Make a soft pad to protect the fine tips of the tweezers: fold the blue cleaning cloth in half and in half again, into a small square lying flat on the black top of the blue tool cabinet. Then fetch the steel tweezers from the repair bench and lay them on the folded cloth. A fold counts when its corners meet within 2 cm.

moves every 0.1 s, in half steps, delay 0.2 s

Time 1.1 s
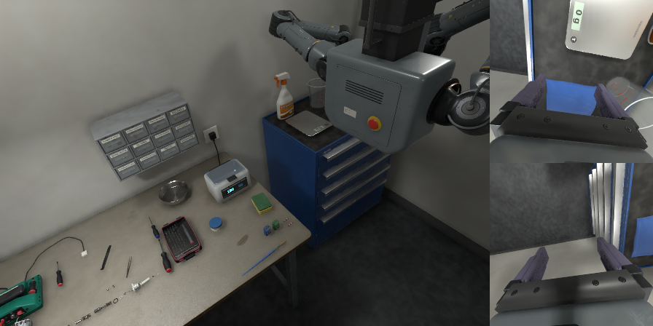C540 R657659510500600500446500584094e679547447 L598684587500600500446500584094e530588584

hold
L502500501
L508502502501502498500
L518504505501502494500
L530506507503504490500
L543506509506506485500
L555508511506508480500e497540510
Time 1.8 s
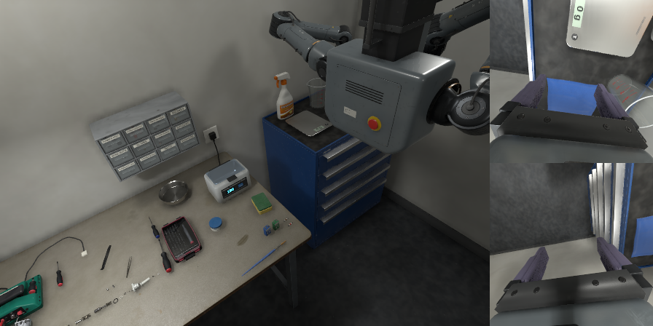C540 R657659510500600500446500584094e679547447 L601685588503600501447501585094e530590585

L565506513507508479500
L575506516508508475500
L585502519510508471500
L594498519512508468500
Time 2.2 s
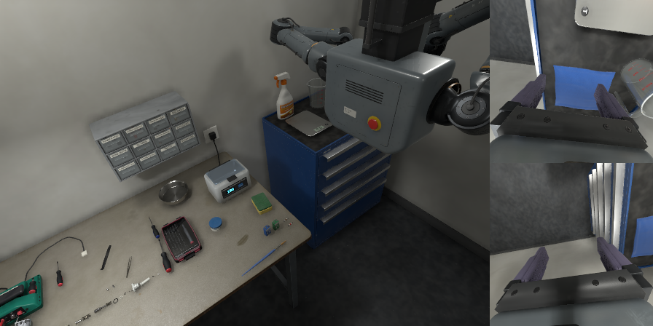C540 R657659510500600500446500584094e679547447 L614686590518598505453504588094e531601588

L600494520513506466500
L603486522516504465500
L606480525517500464500
L605476527517496464500
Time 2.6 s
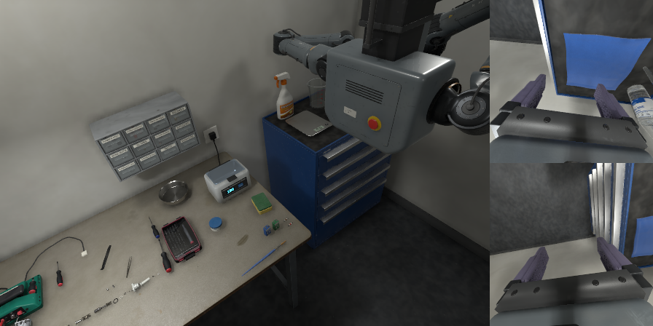C540 R657659510500600500446500584094e679547447 L635686595542590512459507591094e534617590

L602472530517494466500
L596468532516490468500e539590493
L589466532514484469500e542590488
L580468532512482472500e548588482
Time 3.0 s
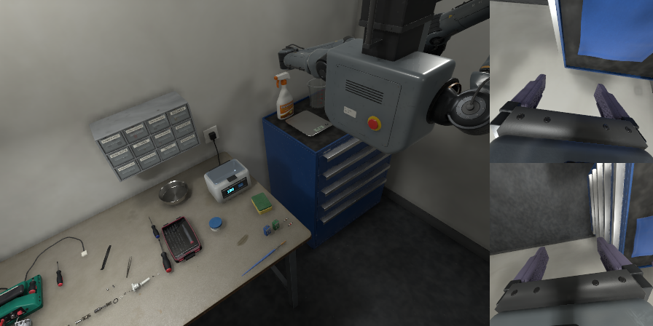C540 R657659510500600500446500584094e679547447 L658680601563574524458506591094e541637590

L572470535512478477500e555590477
L562476532508476480500e558584471
L553484527504474484500e560580466
L544492523501472489500e563576461
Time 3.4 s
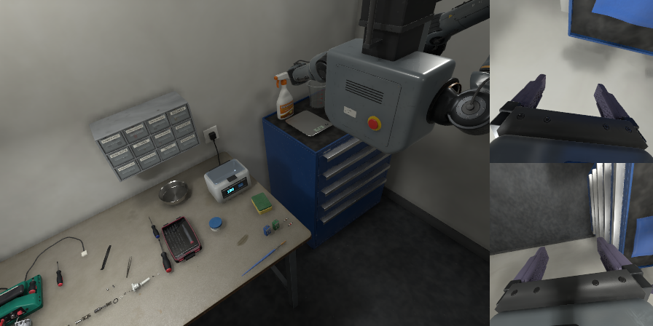C540 R657659510500600500446500584094e679548447 L675673609571558540446508584094e554656585

L539500516498472495500e566570455
L531508509495474497500e568562452
L527516500492476503500e566554451
L522522491488478505500e567546449
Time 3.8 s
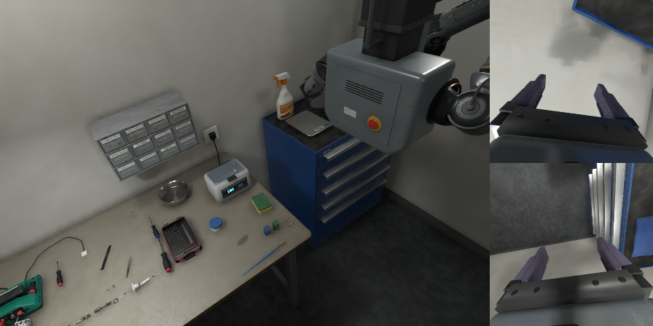C540 R657659510500600500446500584094e679547447 L685672613565554554431512571094e569672575

L516528490483476507500e565538448
L501546498476466512500e561530452
L481562506469454516500e550520460
L464570504467448517500e538514470
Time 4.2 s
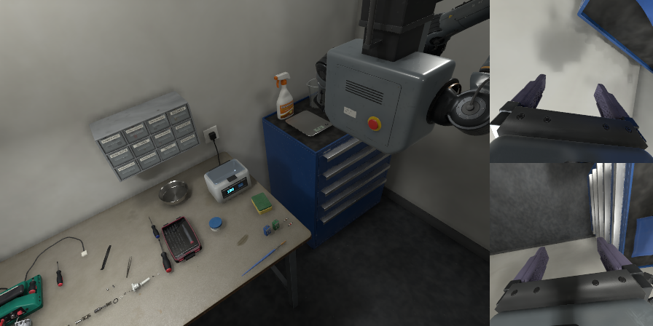C540 R657659510500600500446500584094e679548447 L689677612554561557420516558094e580679566

L458572494467450517500
L459566483468456518500
L464554475471462517500
L471546469474468516500e519502485
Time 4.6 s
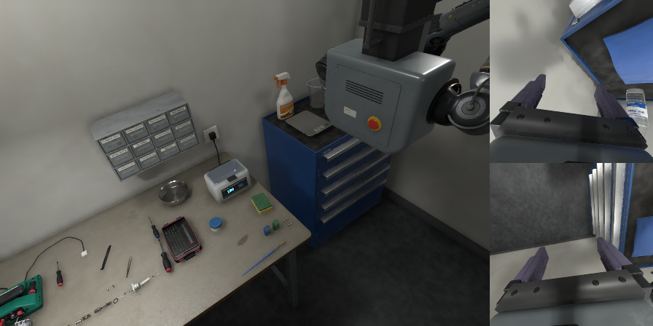C540 R657659510500600500446500584094e679547447 L682692612525581554404515522094e590683558

L475538469479474514500
L481528472483480511500
L487520477486486509500
L494512486491492504500
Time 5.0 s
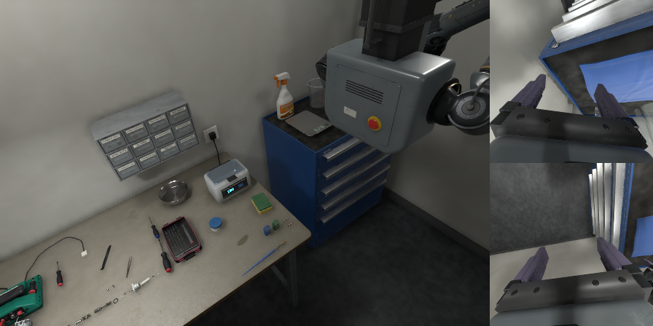C540 R657659510500600500446500584094e679547447 L675703606502592540400505495094e595684554

L496504494
hold
hold
R504500502500504500490
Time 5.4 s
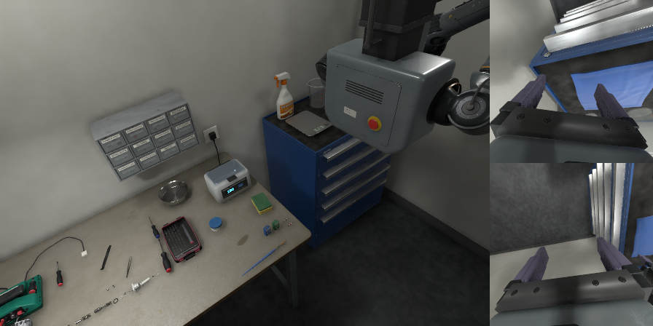C540 R657659510500600500446500584094e679547447 L673706602496594533401500487094e596684552

R520504517504518502500
R540510536506536501480
R554520553510554503500
R557534563512566506470
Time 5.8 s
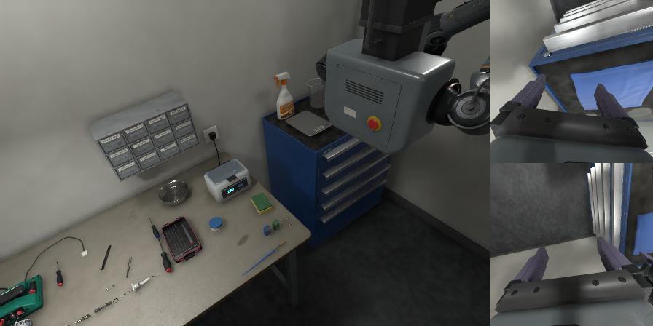C540 R659659511500600501452499587094e680548448 L673706602496594533401500488094e596684552

R553544568514570507500
R546550569516572508487
R539556568516572513500
R535560568515570514490
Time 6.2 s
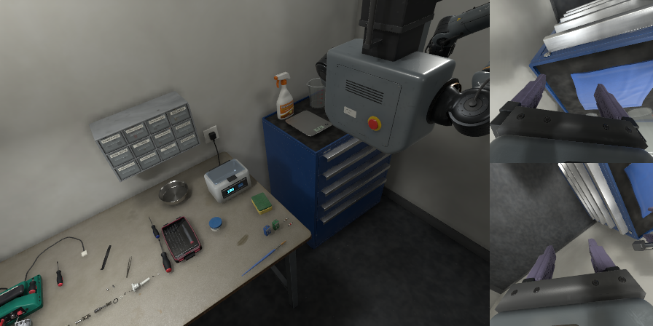C540 R671666525498599510497490599064e688559453 L674706602496594533401500488094e596684552

R528562568514570516500
R523566568515570519490
R517568567517568520500
R510570564516568522496
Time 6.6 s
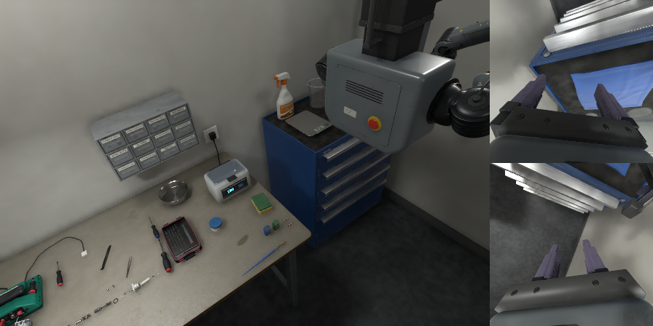C540 R679681542496597524557483580037e698580461 L673706602496594533401500488094e596684552

R499572563514568525500
R492572559515566528500
R481562546513554523500e502576514
R475546532509538518500e496552512
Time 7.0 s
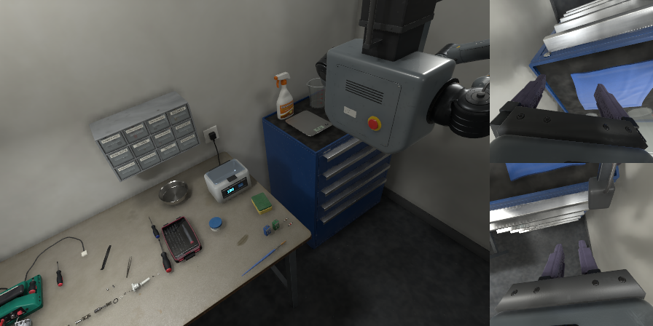C540 R681695554494594535589489544030e701595465 L674706602496594533401500488094e596684552

R481522519506520510500
R495506506
hold
hold
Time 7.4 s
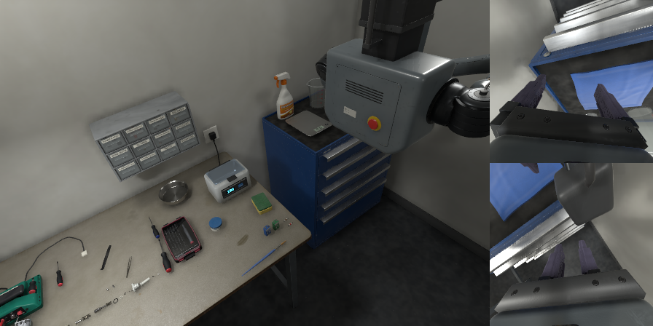C540 R677706561493590543599500515030e701608468 L673706602496594533401500488094e596684552

B500500501
B500500508
B500500522
B500499538
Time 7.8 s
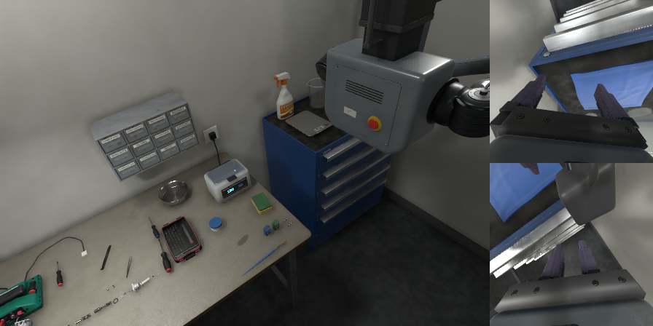C540 R677706562493590543599500516030e701608469 L672706603496594533401500487094e596684552

B501499551
B501499560
B500498565
B500498568
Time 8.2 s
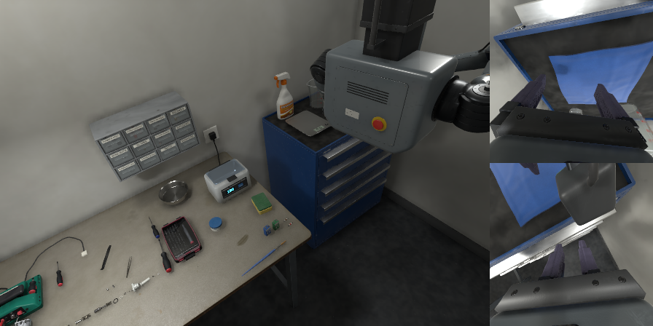C540 R661706573487590542595500531030e698608484 L650706613491594532404500472094e582684551

B501499566
B501499560
B500499550
B500499538
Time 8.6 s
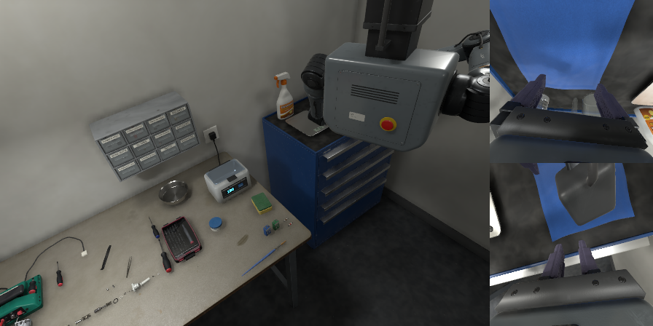C540 R636706583479590538587500549030e691608504 L618706620485594530412501453094e564684545

B500499524
hold
hold
R500500500
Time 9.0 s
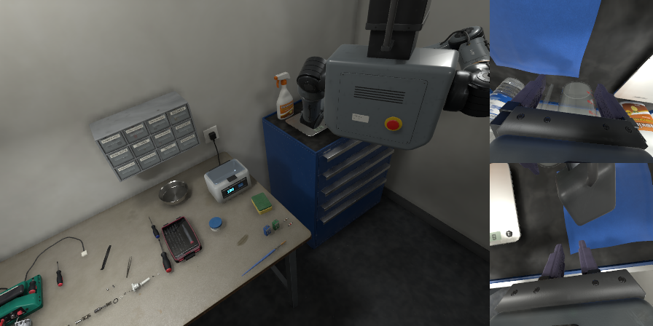C540 R626706585476590536583500556030e687608511 L605706621483594528416501446094e557684542

hold
hold
hold
R500504500 L500504500500500500460
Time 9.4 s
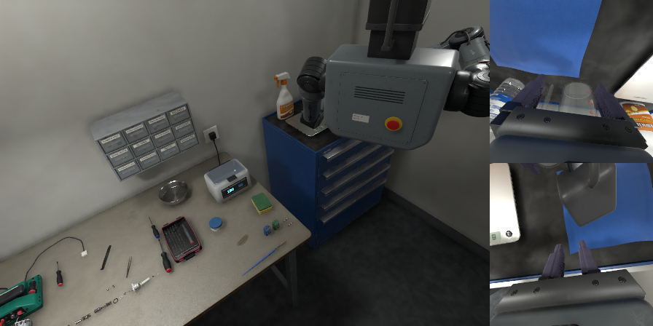C540 R627706585476590536583500556030e688608510 L606706621483594528416500447094e557684542

R500520504 L495520502500500500460
R498540508 L491540504500498500460
R496550507 L491550504
R498550504 L495550502500500500460
R501540503 L497538501500500500460
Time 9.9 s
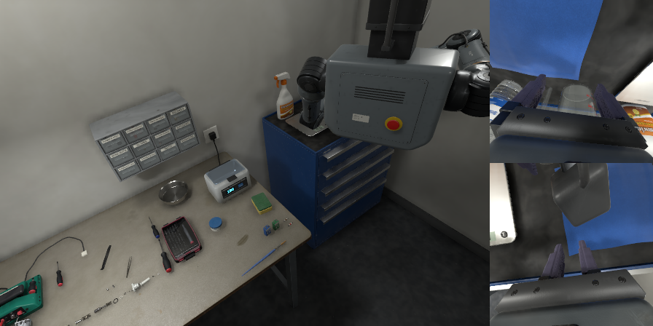C540 R626712586476590536583500556030e685614512 L604712621482594528416500446084e555685541

R499526502 L500528500500500500467
R500520500 L500520500
R502518501 L500520500
R500520500 L500520500
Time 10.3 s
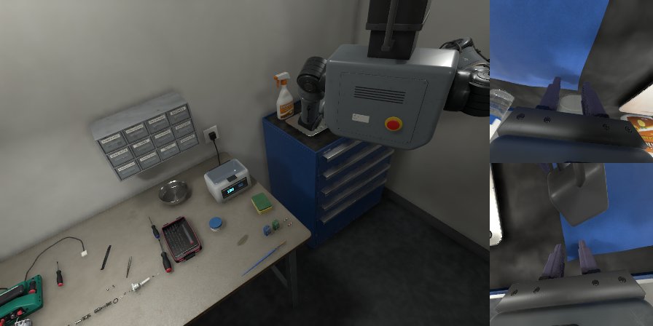C540 R626720587476590536583500556030e683618512 L604720622482594528416500446029e554686540

R498518499 L500518500
R500512500
L499510497
hold
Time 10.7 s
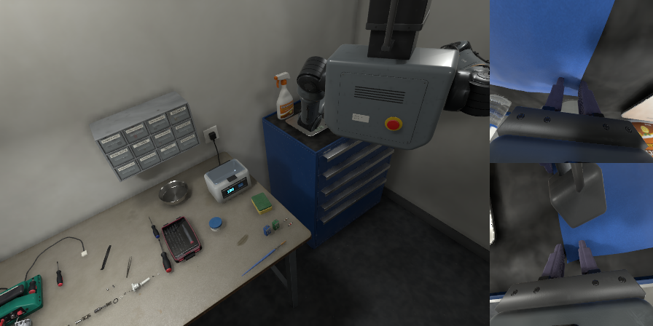C540 R626722587476590537583499556030e683620512 L604723622482594528416500446029e554686540

hold
R500510496499498502490 L499508497500500500490
R500508496499498502490 L499508497500500500490
R499508497497500501490 L499508497499500502490
hold
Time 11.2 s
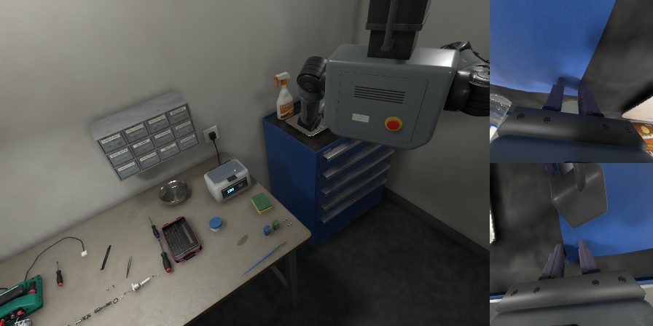C540 R626722587476590537583499556030e683620512 L604723622482594528416501446029e554686540

L497508496500500500490
R498508495499500502490 L497508496500500500490
R498508495499500502490 L497508496497500501490
R498508495499500502490 L497508496497500501492
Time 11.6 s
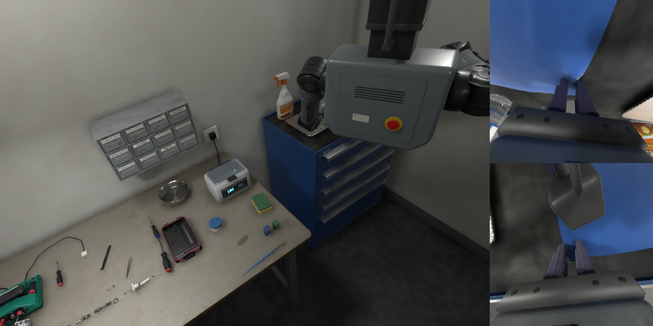C540 R626722588476590537583499556020e683620512 L604723622482594529416501446015e554686540

L497508496500500500495
R496508494497500501495 L497508496500500500495
R496508494498500499495 L497508496499500502495
R496508494498500499495
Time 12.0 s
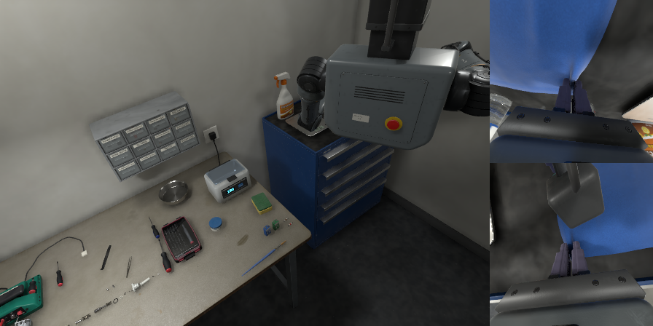C540 R626722588475590537583500556010e683620512 L604723622483594528416501446009e554686540

hold
hold
hold
L497508496500500500490
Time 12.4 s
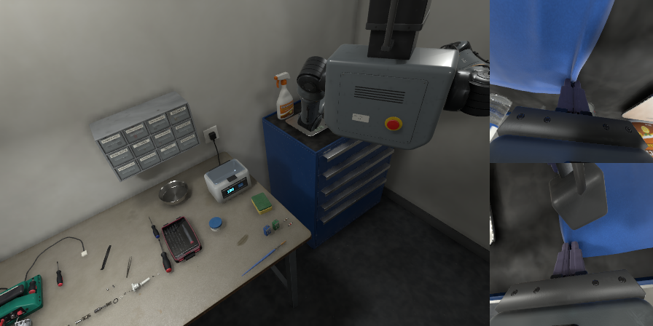C540 R626722588476590537583499556005e683620512 L604723622482594528416500446005e554686540

hold
R498508495499500502490
L496508498
hold
hold
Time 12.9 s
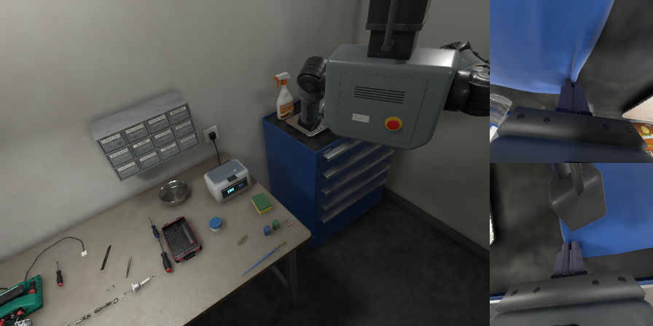C540 R626722588476590537583499556005e683620512 L604723622483594528416501446003e554686540

R505486498 L504486502
R515464506 L513464509
R533448524 L531448523
R547444535 L545442535
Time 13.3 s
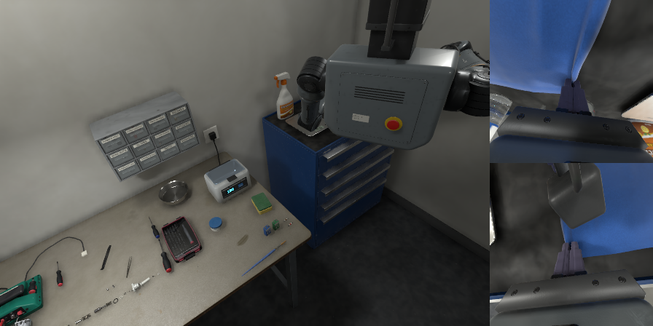C540 R627720588475590537583500556004e685618512 L605721622482594528416500446003e556685541

R558452541 L555452542
R565464545 L560466545
R567480548 L565478545
R569494549 L566490547500500500500
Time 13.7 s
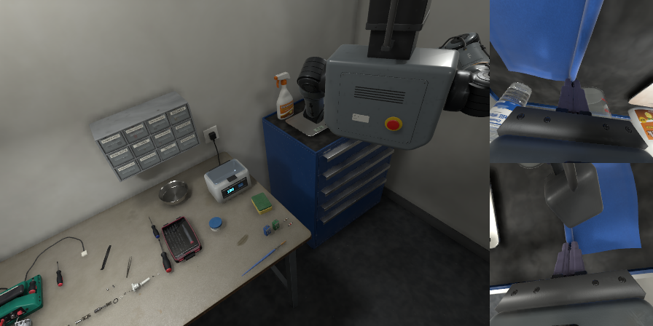C540 R638709596475590537583500556004e687612511 L615710630482594528416500446003e567677551

R567508548 L566508547
R566520547500500500500 L562520545
R551532536 L548530534
R533536524 L533534524
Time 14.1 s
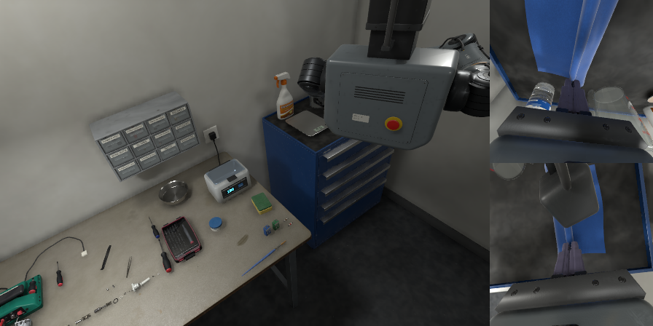C540 R653708607475590536583500556004e682617513 L630709640482594527416499445003e581662559

R515526510 L515524510
hold
L500502500500500500500
hold
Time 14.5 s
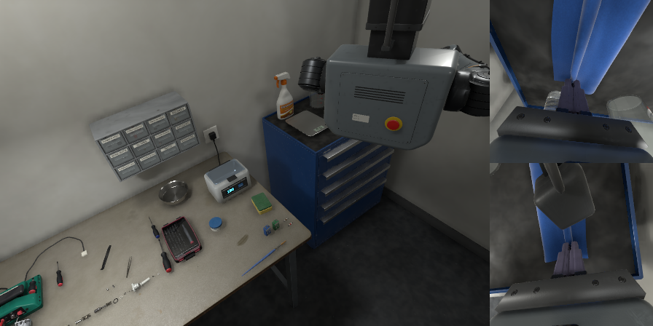C540 R660714611475590536583500556004e677624513 L636714645482594528416500446003e587656561

hold
R496508498 L502508501
R495518497 L503518504
R495522497 L504522502
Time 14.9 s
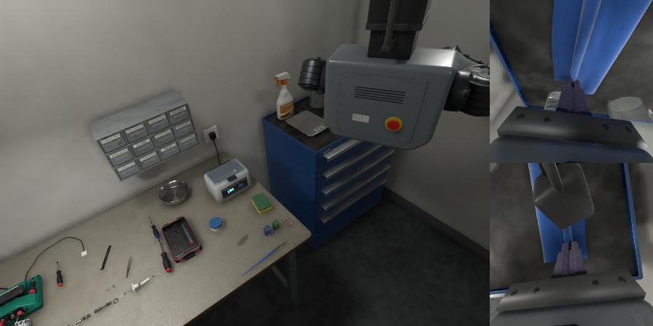C540 R660714611475590537583500556004e677624513 L636715645482594528416500446003e588656561

R499520497500500500526 L502520501500500500526
R501512498 L500512500
R500504500
hold
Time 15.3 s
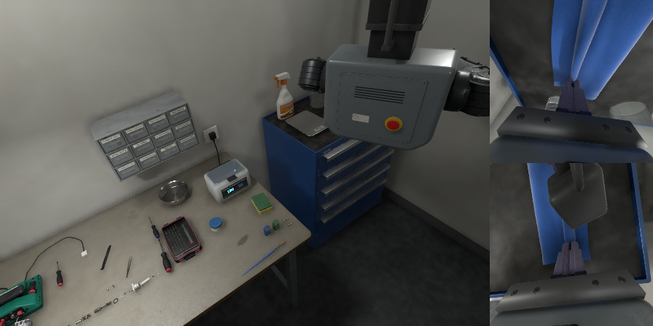C540 R659718611475590536583500556004e675627513 L637719645482594527416500446003e589654561

hold
hold
hold
hold
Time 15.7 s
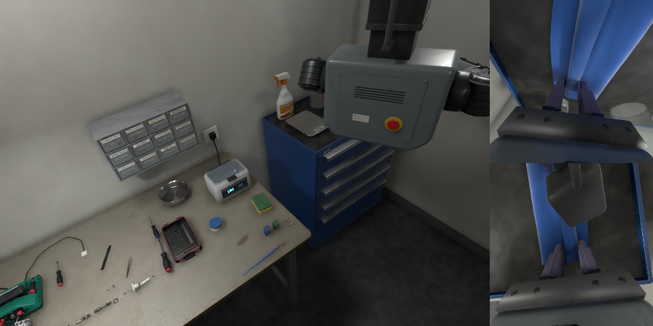C540 R659719611475590536583500556030e675627513 L637719645482594527416500446029e589654561

R510476503498500499500 L509478500501496498500
R522450500496500498500 L518456496500488496504
R542434488493500496500 L528446476500470487500
R554436469490500493500 L532448451501450480506
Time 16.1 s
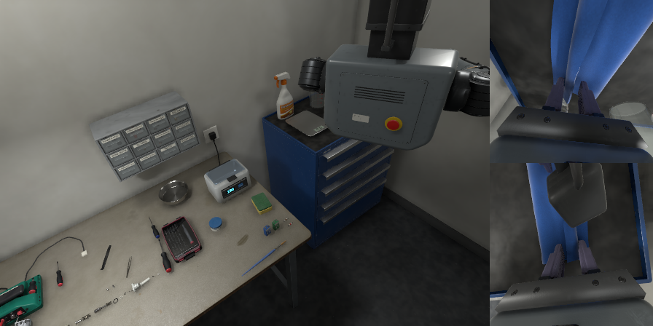C540 R660715611476590536583500556030e677623514 L638716645482595527417501444029e590653561

R554450456490498493500 L529466434500438478500
R553466453489498495500e549460480 L529480430500434478500
R551480454489500495500 L527492431501430480500
R550488456491500495500 L526500432501430480503
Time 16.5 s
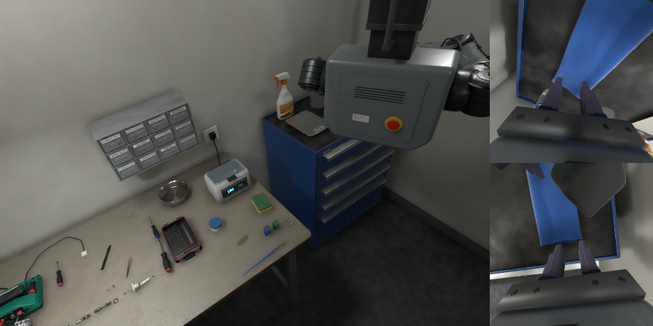C540 R672703604480593530583500556030e689610510 L644706634487597522447512416035e590661555

R551492459491500495500 L526506432500430482500
R549496458491500495500 L527510435499430484500
R548496459494500495500 L528512438501430485500e503520477
R550498460494500495500 L527516439501432485500e503518477
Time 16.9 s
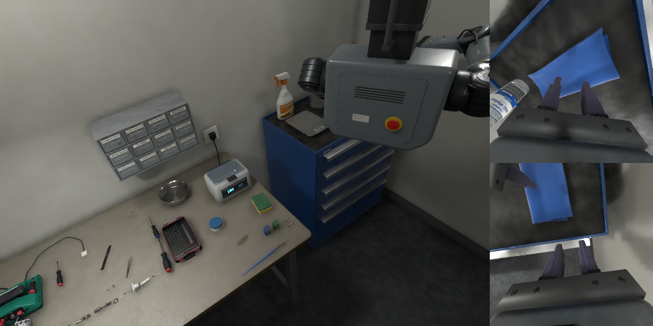C540 R682700595483596524583500556030e695606507 L649706621491598518493517402038e591665551

R544500467493500496500 L522520448499442488500e507510481
R535502475 L517516462497456492500
R518502487498500499500 L510510480498478495500
R505500496 L504504493501494498500
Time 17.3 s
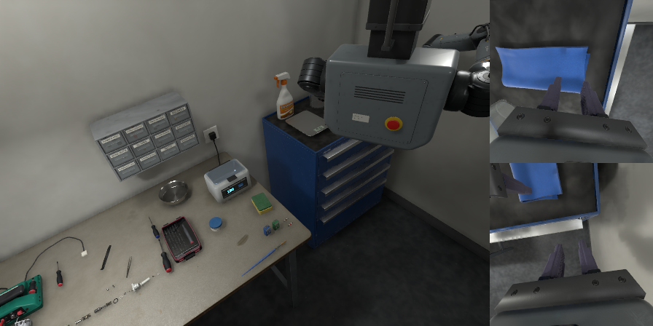C540 R693700586487597519583500556030e703602502 L656710607495599514547515413038e592669545

hold
hold
L499518511500496500500
L499538520500492500500
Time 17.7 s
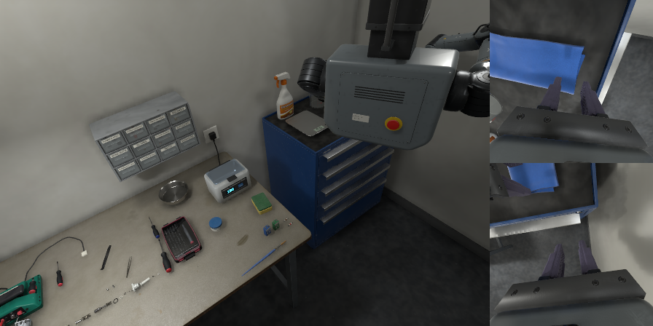C540 R694700585487597519583500556030e703602502 L657710605495599514553514416038e592670545

L501548516500494500500
L501550507
L499542502500498500500
L500528500
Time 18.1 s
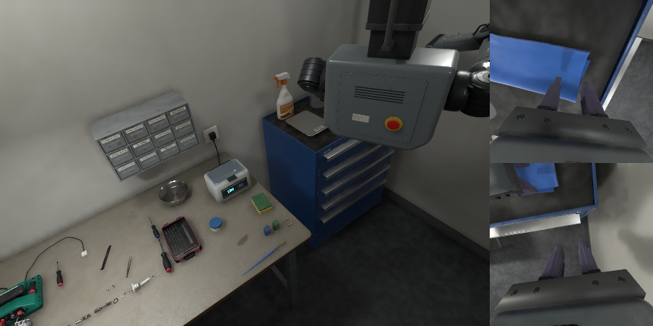C540 R694700585487597519583500556030e703602502 L657719608495599513556514419038e596669542

L501512503
hold
hold
L498506499500500500490
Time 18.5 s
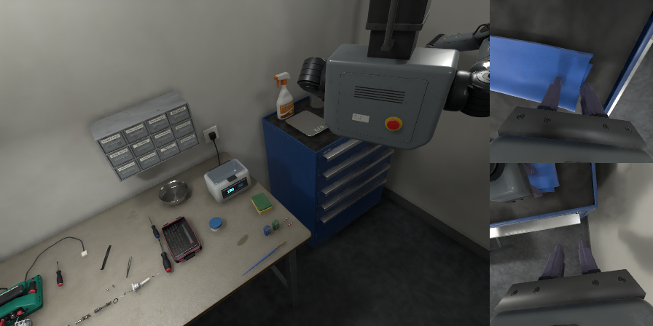C540 R694700585487597519583500556030e703602502 L657723608495599513557514419038e597669541

L498506499500500500490
L498506499500500500490
L498506499500500500490
L497506496499500502490
L497506496501500503490
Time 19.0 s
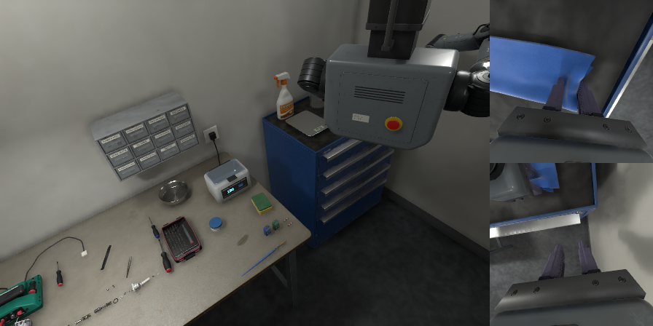C540 R694700585487597519583500556030e703602502 L657723609495599513557513419029e597669541

L498506499500500500490
L498506499500500500490
L499506497500500500491
L497506496500500500493
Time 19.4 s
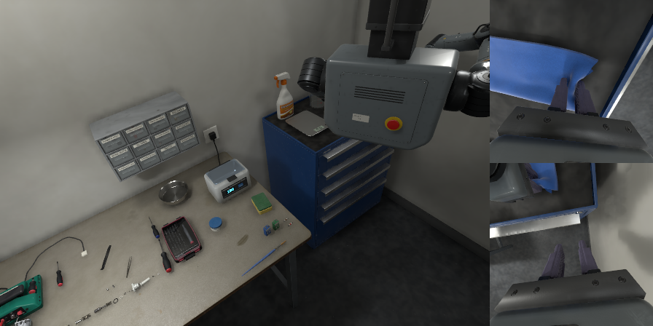C540 R694700585487597519583500556030e703602502 L657723609494599513557514419019e597669541

L497506496500500500494
hold
hold
L498508495497500501500
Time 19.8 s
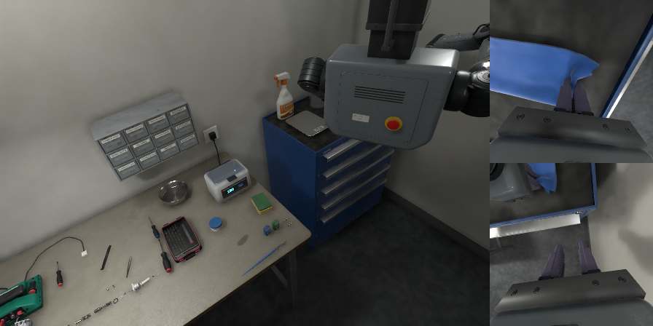C540 R694700585487597519583500556030e703602502 L657723609495599514557515419008e597669541

hold
hold
L494482504498502499500
L486456513496502498500
L478438534495502497500
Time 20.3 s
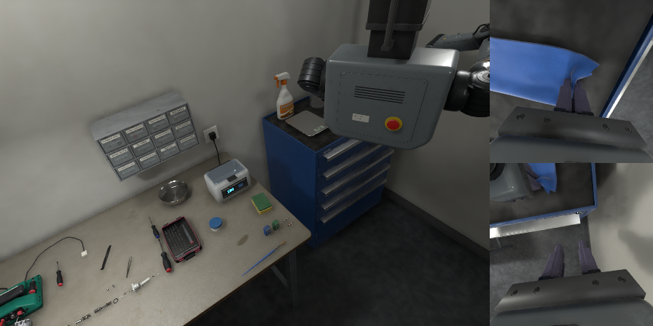C540 R694700585487597519583500556030e703602502 L657723609494599513557514419008e597669542

L469434552495504497500
L460448565493504496500
L454466573491504495500
L452490576491506495500
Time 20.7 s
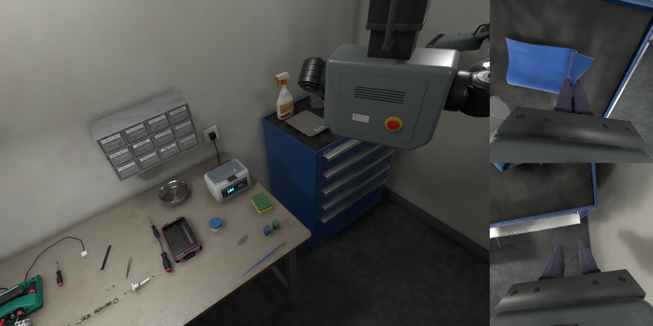C540 R694700585487597519583500556030e703602502 L649709619497600509555509417007e594664550

L453510575492506494500
L461530559494504495500
L475540539496504498500
L488528519498502499500
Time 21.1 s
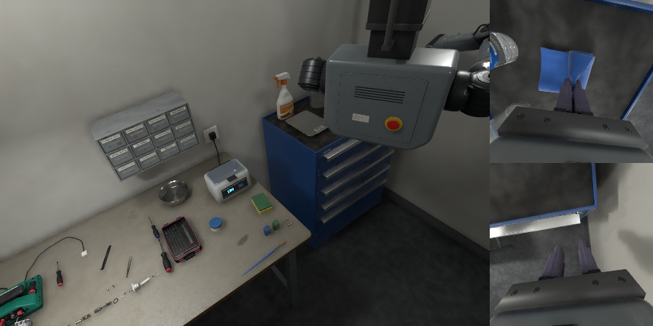C540 R694700585487597519583500556030e703602502 L639710635502600502552501415007e594655557

L497508505
hold
hold
L500510500
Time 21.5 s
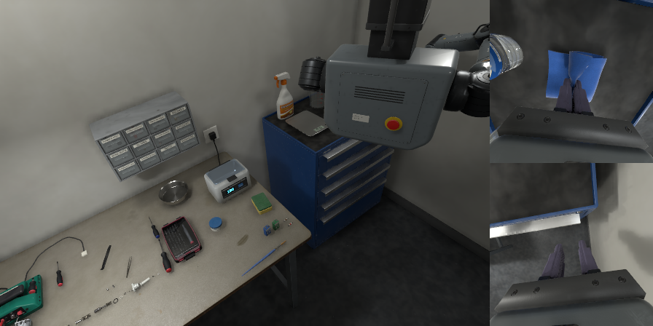C540 R694700585487597519583500556030e703602502 L638714637502600501551500414007e594652559

L498518499
L499522497
L501520498
L500512500
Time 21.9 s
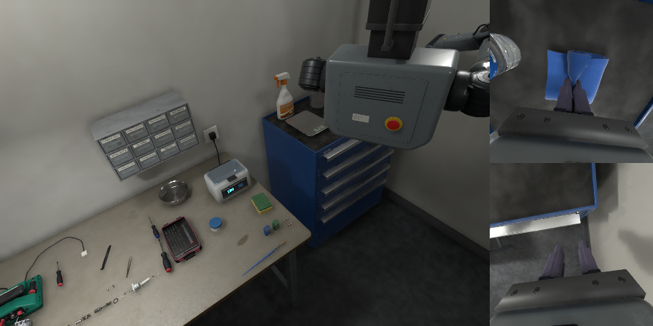C540 R694700585487597519583500556030e703602502 L638716637502600502552500414007e594652559

L500504500
hold
hold
hold
L500502500500500500532
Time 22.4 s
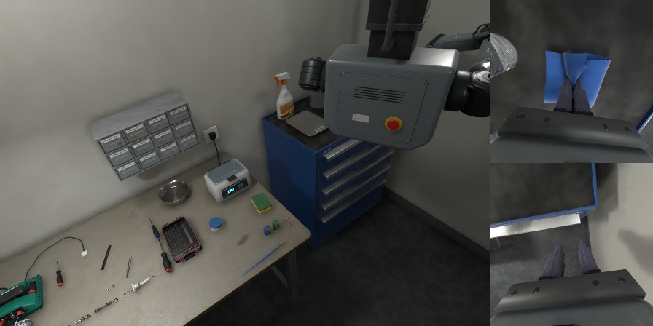C540 R694700585487597519583500556030e703602502 L638718637502600502552501414007e594652559

hold
hold
hold
hold
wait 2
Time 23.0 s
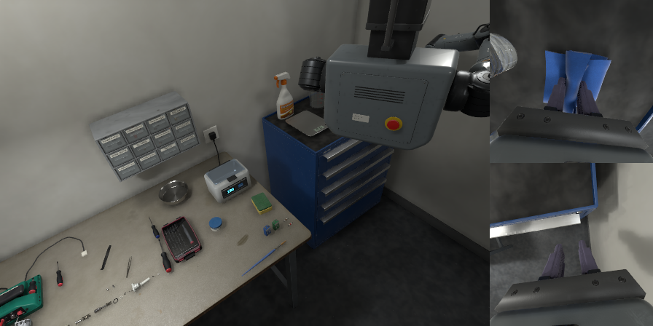C540 R694700585487597519583500556030e703602502 L638719637502600502552500414039e594652559

hold
L500494500
L499472506500502500500
L501448507500504500500
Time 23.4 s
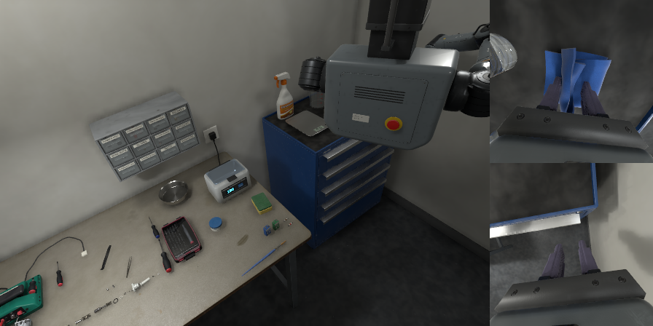C540 R694700585487597519583500556030e703602502 L638718637502600502552500414039e594652559

L522428493499512502500
L543424473498520504500e512496495
L551444466498522504500
L542470467496520503500
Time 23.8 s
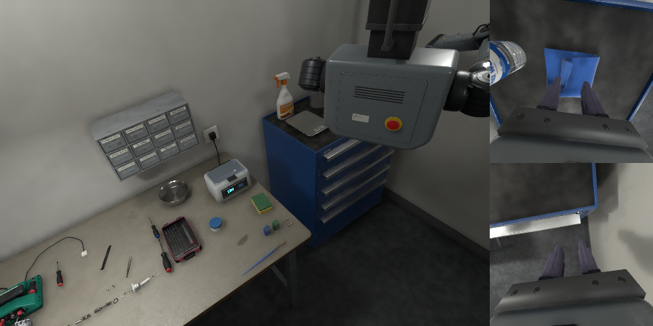C540 R694700585487597519583500556030e703602502 L643703635501600501543501410039e596651559

L526488480497512501500
hold
L500500500
hold
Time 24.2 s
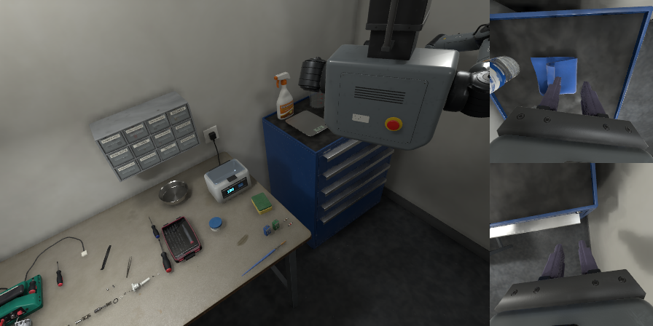C540 R694700585487597519583500556030e703602502 L649700631500600500535500406039e598650558

L499502502502500501460
L495516506509494505500
L490530511518488509500
L489544512520486513500
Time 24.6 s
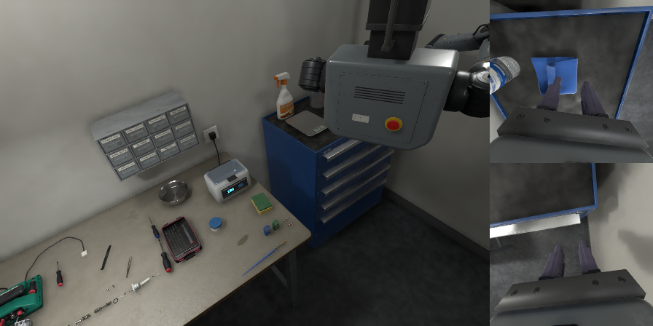C540 R694700585487597519583500556030e703602502 L648700631499600502535502406039e598650558

L492550512521486511500
L495548509518488509500
L495540504514492507500
L499520502510496503500
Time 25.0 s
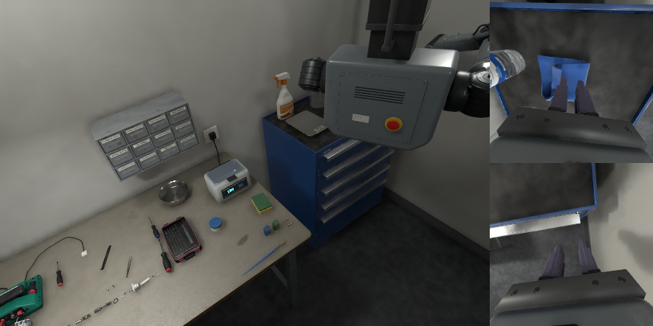C540 R694700585487597519583500556030e703602502 L646710634490598516544519412011e598654556

L500508500
L502502501500500500500
hold
L500498500
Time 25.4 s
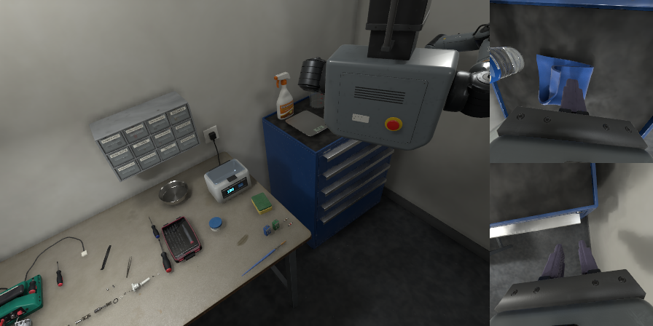C540 R694700585487597519583500556030e703602502 L646714634487597521546524415000e598655554

hold
L499502502
L495510506505500498500
L491516513509500496500
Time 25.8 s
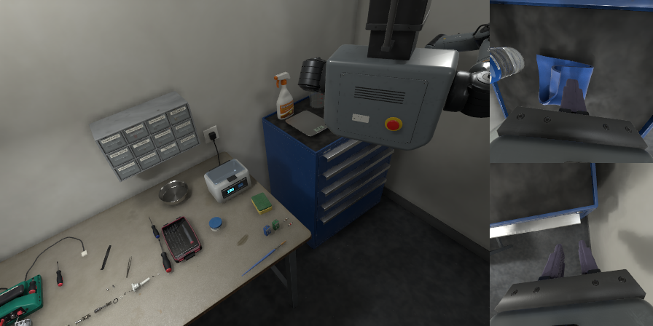C540 R694700585487597519583500556030e703602502 L646714634487597521546524415000e598655554

L485516517509502496500
L484506523509502496500
L483502525509500496500
L483502525508500497500
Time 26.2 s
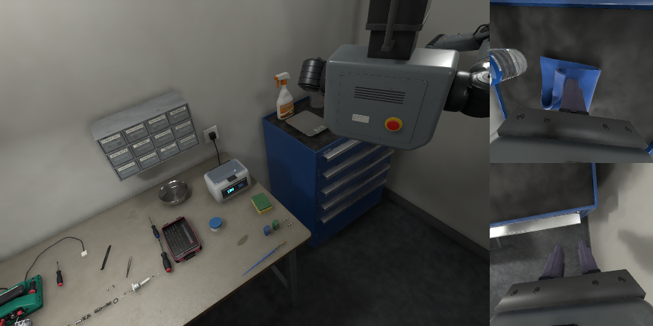C540 R694700585487597519583500556030e703602501 L644717637490596526546528416000e596658554

L484502526507502499500
L484500526505502498500
L484498526505500498500
L483500525506500501500
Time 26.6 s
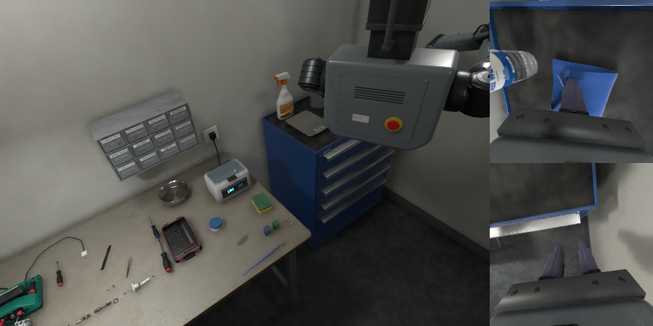C540 R694700585487597519583500556030e703602501 L640717643492594532546532417000e593660554

L486494522
L488488519
L491480513
L495474506
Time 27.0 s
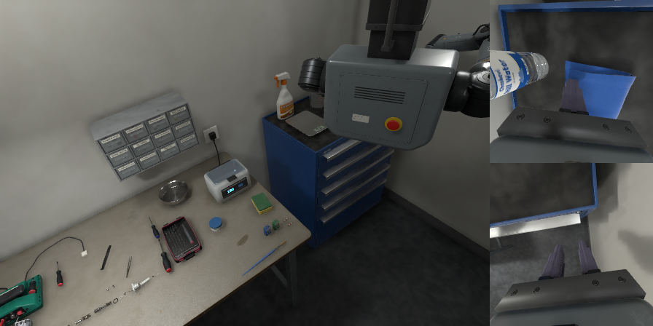C540 R694700585487597519583500556030e703602501 L637716648492593535546535418000e592659556

L500470500
L501472498
L499484497
hold
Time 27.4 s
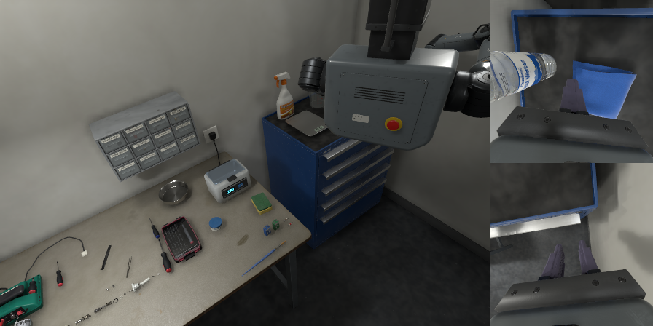C540 R694700585487597519583500556030e703602501 L636710649492593535546535418000e591658557

hold
hold
L503482490490500497514
L505466478479500496527
L511460456467504494500
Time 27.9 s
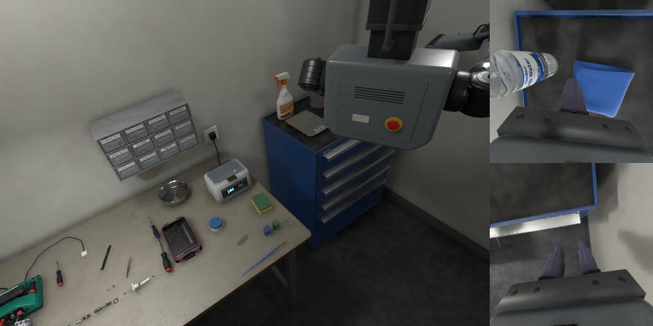C540 R694700585487597519583500556030e703602502 L635709649492593535546535418000e590659557

L515464436457506491532
L512476437463506492500
L510488451473504495500
L505496473486502497500
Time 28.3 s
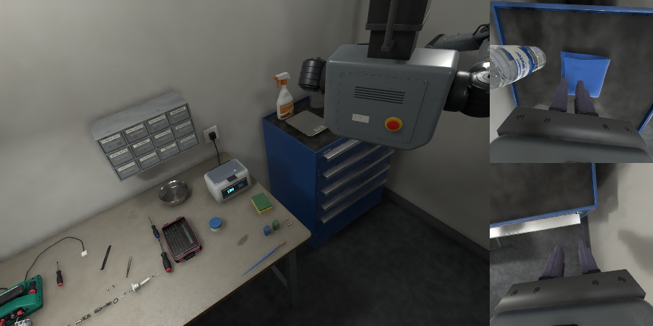C540 R694700585487597519583500556030e703602502 L638701640497599513545512412025e592655559

hold
hold
B499500500
L500500500 B493501504
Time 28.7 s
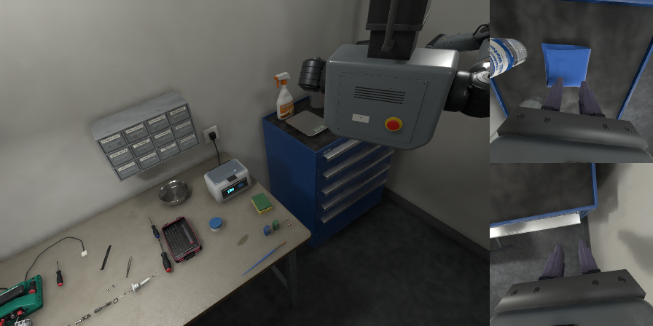C540 R694700585487597519583500556030e703602502 L639699633500600501543501410032e593654559

B481503511
B467504518
B455505524
B447506529
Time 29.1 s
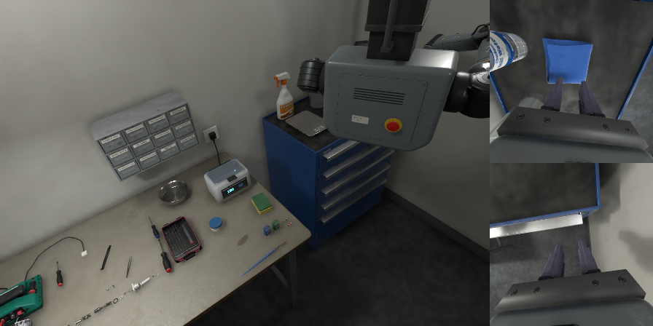C540 R688699583487597518581500558030e696602499 L632699630500600501545501411032e584654553

B442506532
B441506533
B443506532
B449505529
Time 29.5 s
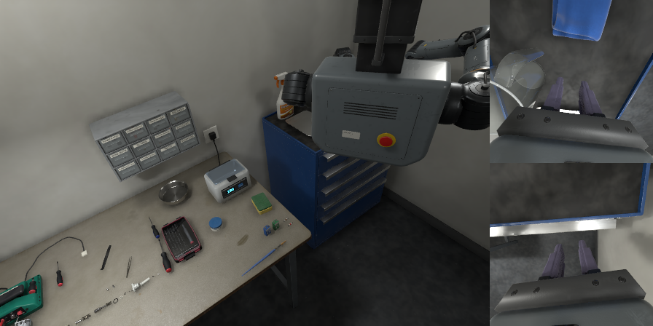C540 R665700573485597517577500564030e682602491 L605699616500600501552501415032e566654537

B457505524
B468504518
B481502511
B493501505
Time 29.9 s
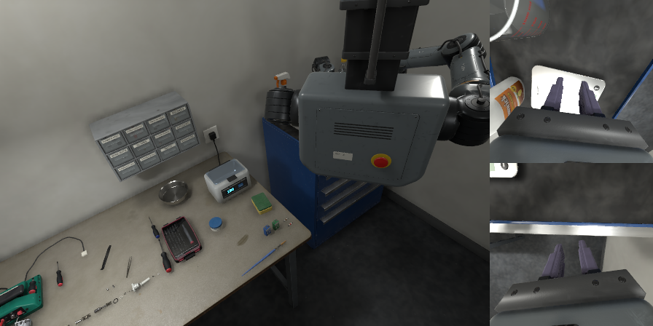C540 R638700559484597515570500571030e662602478 L574700595500600500560500420032e542654512

B492503504
B481507510
B467511518
B456515524
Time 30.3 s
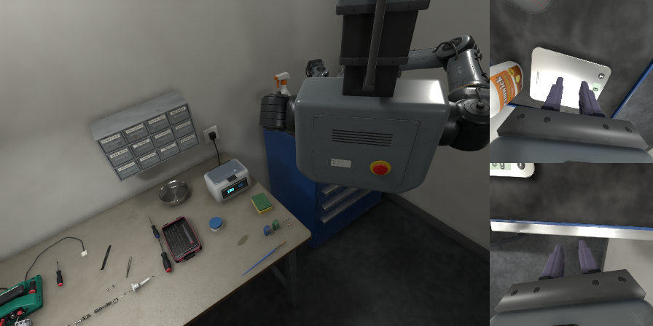C540 R633699557484597516569500573030e657602475 L568699591500600501562501422032e536654506

B448517528
B443518530
B442518530
B445518529
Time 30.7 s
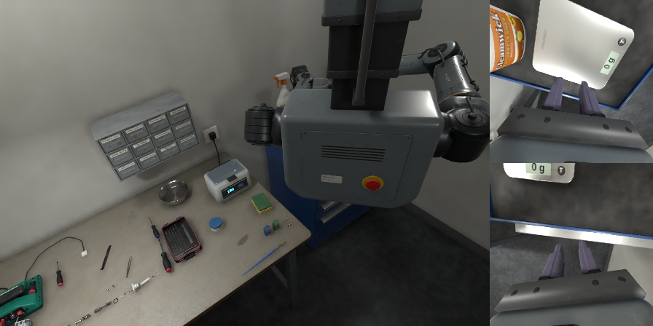C540 R611700546482597514563500577030e643602468 L544699576500600501567501426032e521654492

B451516527
B459513523
B469510517
B481506510
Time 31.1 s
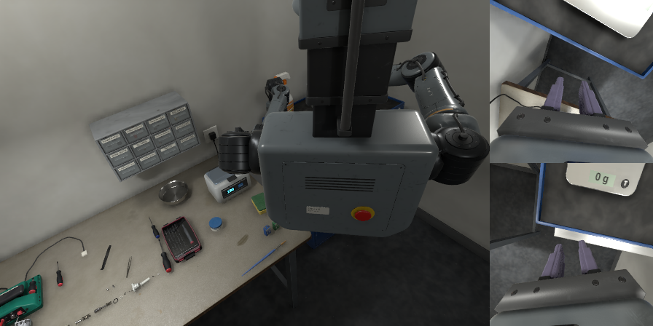C540 R580700526481597512555500583030e618602451 L510700550500600500574501433032e494654461

B493503504
B494504505
B484510511
B470518518
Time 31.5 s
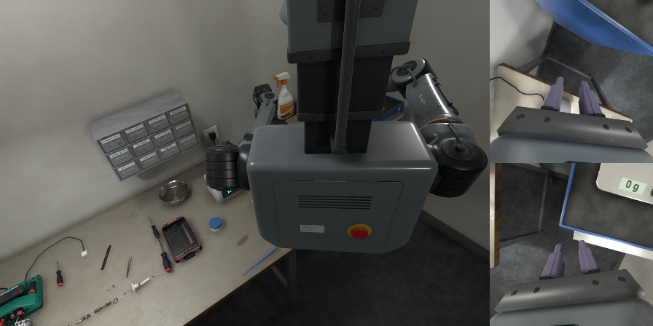C540 R572700521481597512553500585030e613602447 L502700542500600501576500435032e489654455

B460524524
B453528529
B449529532
B448530532
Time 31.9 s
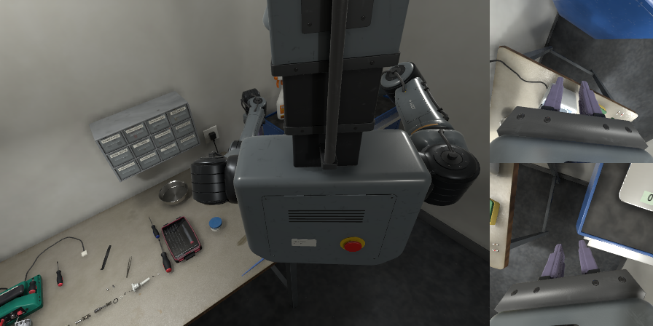C540 R556700512480597511549500587030e601602441 L485699530500600500579501439032e477654443

B450529531
B455526528
B463521524
B473516517
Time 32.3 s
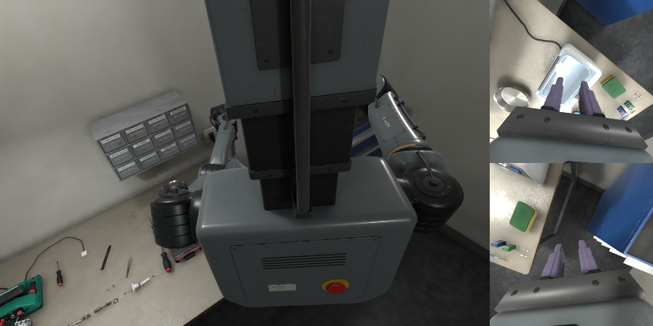C540 R521700490479597508539500592030e572602423 L449699500500600500585501448032e448654409

B484509510
B494504504
B494506505
B485514512
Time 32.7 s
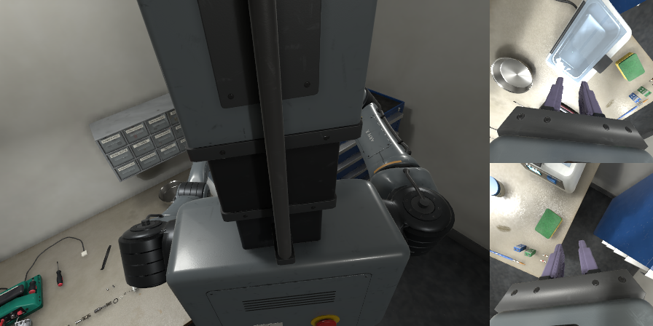C540 R508700479479597507535500594030e564602416 L435700486500600500588500452032e441654399

B473524520
B464532526
B459536529
B456538531
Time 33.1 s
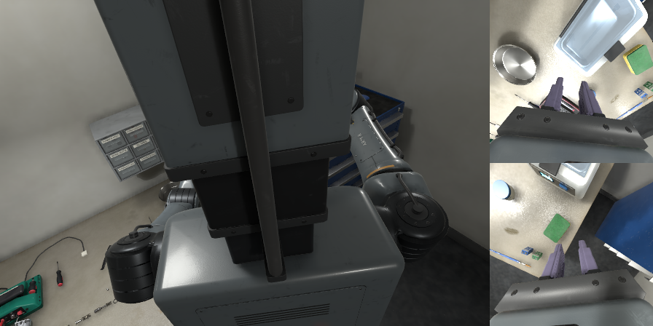C540 R494700471478597506530500595030e550602409 L421699474500600500590501456032e428654384

B455539532
B457537531
B462533528
B470527522
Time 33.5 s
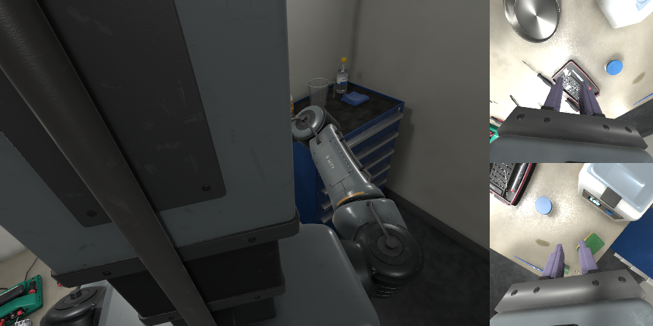C540 R464700448478597504521500598030e525602391 L390699444500600500594500465032e406654355

B479519516
B488510509
hold
hold
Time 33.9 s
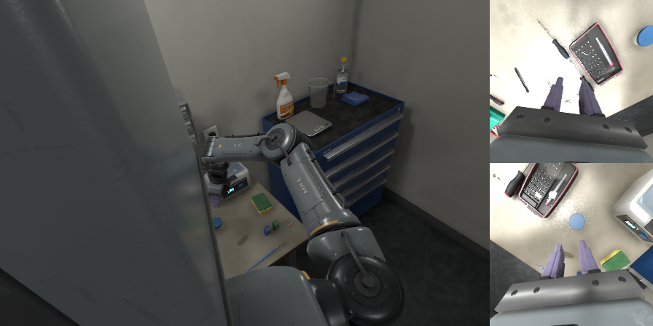C540 R446700432478597503515500599030e514602382 L373700424500600500596500471032e397654340

hold
hold
hold
hold
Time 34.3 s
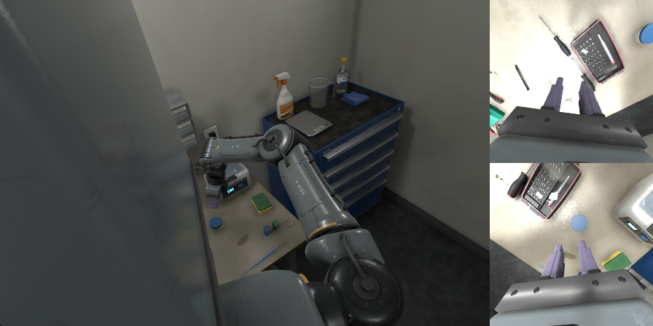C540 R446700432478597503515500599030e513602382 L373699424500600500596500471032e396654339

hold
L481506479500494500500
L461516457500488500500
L445538440500480500500
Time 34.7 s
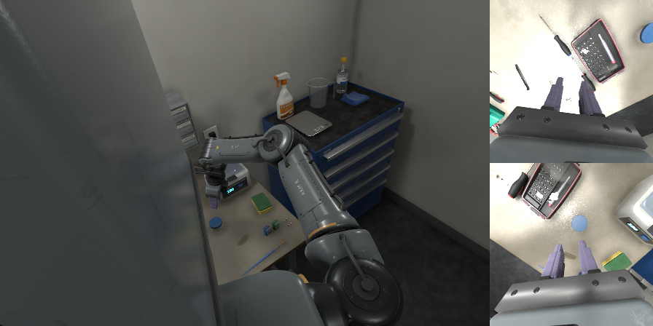C540 R446700432478597503515500599030e513602382 L371700422499600501596501473032e395656338

L439556435500474500500
L441570436498470499500
L446578443498468499500
L451586450500470500500
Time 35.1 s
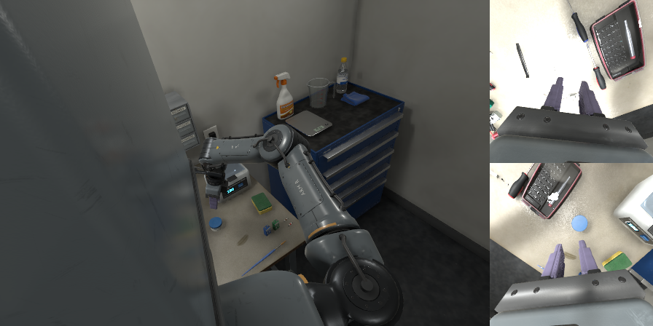C540 R445700432478597503515500599030e513602382 L358711408500600500600500491032e389667328

L459590454500472500500
L472580467500476500500
L484562483500482500500
L492534494500490500500
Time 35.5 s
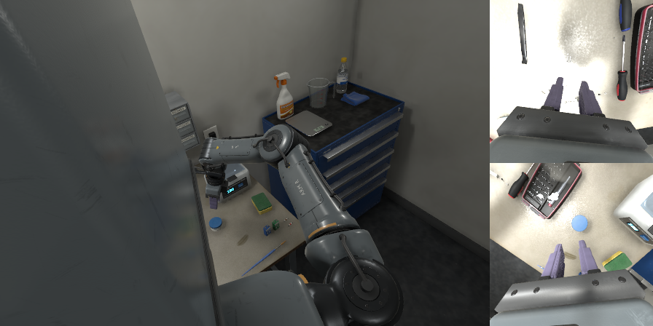C540 R445700432478597503515500599030e513602382 L350728399500600500599500511032e389672323

L496510498
L500500500
hold
hold
hold
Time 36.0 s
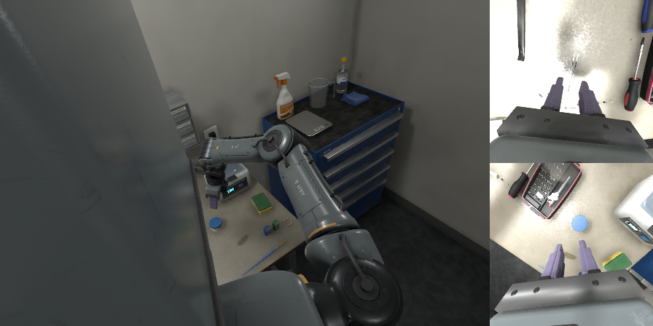C540 R446700432478597503515500599030e513602382 L348735397500600500598500518032e391672323

hold
L501498503
hold
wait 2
L498520499500502500500
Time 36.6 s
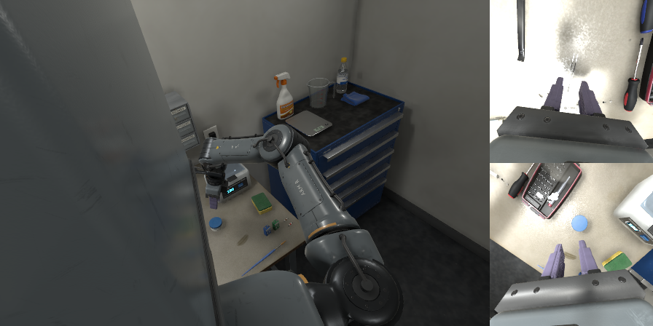C540 R445700432478597503515500599030e513602382 L348734398500600500598500517032e391672323

L496538498500504500500
L498546499
L498544499
L500534500
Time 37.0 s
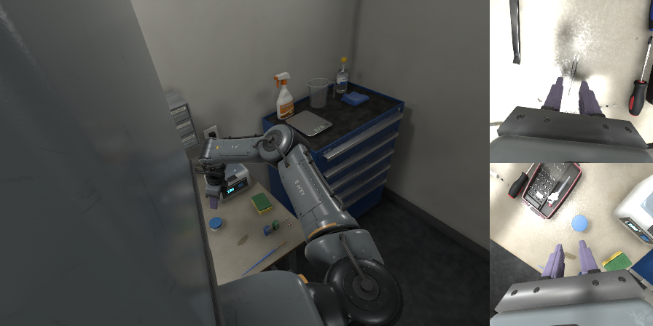C540 R446700432478597503515500599030e513602382 L348741397501600500599499516032e392671325

L500522500500502500500
L499512502
hold
L500500500
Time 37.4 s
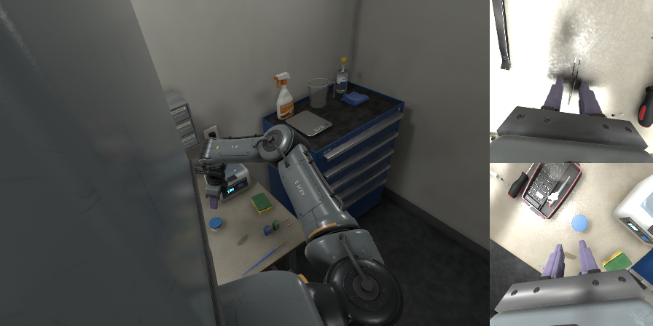C540 R445700432478597503515500599030e513602382 L348747397501600500599499515032e392670326

hold
L500500500502500501468
L500500500
hold
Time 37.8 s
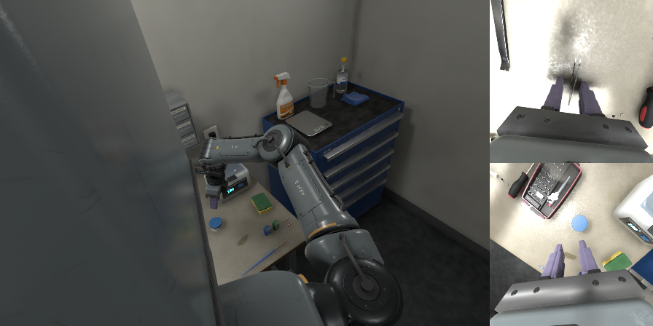C540 R445700432478597503515500599030e513602382 L348747397500600500599500515032e393670326

hold
hold
hold
hold
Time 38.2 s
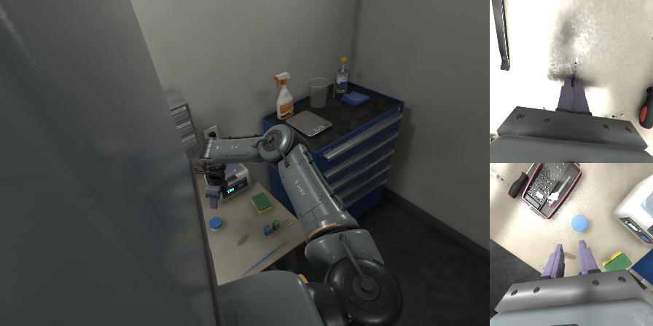C540 R445700432478597503515500599030e513602382 L348747397500600501599500515004e393671325

hold
L503472504
L505442507e497510489
L511418517500504500500
L518404523500506500500
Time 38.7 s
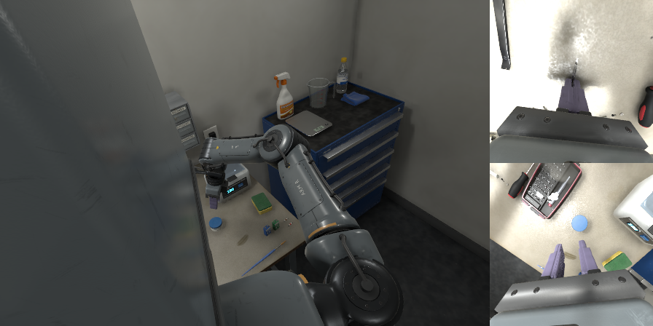C540 R446700432478597503515500599030e513602382 L348743398500600501599500515003e393672324

L522398532500506500500
L526398536500508500500
L531400541500510500500
L533408542498510499500
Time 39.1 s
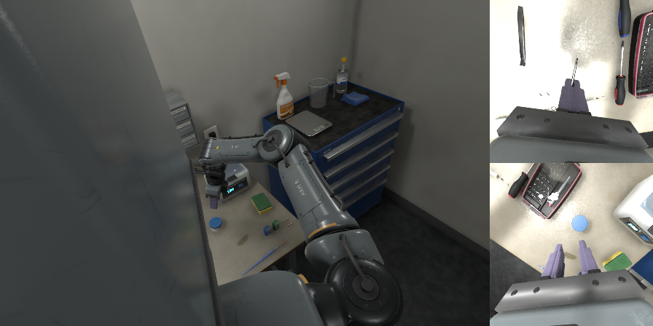C540 R445700432478597503515500599030e513602382 L353721404499600501599500510003e389669326

L534430540496508498500
L527454534498508499500
L517478520
L505494507
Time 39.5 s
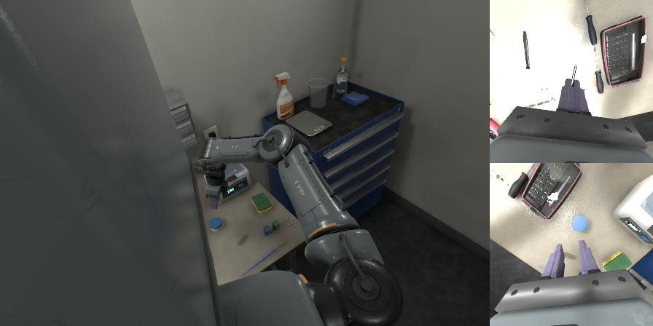C540 R445700432478597503515500599030e513602382 L359705412500600500600500504003e388662332

hold
hold
B501499499
B506494495
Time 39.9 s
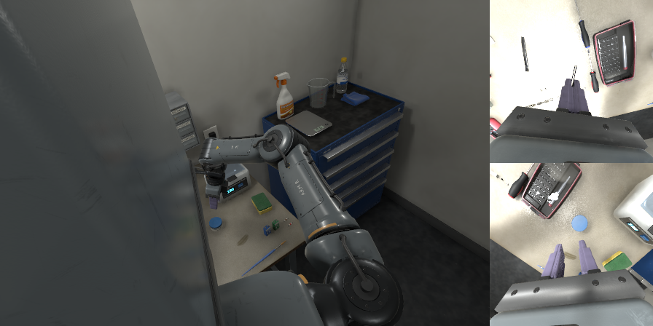C540 R445700432478597503515500599030e513602382 L361702414500600500600500502003e389659334

B516485487
B526474478
B534466471
B538461467
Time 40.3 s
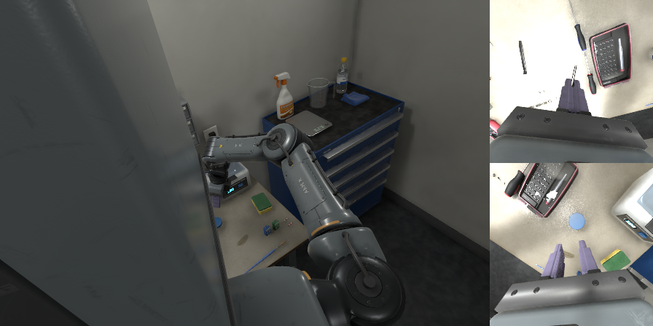C540 R452700438478597503517500599030e522602388 L367702422500600500600500499003e396659345

B539460467
B537463469
B531469473
B523477480
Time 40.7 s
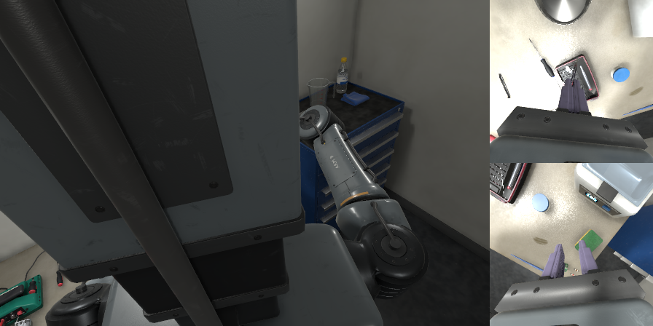C540 R482700460478597506527500596030e546602403 L396702454500600500599500489003e417659373

B513487488
L496500495 B506495495
B509494493
B521486484
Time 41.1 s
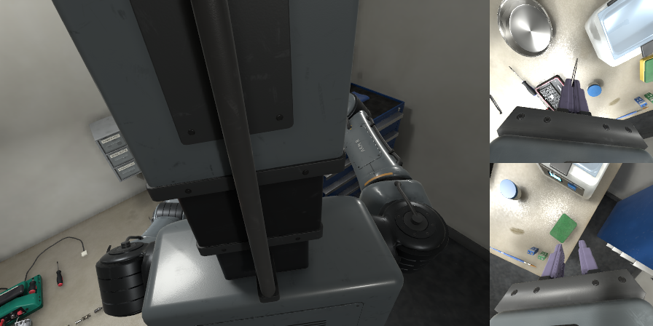C540 R499699471479597507532500595030e556602409 L412702469500600500599500484003e425659384

B534477475
B543471469
B547469467
B546469467
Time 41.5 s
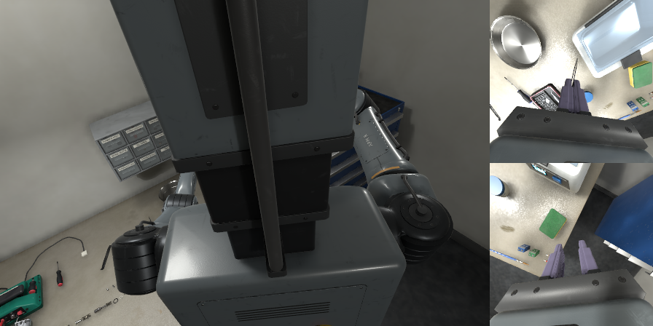C540 R514700482479597508538500593030e571602419 L428702485500600500598500478003e439659403

B542472469
B535477475
B525483482
B512492491
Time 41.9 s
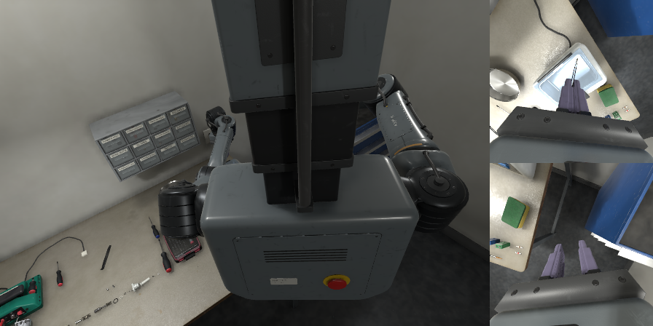C540 R544699500480597510547500588030e592602431 L458702512500600500595500469003e460659428

B506497495
B513495491
B527488481
B540482472
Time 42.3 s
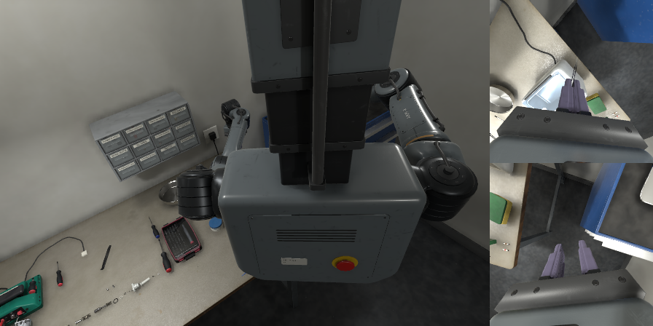C540 R552700504480597511549501587030e598602435 L466702519500600500594500466003e466660435

B548478467
B551477465
B550478466
B545480469
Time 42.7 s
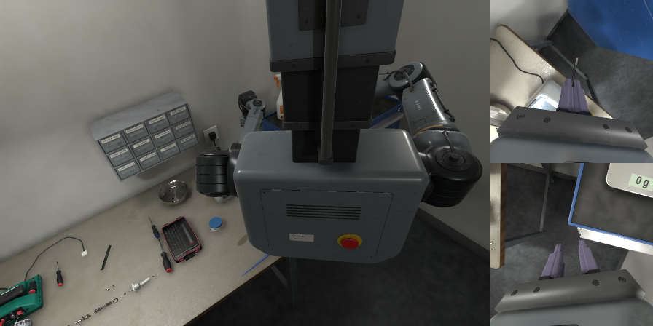C540 R573700517481597513556500583030e612602442 L489702537500600500591500459003e480659452

B536484476
B523490484
B510496492
B508498495
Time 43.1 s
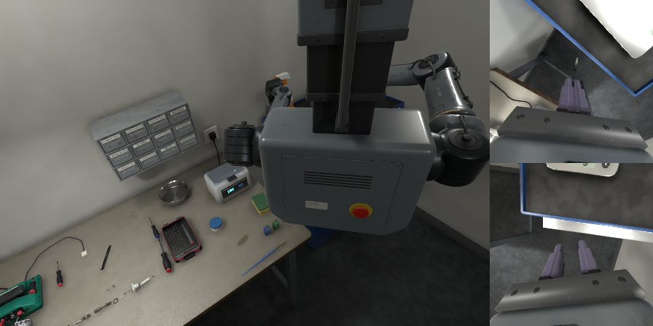C540 R601699531482597514563500577030e632602452 L519702559500600500587500450003e502659475

B518496489
B532493480
B545489472
B553487468
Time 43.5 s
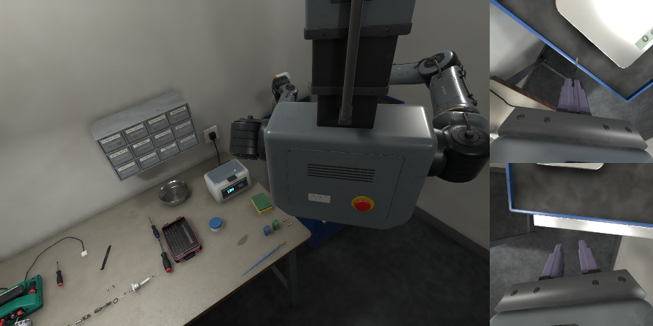C540 R607701533482597514565501576030e638602455 L526702564500600500585500448003e508660481

B555487466
B552488468
B546489472
B536492478
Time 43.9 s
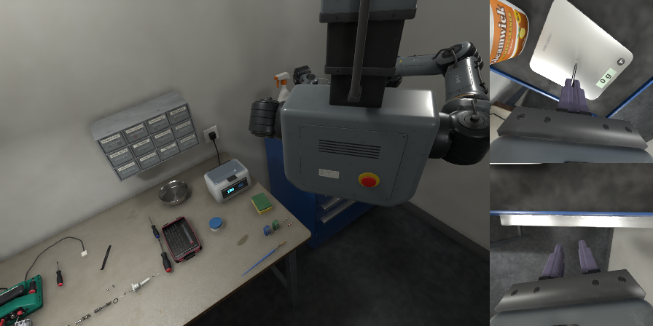C540 R637700548484597517573500568030e661602468 L560702588500600500579500439003e535659510

B522495486
B509498494
B509500494
B521500486
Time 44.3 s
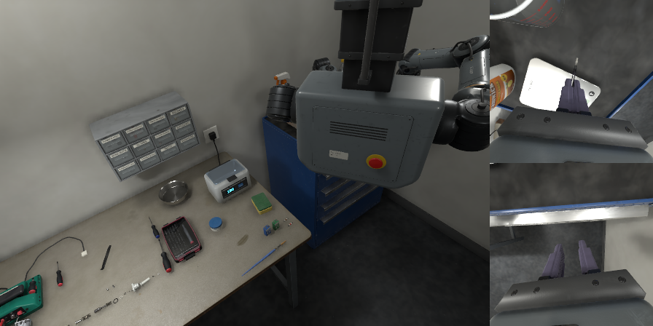C540 R655699555485597517577500564030e671602472 L580702599500600500575500434003e547659520

B537498476
B549497469
B555497465
B556498464
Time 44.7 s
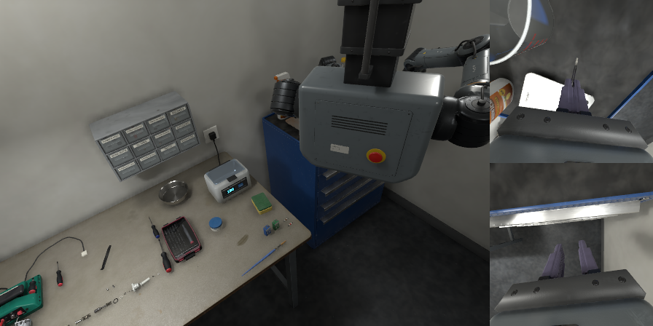C540 R667700560486597518581500559030e681602478 L595702608500600500572500430003e561659534

B552498467
B543498473
B530499480
B515499490
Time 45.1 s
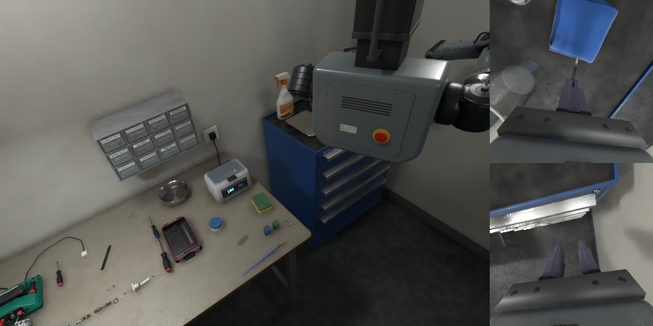C540 R694699570488597520586500551030e699602486 L627702625500600500564500423003e584659554

hold
hold
hold
hold
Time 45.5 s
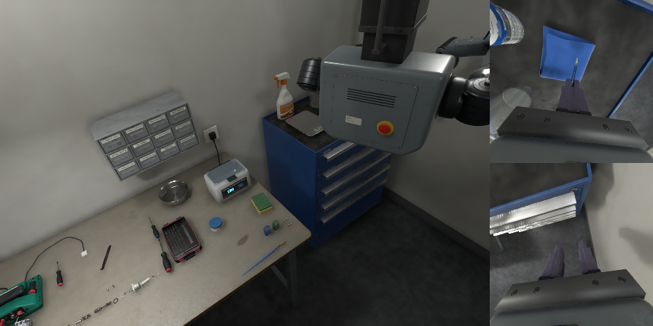C540 R701700571489597520588500548030e702602487 L636702628500600500562500422003e589659557

hold
hold
L502508517502502501500
L506522532504502502500
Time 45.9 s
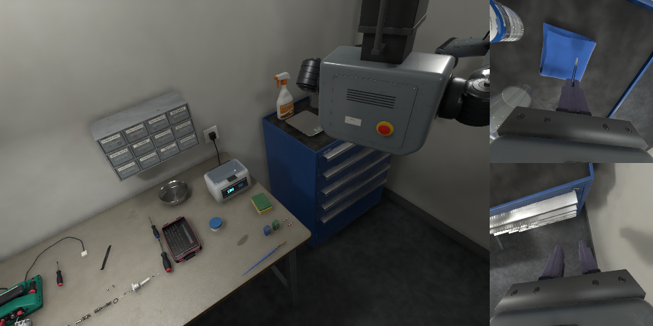C540 R701700571489597520588500548030e701602487 L635702628500600500562500422003e589659557

L509542534504504505500
L508560529506504505500
L505558516505504503500
L503544508
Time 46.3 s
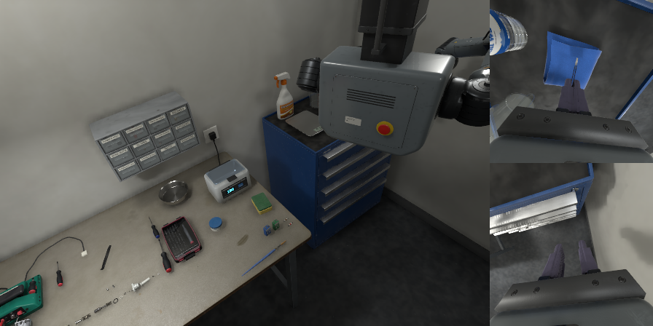C540 R701700571489597520588500548030e702602487 L636707634498600502561503421003e593654558

L500532504
L500522500
L501512498
hold
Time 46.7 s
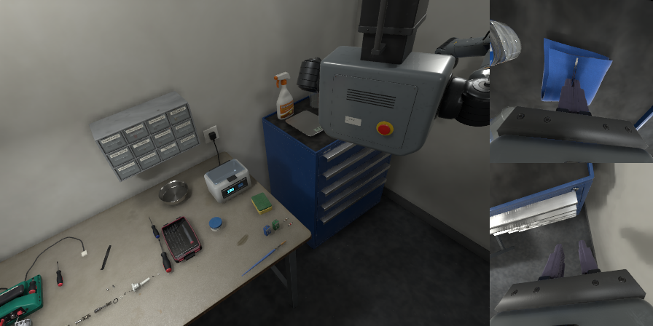C540 R701700571489597520588500548030e702602487 L637718636497600504559505420003e595650558

hold
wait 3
L497502501
hold
L498500499
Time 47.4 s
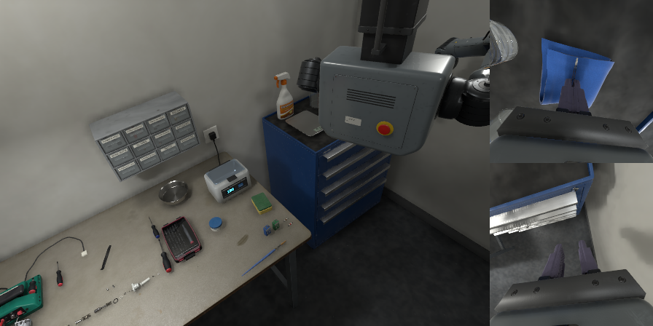C540 R701700571489597520588500548030e702602487 L637719636497600504559505420003e596651558

hold
hold
hold
L500500500500500500519
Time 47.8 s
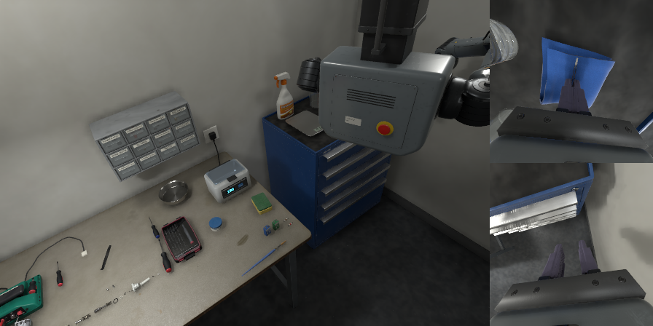C540 R701700571489597520588500548030e702602487 L637719636497600504559505420003e595651558

hold
hold
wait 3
L499488502
L498468499
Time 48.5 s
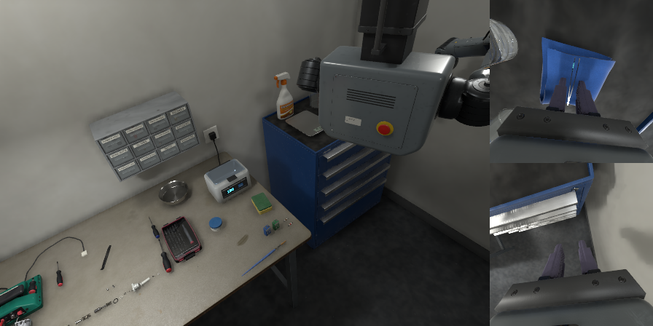C540 R701700571489597520588500548030e702602487 L637719636497600504559505420022e595651558

L496440498502500501517
L494414495
L492410489500500500538
L489426486e472512510
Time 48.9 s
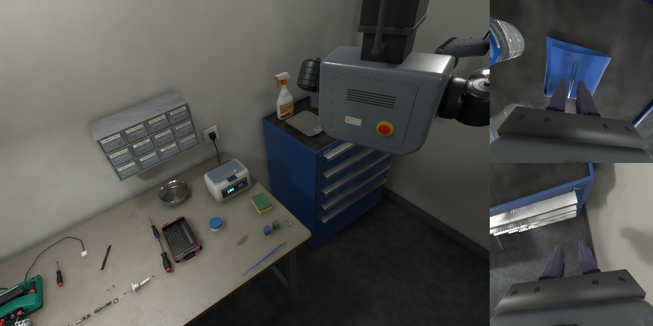C540 R701700571489597520588500548030e702602487 L636712636497600505559506420022e594653558

L491456486497500501500e478510509
L495482493
hold
hold
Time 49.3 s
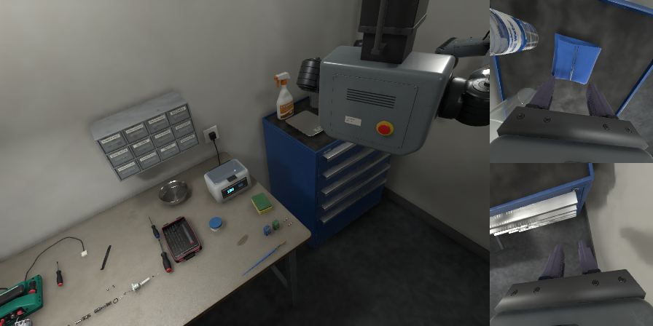C540 R701700571489597520588500548030e702602487 L634696633497600505559506420060e589655560

hold
hold
hold
hold
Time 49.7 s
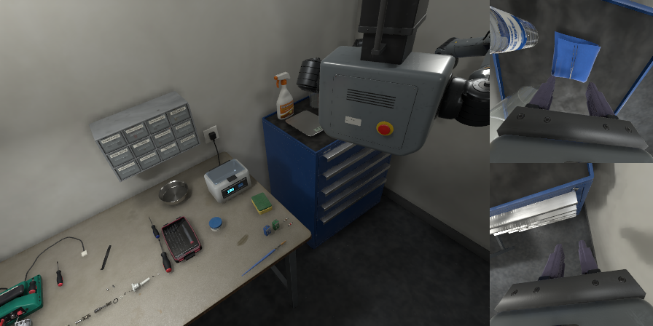C540 R701700571489597520588500548030e702602487 L634696633497600504559506420060e589655560

hold
hold
hold
hold
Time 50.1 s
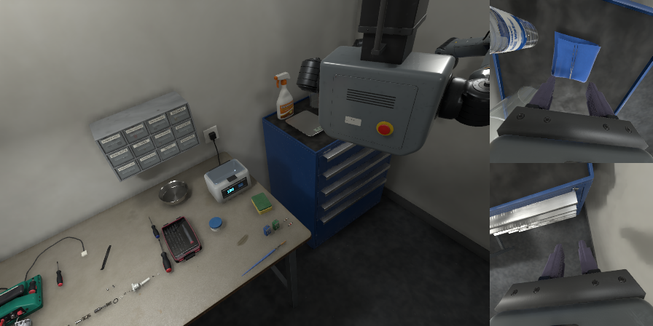C540 R701700571489597520588500548030e702602487 L634696633497600504559506420060e589655560

done
